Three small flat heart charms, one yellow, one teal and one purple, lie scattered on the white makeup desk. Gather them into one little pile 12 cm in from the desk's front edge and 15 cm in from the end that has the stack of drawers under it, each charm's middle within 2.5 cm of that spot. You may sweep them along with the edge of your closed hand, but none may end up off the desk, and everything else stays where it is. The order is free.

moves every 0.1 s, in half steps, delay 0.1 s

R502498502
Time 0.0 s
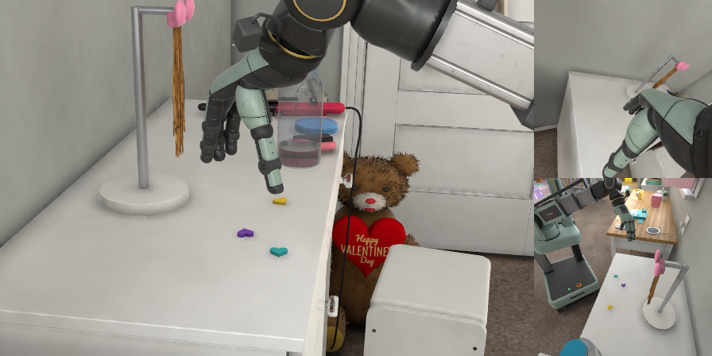C520 R494564435497600500441498581096t515488623i521606624m504606625r487607622e535523411

R503502509t500503501i500497501m500496500r500496500
R507508519500502500500t500507501i500493501m500493500r500493500
R517522543500504500500t500510501i500490501m500490500r500490500
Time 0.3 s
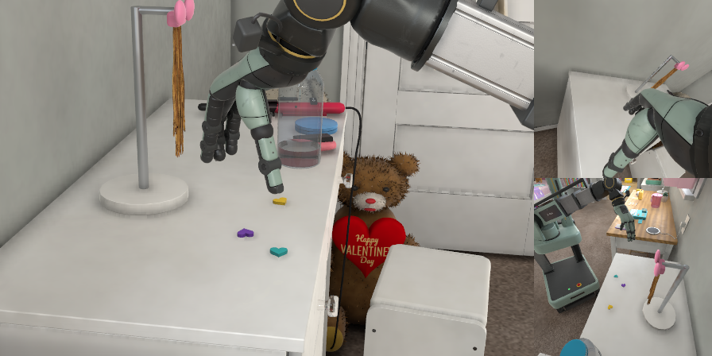C520 R494565436497600500441498581096t515490624i521604625m504604625r488604622e535524412

R527536567500506500500t500511500i500490500m500490500r500490500
R534550587500508500500t500510500i500490500m500489500r500490500
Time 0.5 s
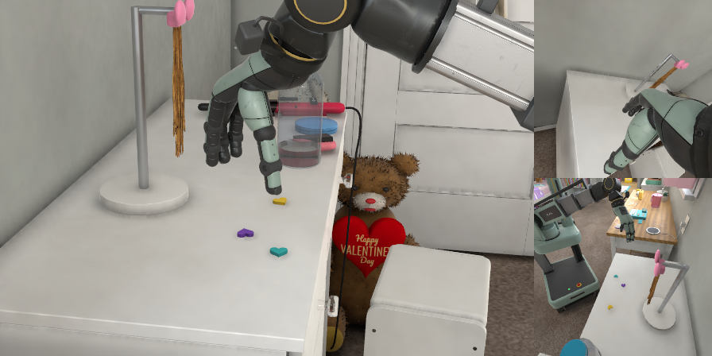C520 R495566439497600500442498582085t515497624i521596626m504597625r488597622e537526416

R533558593500508500500t500510500i500490500m500489500r500490500
R531558592500508500500t500510500i500490500m500489500r500489500
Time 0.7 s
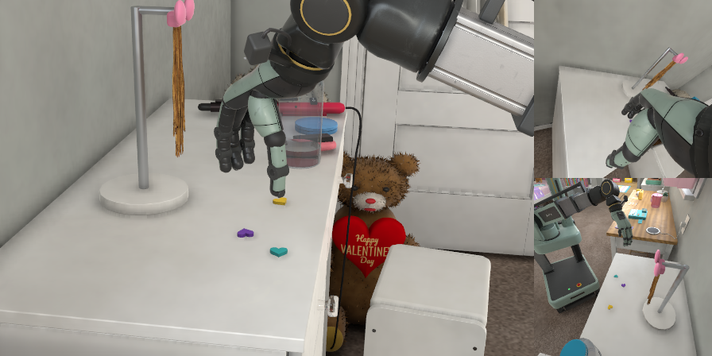C520 R498571446497600500444498583072t515503624i521590626m504590625r488591622e539530422

R531556590500508500500t500511500i500490500m500489500r500489500
R532552589500508500500t500511500i500490500m500489500r500489500
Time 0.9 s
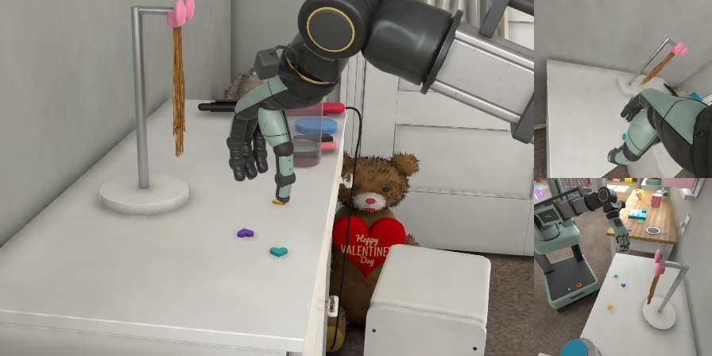C520 R501576454497600500446499584059t515510624i521583626m504583625r488584622e541534428

R532552587500510500500t500510500i500489500m500489500r500489500
R529552582502510500500t500510500i500489500m500490500r500489500
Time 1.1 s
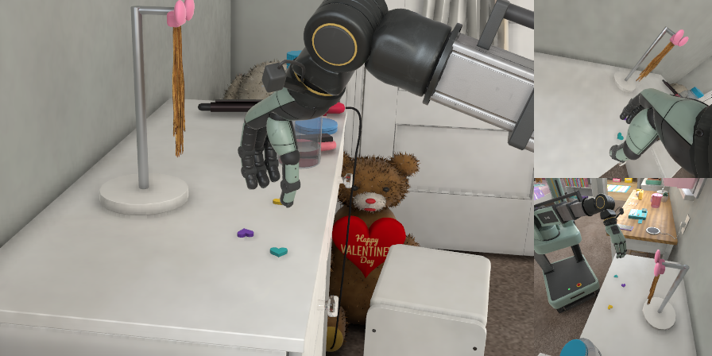C520 R503581462497600500448499585045t515517624i521577626m504576625r488577622e543538433

R525556577502510500500t500509500i500489500m500490500r500489500
R523558571502508500500t500510500i500489500m500489500r500490500
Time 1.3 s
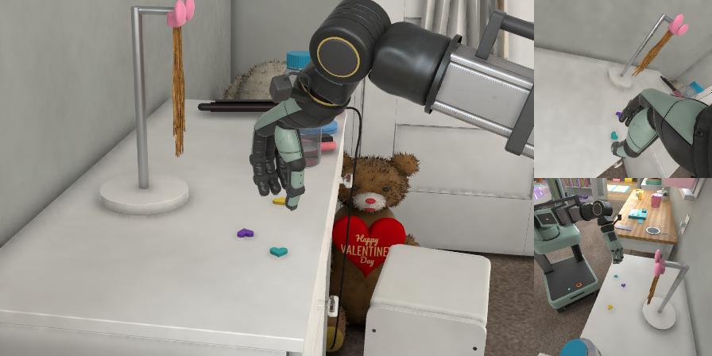C520 R506585468497600500450499587032t515522624i521569626m504570625r488570622e545542438

R520556564500508500500t500510500i500494500m500495500r500495500
R518550552500508500500t500504500i500494500m500495500r500494500
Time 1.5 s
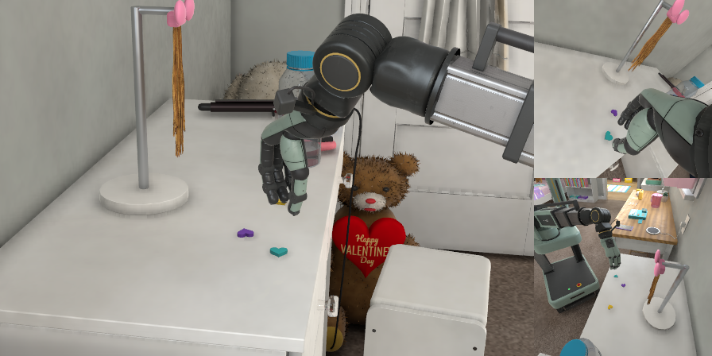C520 R508590474497600500453498588019t515528625i521563626m504563626r488563622e546546442

R514540539500508500500t500504500m500496500
R510530526t500504499i500496499m500498499
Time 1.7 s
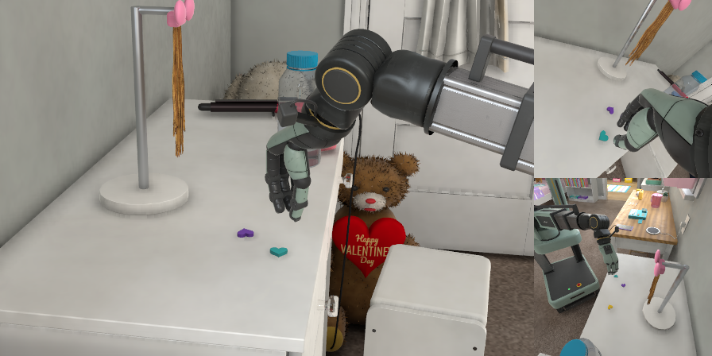C520 R509595479497600500455499589014t515532625i521560626m504561626r488561622e546549445

R506520515t501517495i499490497m500495498
R503512509500502500500t500502500i500500499m500499500
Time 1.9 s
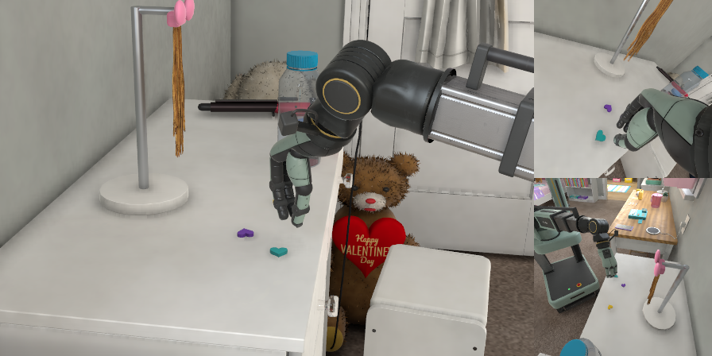C520 R510597481497600500456499590008t515535624i521557625m504559625r488559622e547551446

Rt500505499i500498499m500498500
Rt500494502i501504501m500501501
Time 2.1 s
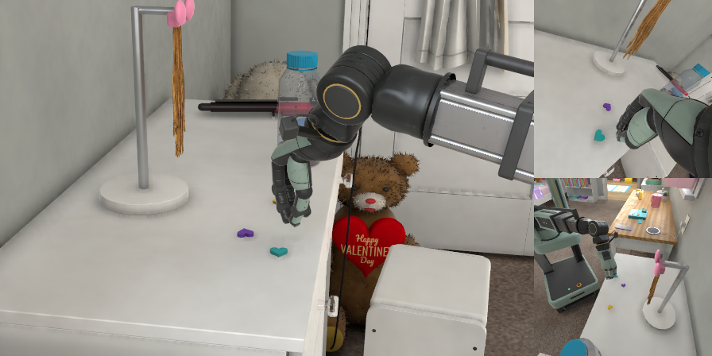C520 R510598481497600500456499590001t515540623i521555624m504557625r488559622e546551446

Rt500496501
Ri500503501
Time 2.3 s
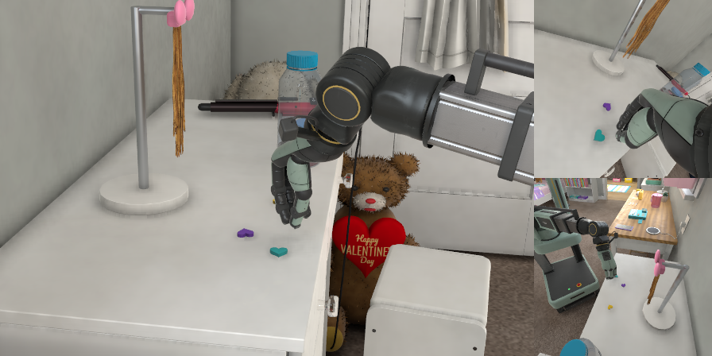C520 R510599481497600500457499590003t515538624i521556625m504557625r488559622e546551446

Rm500501500
hold
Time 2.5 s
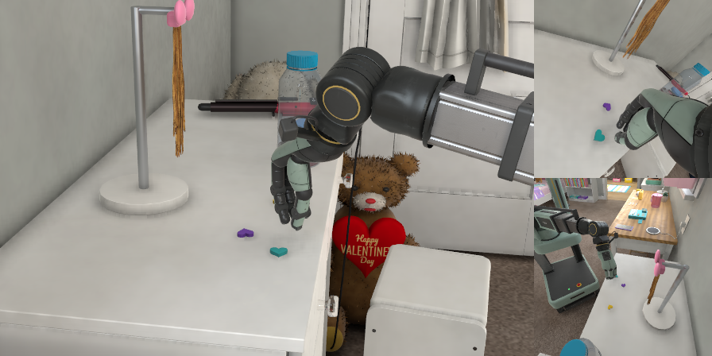C520 R510598481497600500457499590008t515536624i521558625m504558625r488559622e546551446

hold
R500498502
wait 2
R502502500
R504514499
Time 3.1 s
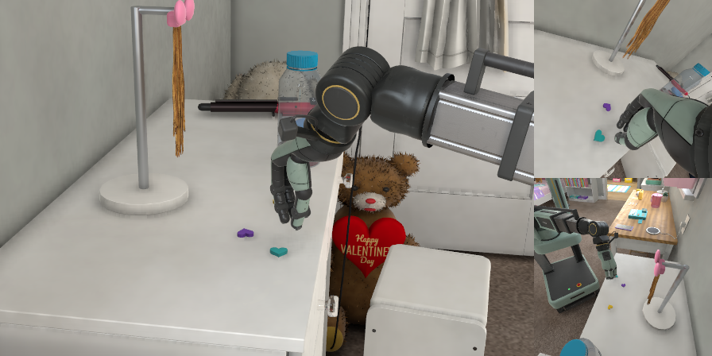C520 R510598481497600500457499590008t515536624i521558625m504558625r488559622e546551446

R505528495
R505532493
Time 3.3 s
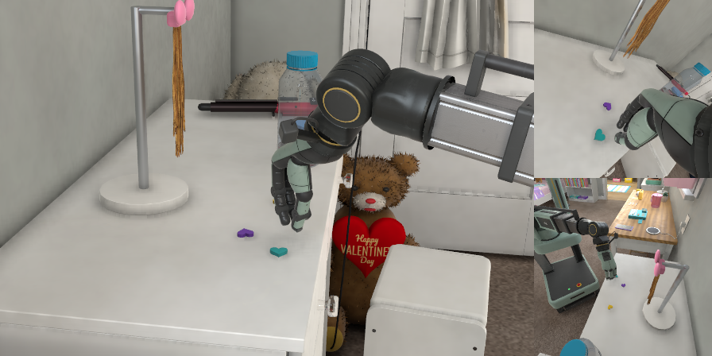C520 R510600481497600500457499590008t515536624i521558625m504558625r488559622e547553446

R503530492
R501524492
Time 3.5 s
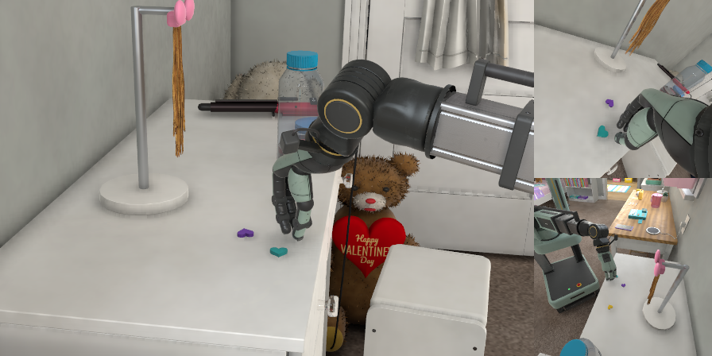C520 R511603480497600500457499590008t515536624i521558625m504558625r488559622e547555445

R497518493
R493510493
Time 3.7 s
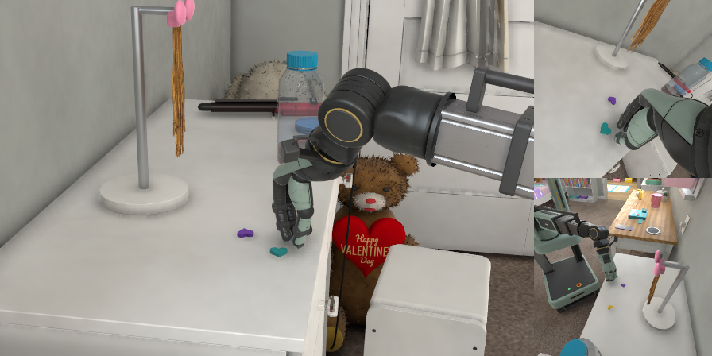C520 R511605479497600500457499590008t515536624i521558625m504558625r488559622e547557445

R485504491
R472502483
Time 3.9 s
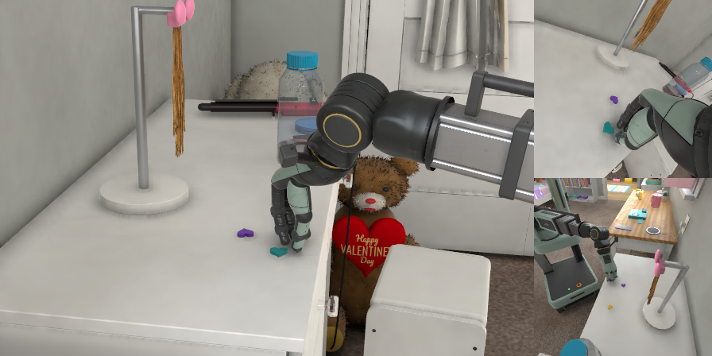C520 R510606479497600500457499590008t515536624i521558625m504558625r488559622e546557444

R460502473
R450502461
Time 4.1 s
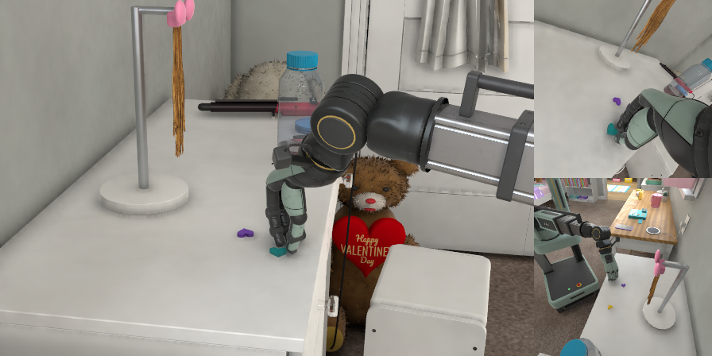C520 R507606477497600500457499590008t515536624i521558625m504558625r488559622e543557443

R447502456
R443498452
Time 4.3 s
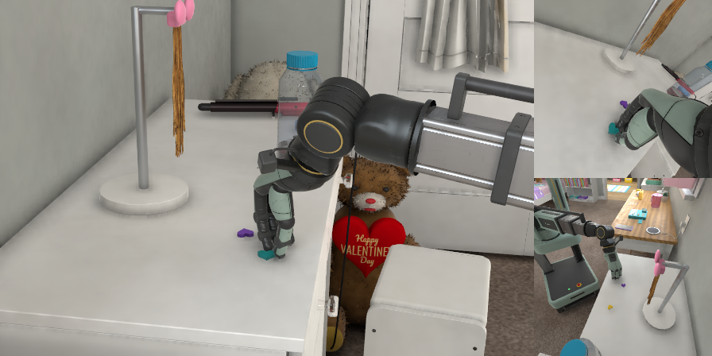C520 R502606473497600500457499590008t515536624i521558625m504558625r488559622e539558440

R445496452
R450496457
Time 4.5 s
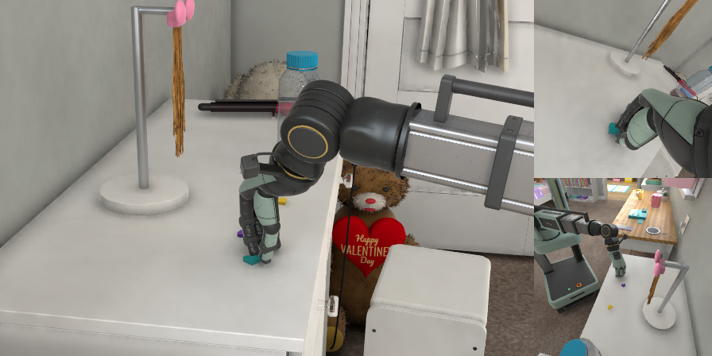C520 R497606469497600500457499590008t515536624i521558625m504558625r488559622e535557437

R459498465
R469498477
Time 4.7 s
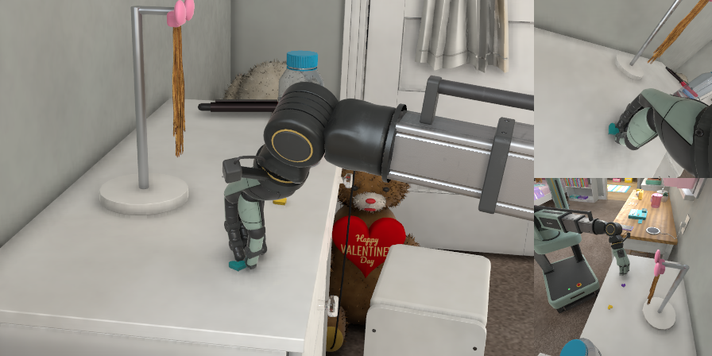C520 R493606466498600501457498590008t515536624i521558625m504558625r488559622e531557434

R480498484
R491498492
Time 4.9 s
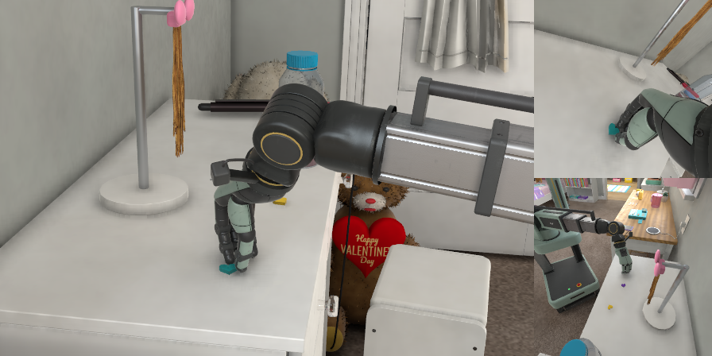C520 R491606464497600500457498590008t515536624i521558625m504558625r488559622e529557433

hold
hold
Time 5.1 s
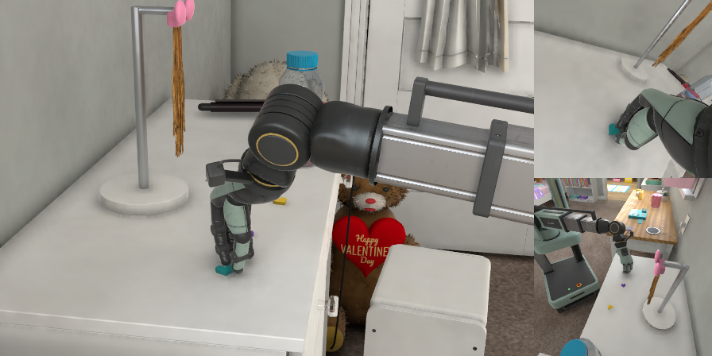C520 R491606463497600500457499590008t515536624i521558625m504558625r488559622e529557432

hold
R500500502
R500498502
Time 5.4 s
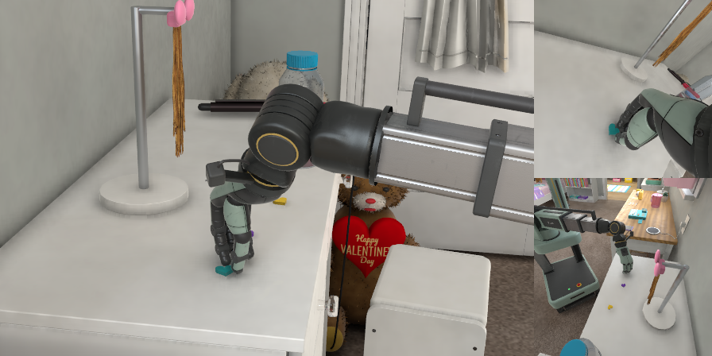C520 R491606463497600500457499590008t515536624i521558625m504558625r488559622e529557432

R501492504
R505482509
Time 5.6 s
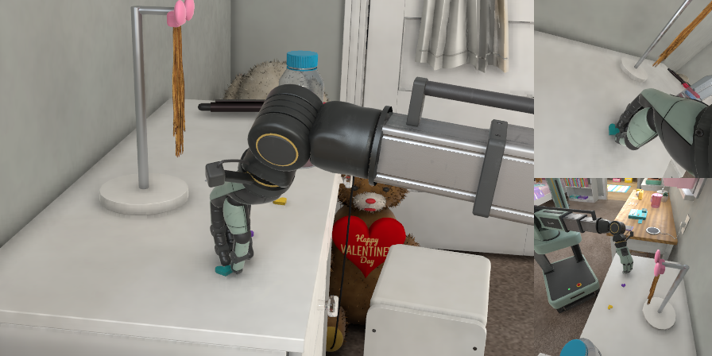C520 R491606463497600500457499590008t515536624i521558625m504558625r488559622e529557432

R507474519500494500500
R506470534500484500500
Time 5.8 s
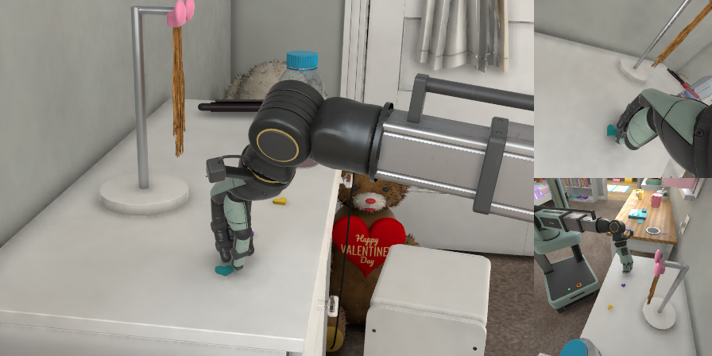C520 R491604464497600500456499590008t515536624i521558625m504558625r488559622e529555433

R508472562500472500500
R509476589500462500500
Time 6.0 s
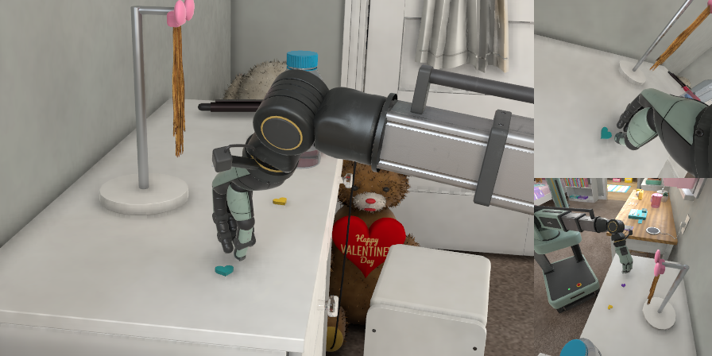C520 R492601468498600500450499587008t515536624i521558625m504558625r488559622e531553437

R514484612500456502500
R516494620500454502500
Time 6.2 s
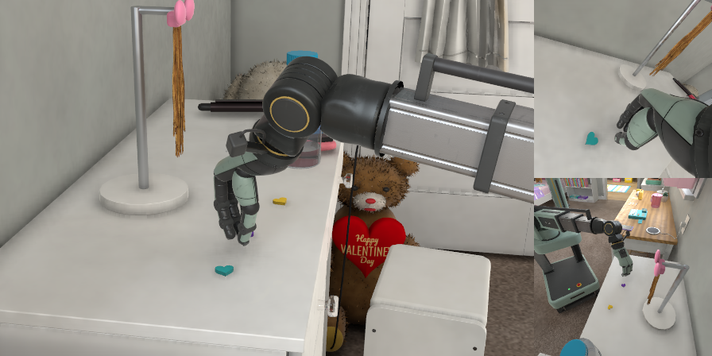C520 R492600477498600500439499580008t515536624i521558625m504558625r488559622e534552447

R518498611502454502500
R517502594502456500500
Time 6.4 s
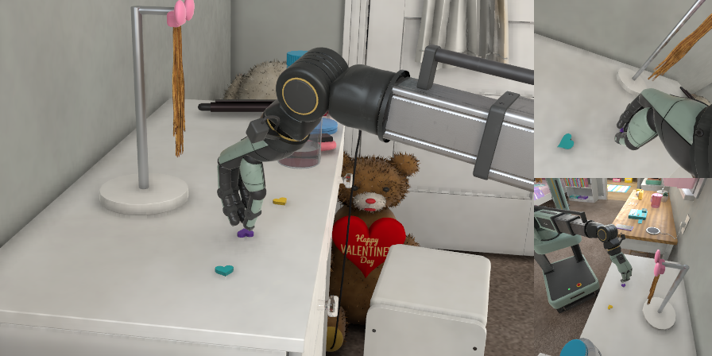C520 R494600487497600499429499571008t515536624i521558625m504558625r488559622e537552458

R513502567502464500500
R510502546500474500500
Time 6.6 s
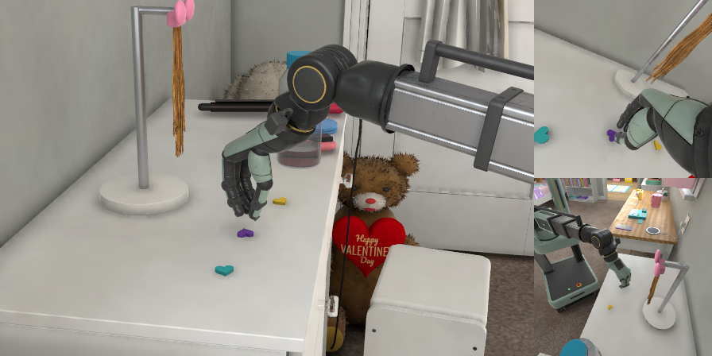C520 R495600494497600499421498561008t515536624i521558625m504558625r488559622e539552465

R506502525
R502500511500494500500
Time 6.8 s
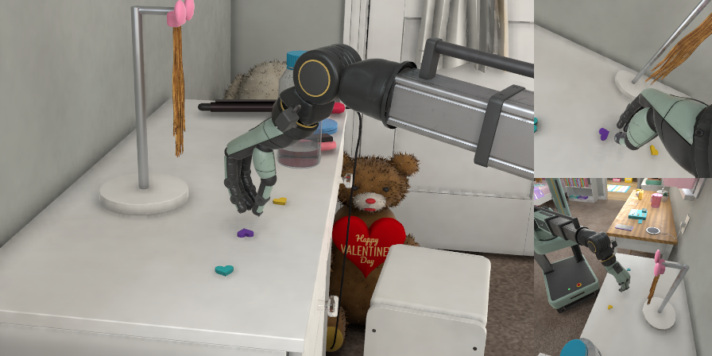C520 R496600497497600499418498557008t515536624i521558625m504558625r488559622e540552469

hold
hold
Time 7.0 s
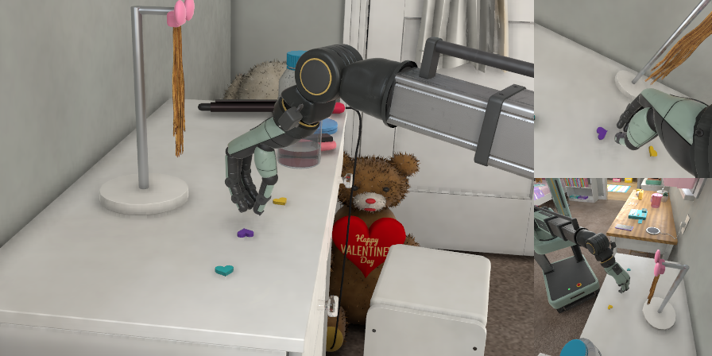C520 R496600497498600499417498556008t515536624i521558625m504558625r488559622e540552469

hold
R502508502
R502518502
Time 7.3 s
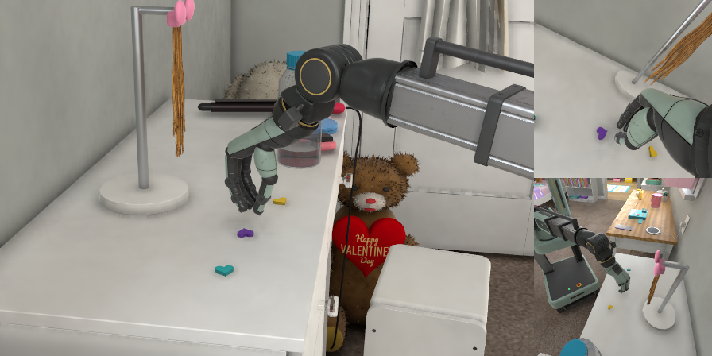C520 R496600497498600499417498556008t515536624i521558625m504558625r488559622e540553469

R501524504
R501524504
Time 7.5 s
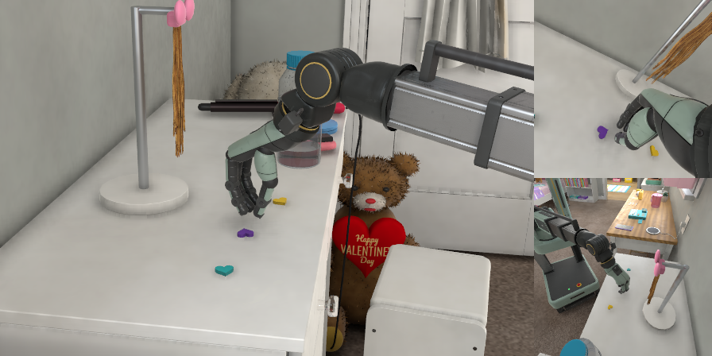C520 R496603497498600499417498556008t515536624i521558625m504558625r488559622e540554469

R500520502
R498516498
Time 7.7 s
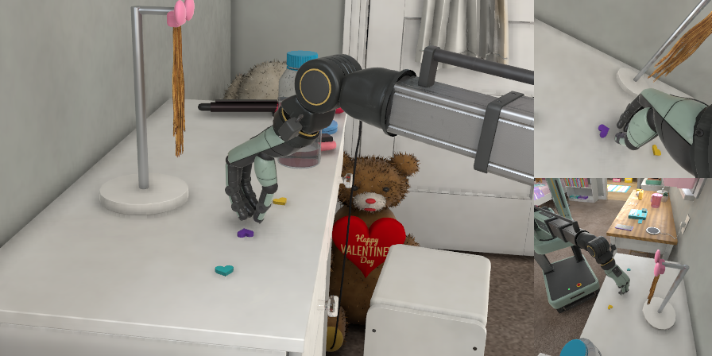C520 R496605497498600499417498556008t515536624i521558625m504558625r488559622e540556470

R496510489
R493502481
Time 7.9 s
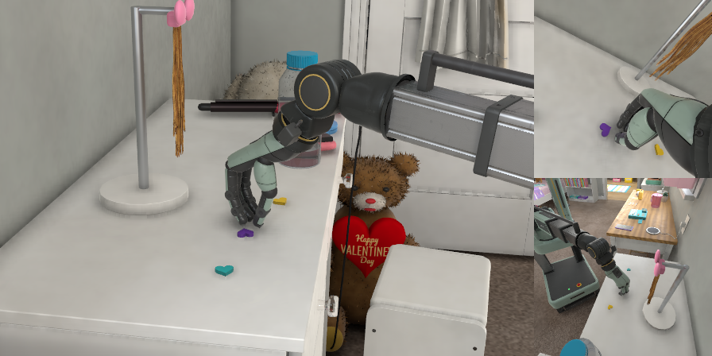C520 R495606497498600499417498556008t515536624i521558625m504558625r488559622e540557469

R488500462
R481498444
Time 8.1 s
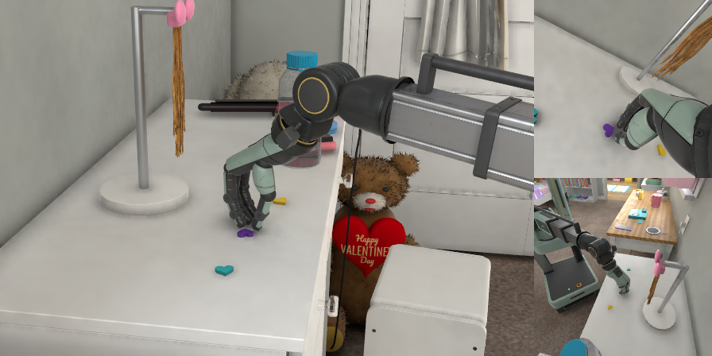C520 R495606494497600499417498556008t515536624i521558625m504558625r488559622e539557467

R476498429
R473496420
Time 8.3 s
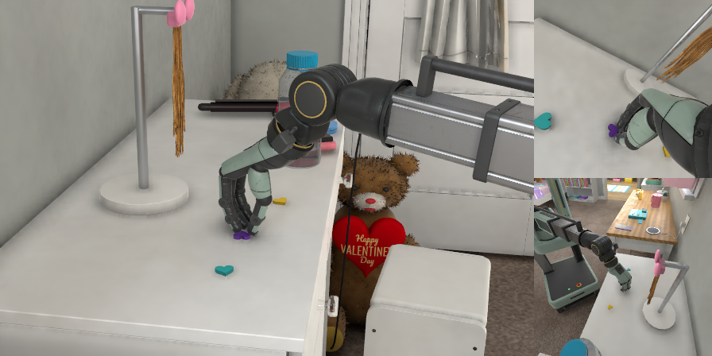C520 R493606489498600499417498556008t515536624i521558625m504558625r488559622e538557462

R473498420
R473500422
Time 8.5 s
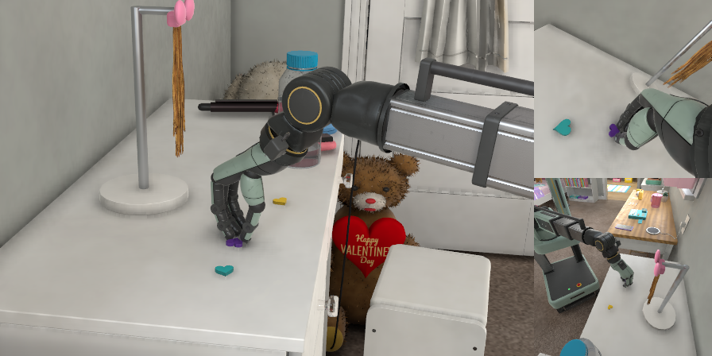C520 R490606482498600499418498556008t515536624i521558625m504558625r488559622e536557456

R475498433
R479496442
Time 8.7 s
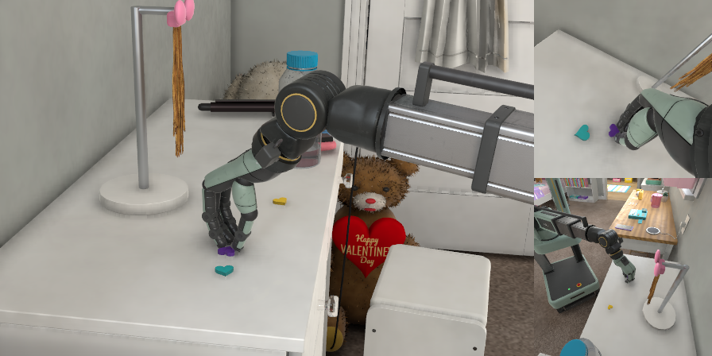C520 R488606475498600499418498556008t515536624i521558625m504558625r488559622e534557451

R485496459
R490498474
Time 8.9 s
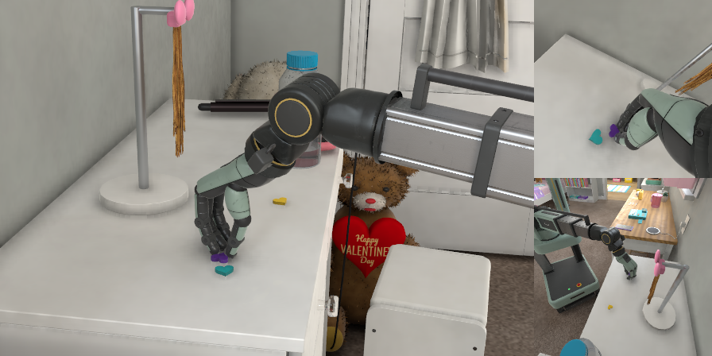C520 R486605471498600499417498556008t515536624i521558625m504558625r488559622e533557447

R496500489
hold
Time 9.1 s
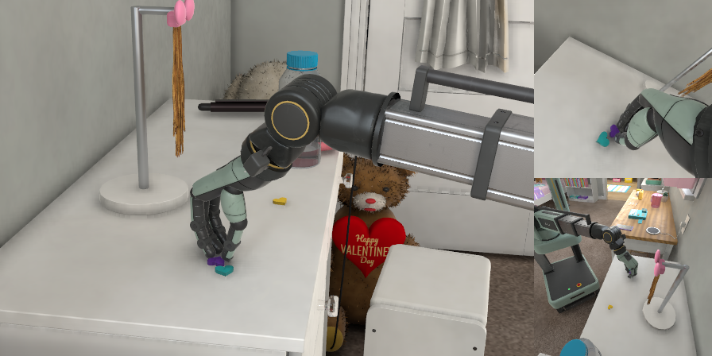C520 R486605470498600499417498556008t515536624i521558625m504558625r488559622e532557446

hold
hold
hold
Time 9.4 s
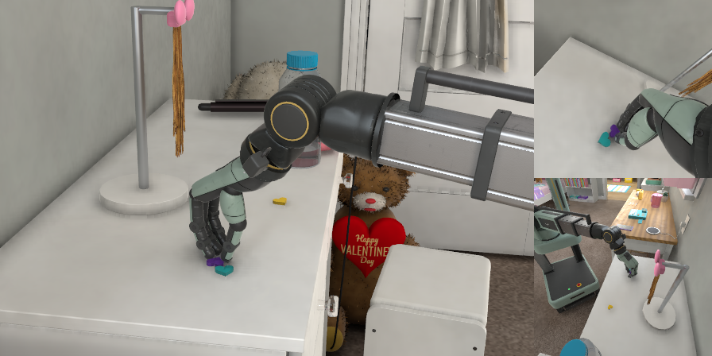C520 R486606469498600499417498556008t515536624i521558625m504558625r488559622e532557446

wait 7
R503490505
R505482509
R509474520
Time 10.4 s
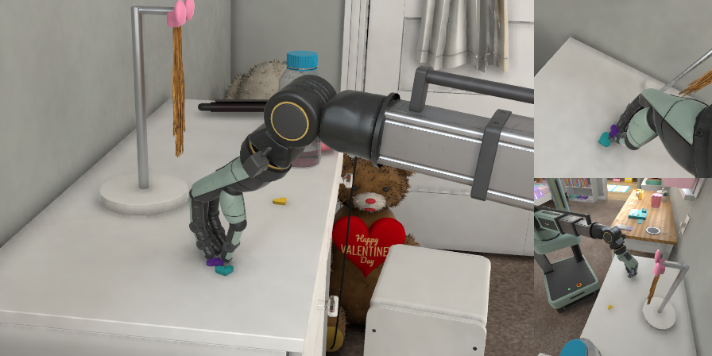C520 R486605470498600499417498556008t515536624i521558625m504558625r488559622e533556446

R514470535
R525472565500498500500
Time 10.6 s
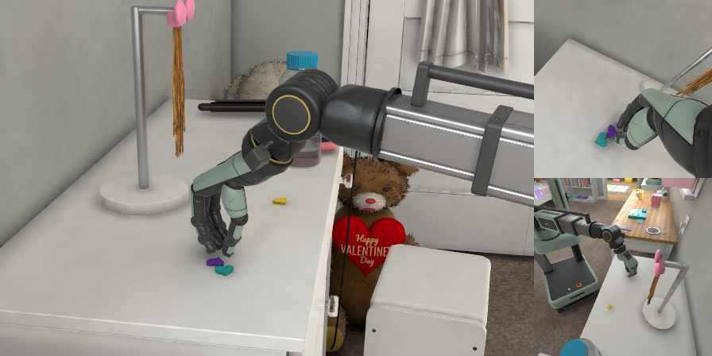C520 R486603471498600499417498556008t515536624i521558625m504558625r488559622e533554448

R535476595
R542484621500496500500
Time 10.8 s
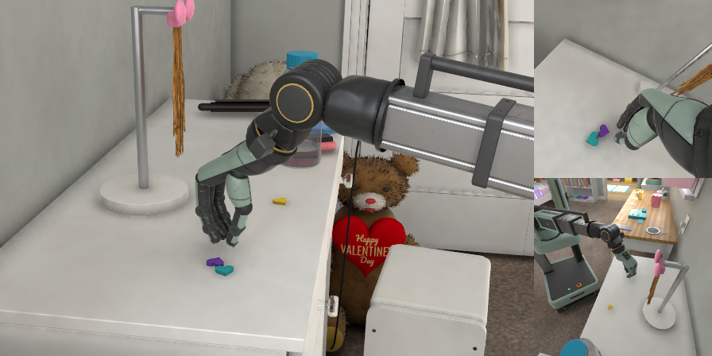C520 R489600477498600499417498556008t515536624i521558625m504558625r488559622e535552454

R547492632
R552500637500496500500
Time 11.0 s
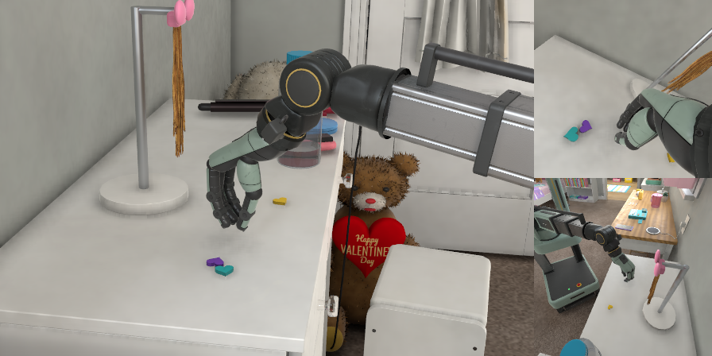C520 R492599487497600499417498555008t515536624i521558625m504558625r488559622e538551464

R554504635
R556504635500496500500
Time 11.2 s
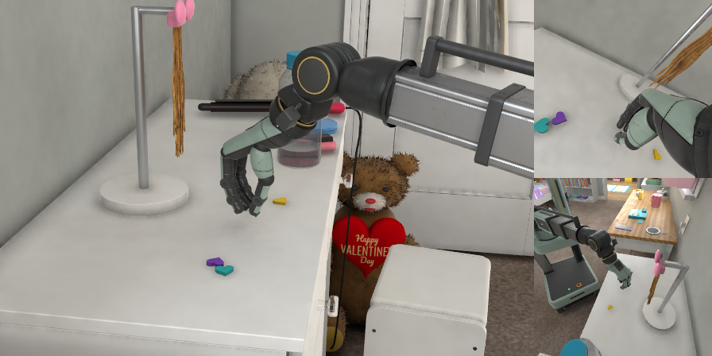C520 R497599498497600499416498554008t515536624i521558625m504558625r488559622e542552474

R555502631
R549502620500496500500
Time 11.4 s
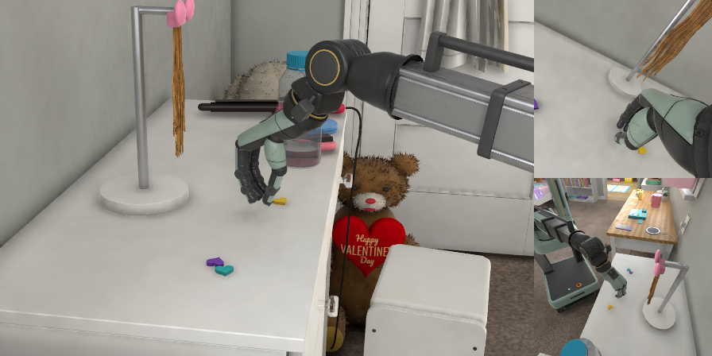C520 R501600510497600499415499553008t515536624i521558625m504558625r488559622e546552484

R540502602
R528502574
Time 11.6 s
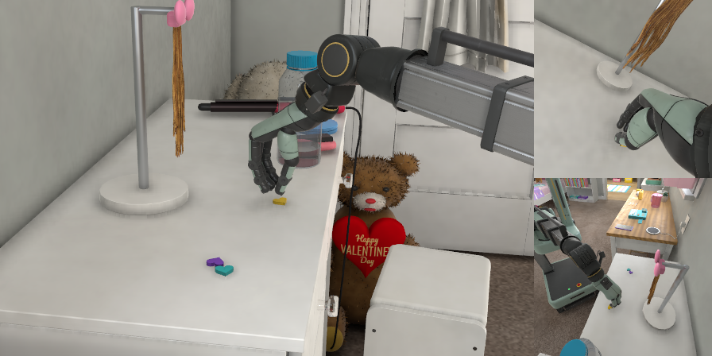C520 R506600520497600498415499552008t515536624i521558625m504558625r488559622e548552492

R520502550
R512500526
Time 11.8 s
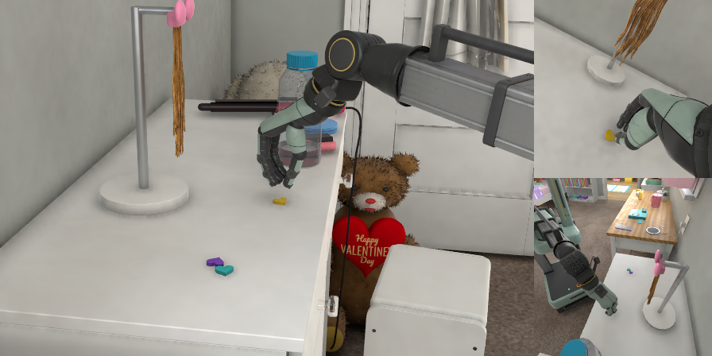C520 R508600526497600498415499552008t515536624i521558625m504558625r488559622e550552497

hold
hold
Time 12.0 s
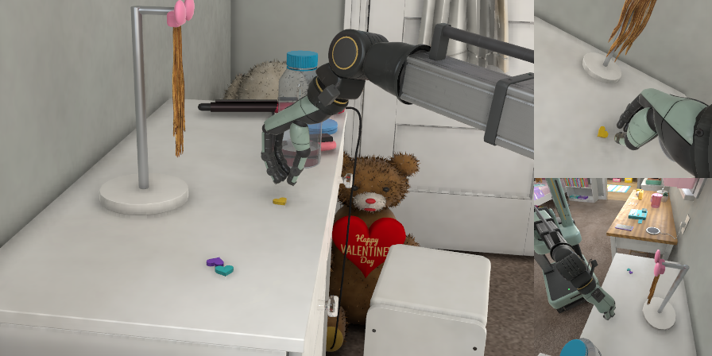C520 R509600528497600499415499552008t515536624i521558625m504558625r488559622e550552498

hold
R500508500
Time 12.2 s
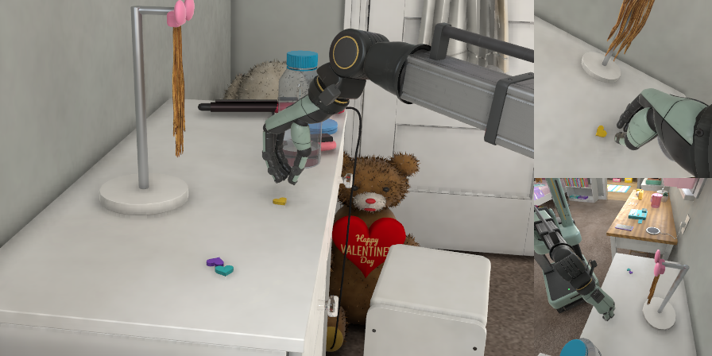C520 R509600528497600499415499552008t515536624i521558625m504558625r488559622e550552498

R498516500
R498524500
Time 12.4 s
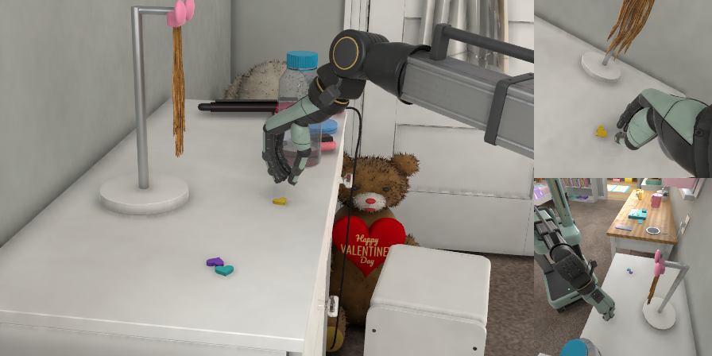C520 R509601528497600499415498552008t515536624i521558625m504558625r488559622e550553498

R498522500
R499520496
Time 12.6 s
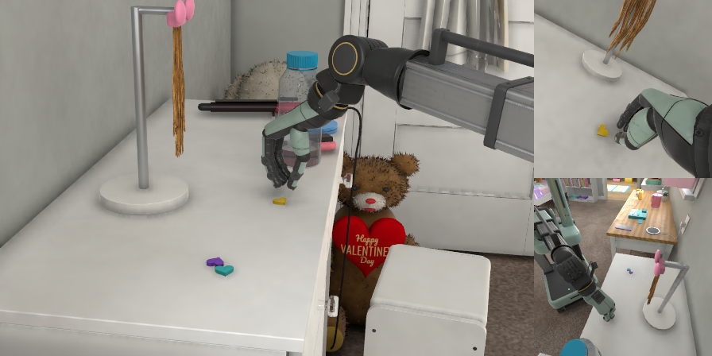C520 R509604528498600499415499552008t515536624i521558625m504558625r488559622e550555498

R497514493
R496508487
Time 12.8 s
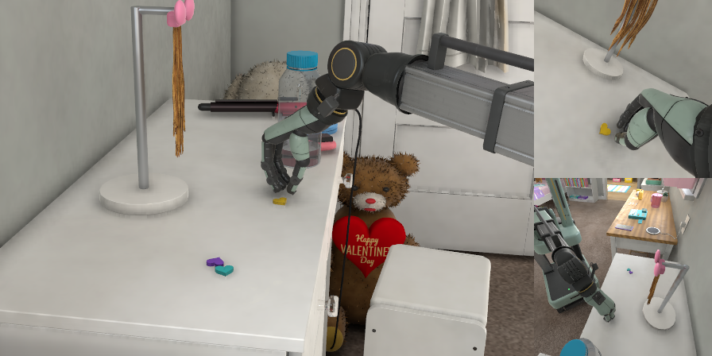C520 R508605528498600499415499552008t515536624i521558625m504558625r488559622e550556497

R493504481
R490500464
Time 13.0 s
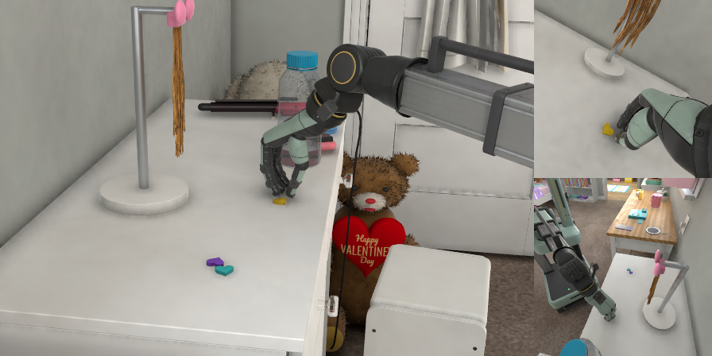C520 R508606526497600499415499552008t515536624i521558625m504558625r488559622e550557496

R485498447
R479498432
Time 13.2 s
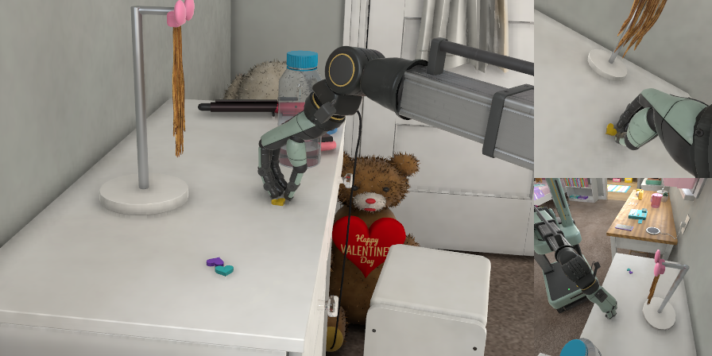C520 R507606522498600499415499552008t515536624i521558625m504558625r488559622e549557493

R475500423
R475500421
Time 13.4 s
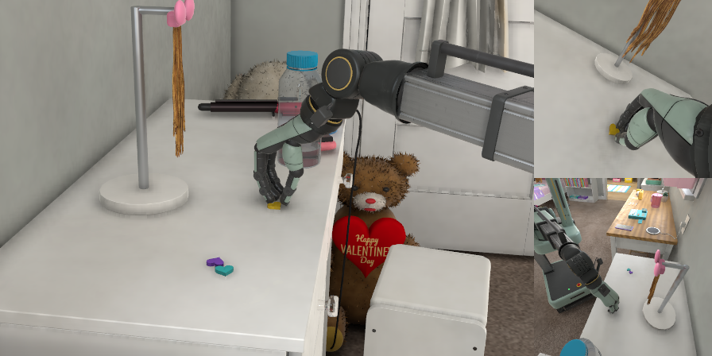C520 R505606516498600499415498552008t515536624i521558625m504558625r488559622e547557487

R473500420
R475500419
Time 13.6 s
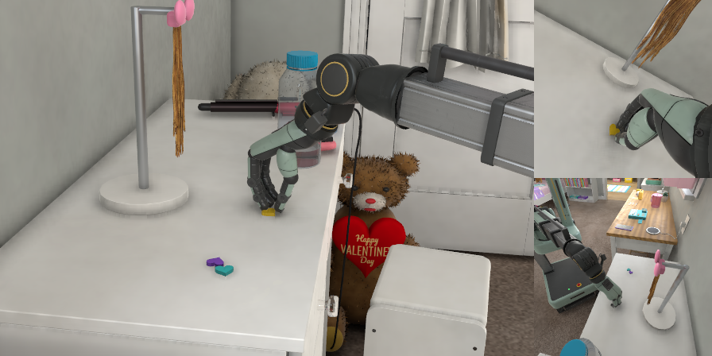C520 R502606509498600499415498552008t515536624i521558625m504558625r488559622e546557481

R476502417
R474502414
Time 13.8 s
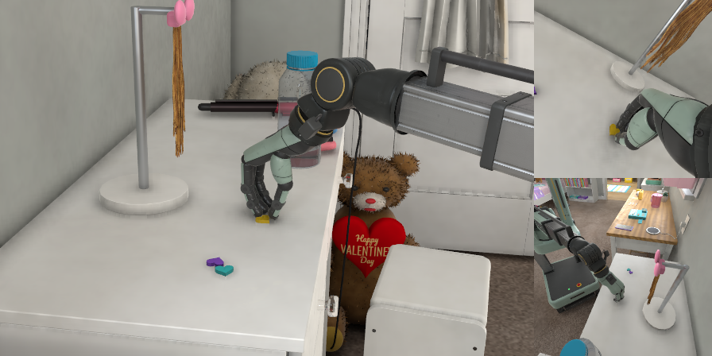C520 R500606502498600499415498552008t515536624i521558625m504558625r488559622e544557475

R472502414
R474502416
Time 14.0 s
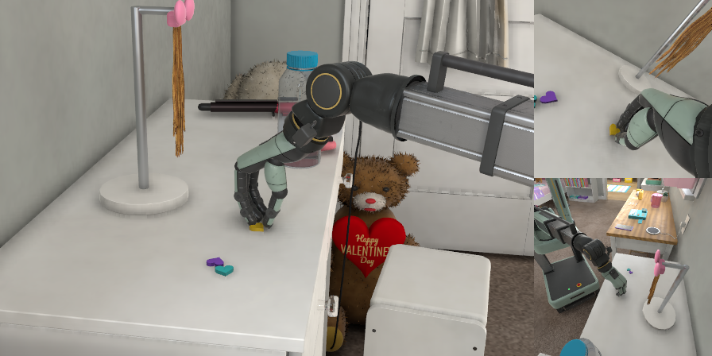C520 R498606495498600499415498552008t515536624i521558625m504558625r488559622e543557468

R476502417
R476500417
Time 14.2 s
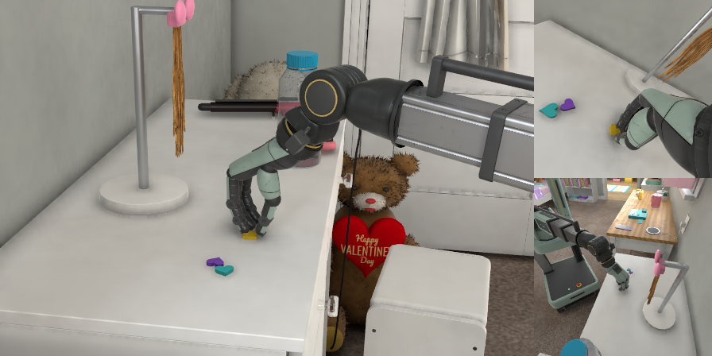C520 R496606488498600499415498552008t515536624i521558625m504558625r488559622e541557462

R474500416t500499500
R476500427
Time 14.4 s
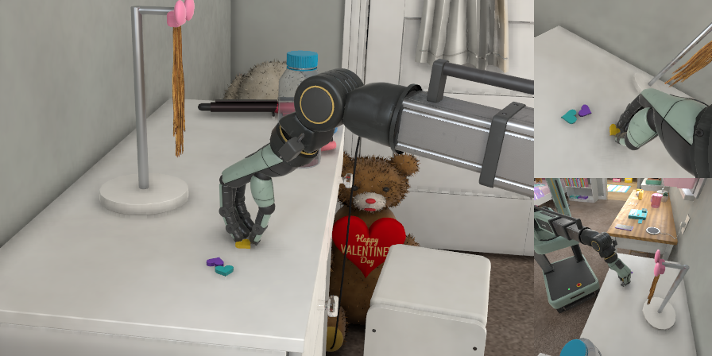C520 R493606480498600499415498552008t515536624i521558625m504558625r488559622e539557456

R482500440t500499500
R487500457t501499501
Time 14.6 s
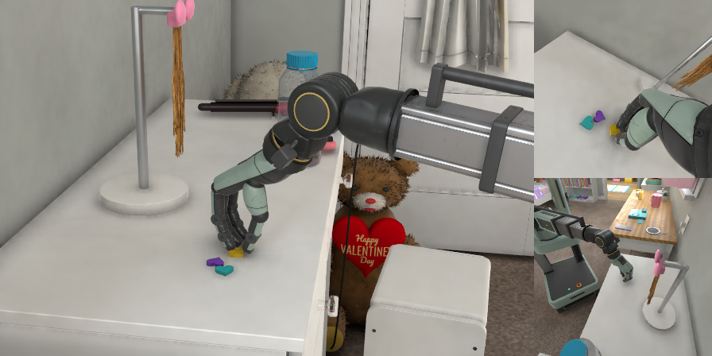C520 R491606475498600499415498552008t515535624i521558625m504558625r488559622e538557451

R493498470
R497498483
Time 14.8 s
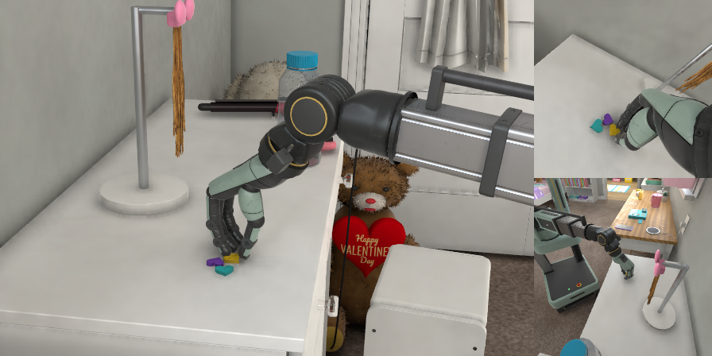C520 R490606472498600499415498552009t515535625i521558625m504558625r488559622e537557449

R499500494
Rt501500500
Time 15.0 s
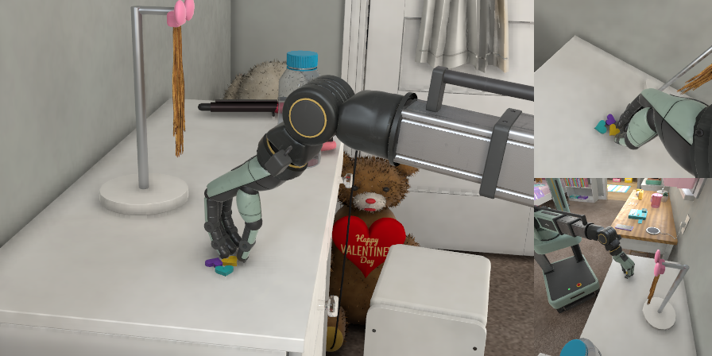C520 R490606471498600499415498552009t515535625i521558625m504558625r488559622e537557448

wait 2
R501492504t501501500
R503480507
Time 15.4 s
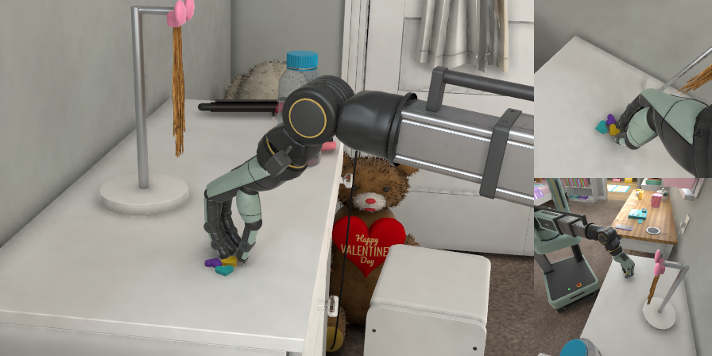C520 R490606471498600499415499552009t515534625i521558625m504558625r488559622e537557448

R505466509t500501500
R509454510t499499499i500502500m500502500r500502500
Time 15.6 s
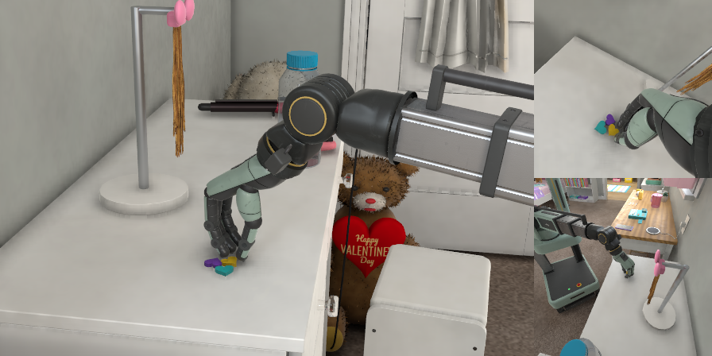C520 R490604471497600499415498552008t516535625i521558625m504558625r488559622e538555448

R512440514t499495499i500505500m500505500r500505500
R519428519t500491500i500508500m500508500r500508500
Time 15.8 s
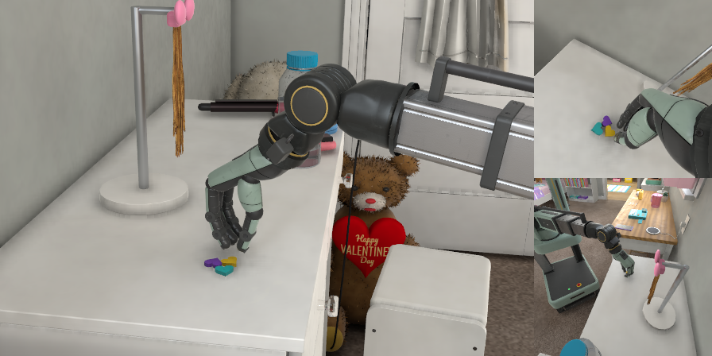C520 R491600472497600499415498552010t515535624i521559625m504560625r488560622e538551449

R528420529t500489500i500510500m500510500r500510500
R535416534t500489500i500511500m500511500r500511500
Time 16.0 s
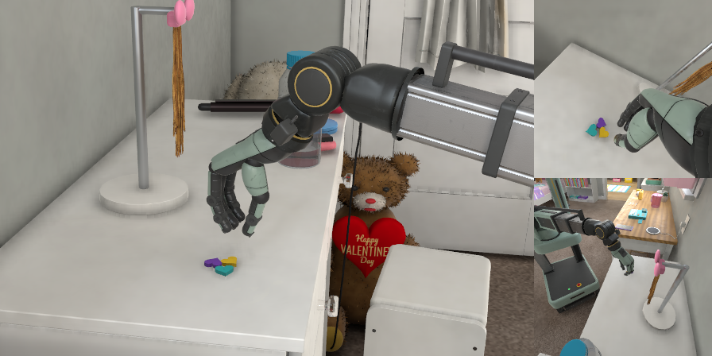C520 R493594474497600499415498552021t515529624i521565625m504565625r488565622e540546451

R537422535t500489500i500511500m500511500r500511500
R535432532t500489500i500511500m500511500r500511500
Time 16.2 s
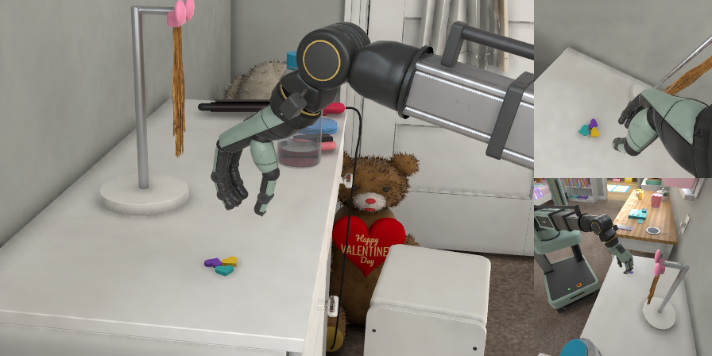C520 R496587476497600499415498552035t515522624i521572625m504572625r488572622e542540453

R526448525t500489500i500511500m500511500r500511500
R517460521t500489500i500511500m500511500r500511500
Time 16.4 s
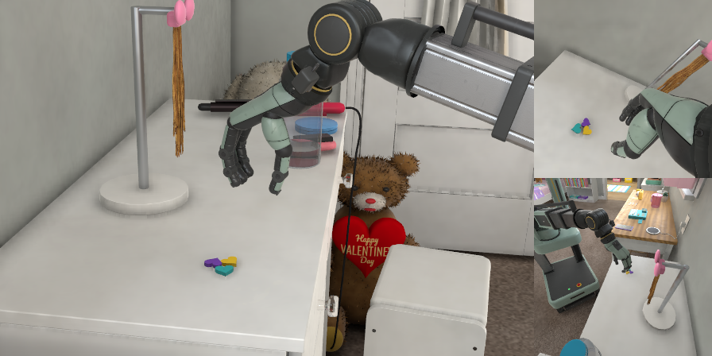C520 R499581479497600499415498552049t515515624i521579625m504579625r487579622e545536455

R510476514t500489500i500511500m500511500r500511500
Rt500489500i500510500m500510500r500511500
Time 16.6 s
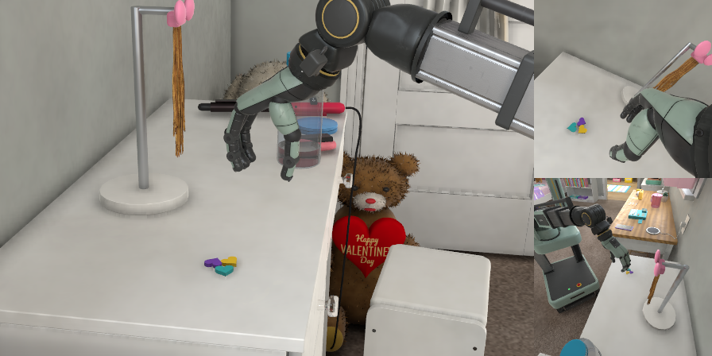C520 R500578480497600499415498552063t515508624i521586625m504586625r487587622e545534456

Rt500488500i500510500m500510500r500510500
Rt500488500i500510500m500511500r500510500
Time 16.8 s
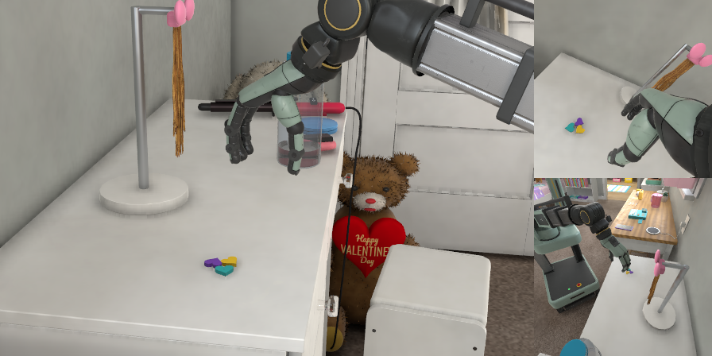C520 R500577481497600499415498552077t515501624i521593625m504593625r487594622e545534456

Rt500489499i500509500m500511500r500509500
Ri500507499m500508500r500508499
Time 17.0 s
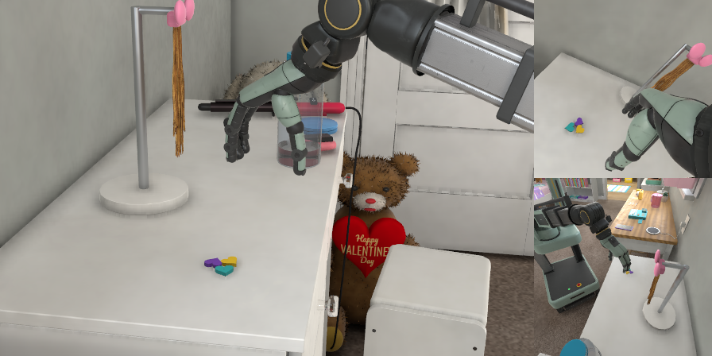C520 R500577481497600499415498552093t515493624i521600625m504600625r487600622e545534456

hold
Rt500498499
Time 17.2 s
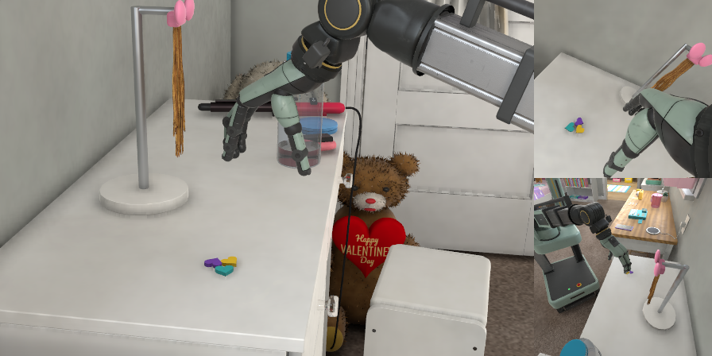C520 R500577481497600499415498552096t515489623i521604625m504605625r487605622e545534456

Rr500501500
hold
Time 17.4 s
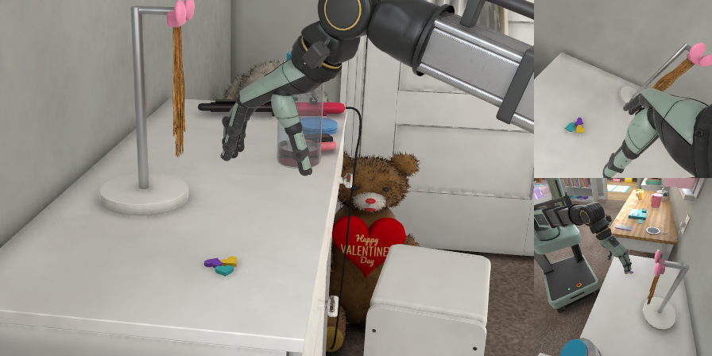C520 R500578481497600499415498552096t515488623i521605624m504606625r487606621e545534456

hold
hold
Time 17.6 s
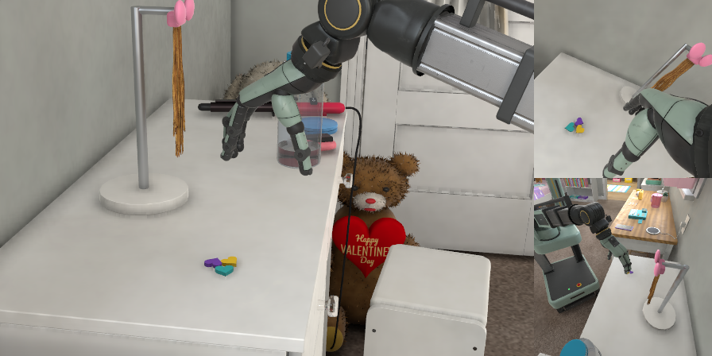C520 R500578481497600499415498552096t515488623i521605624m504606625r487607621e545534456

hold
hold
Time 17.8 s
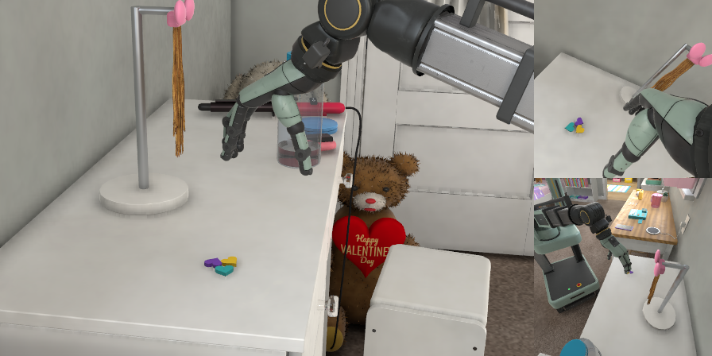C520 R500578481497600499415498552096t515488623i521605624m504606625r487607621e545534456

hold
hold
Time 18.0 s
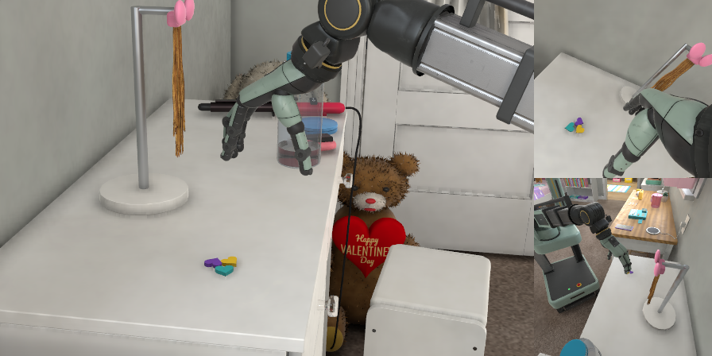C520 R500578481497600499415498552096t515488623i521605624m504606625r487607621e545534456

hold
hold
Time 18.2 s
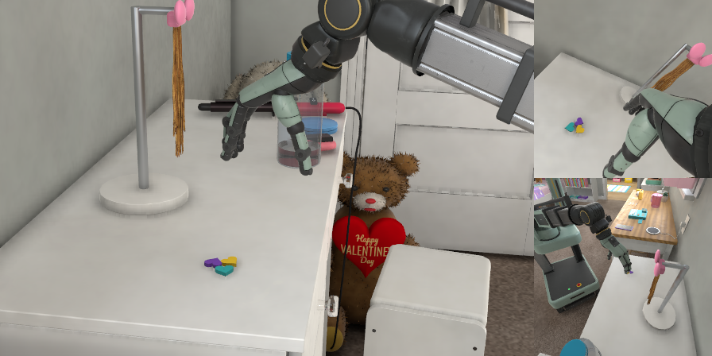C520 R500578481497600499415498552096t515488623i521605624m504606625r487607621e545534456

done
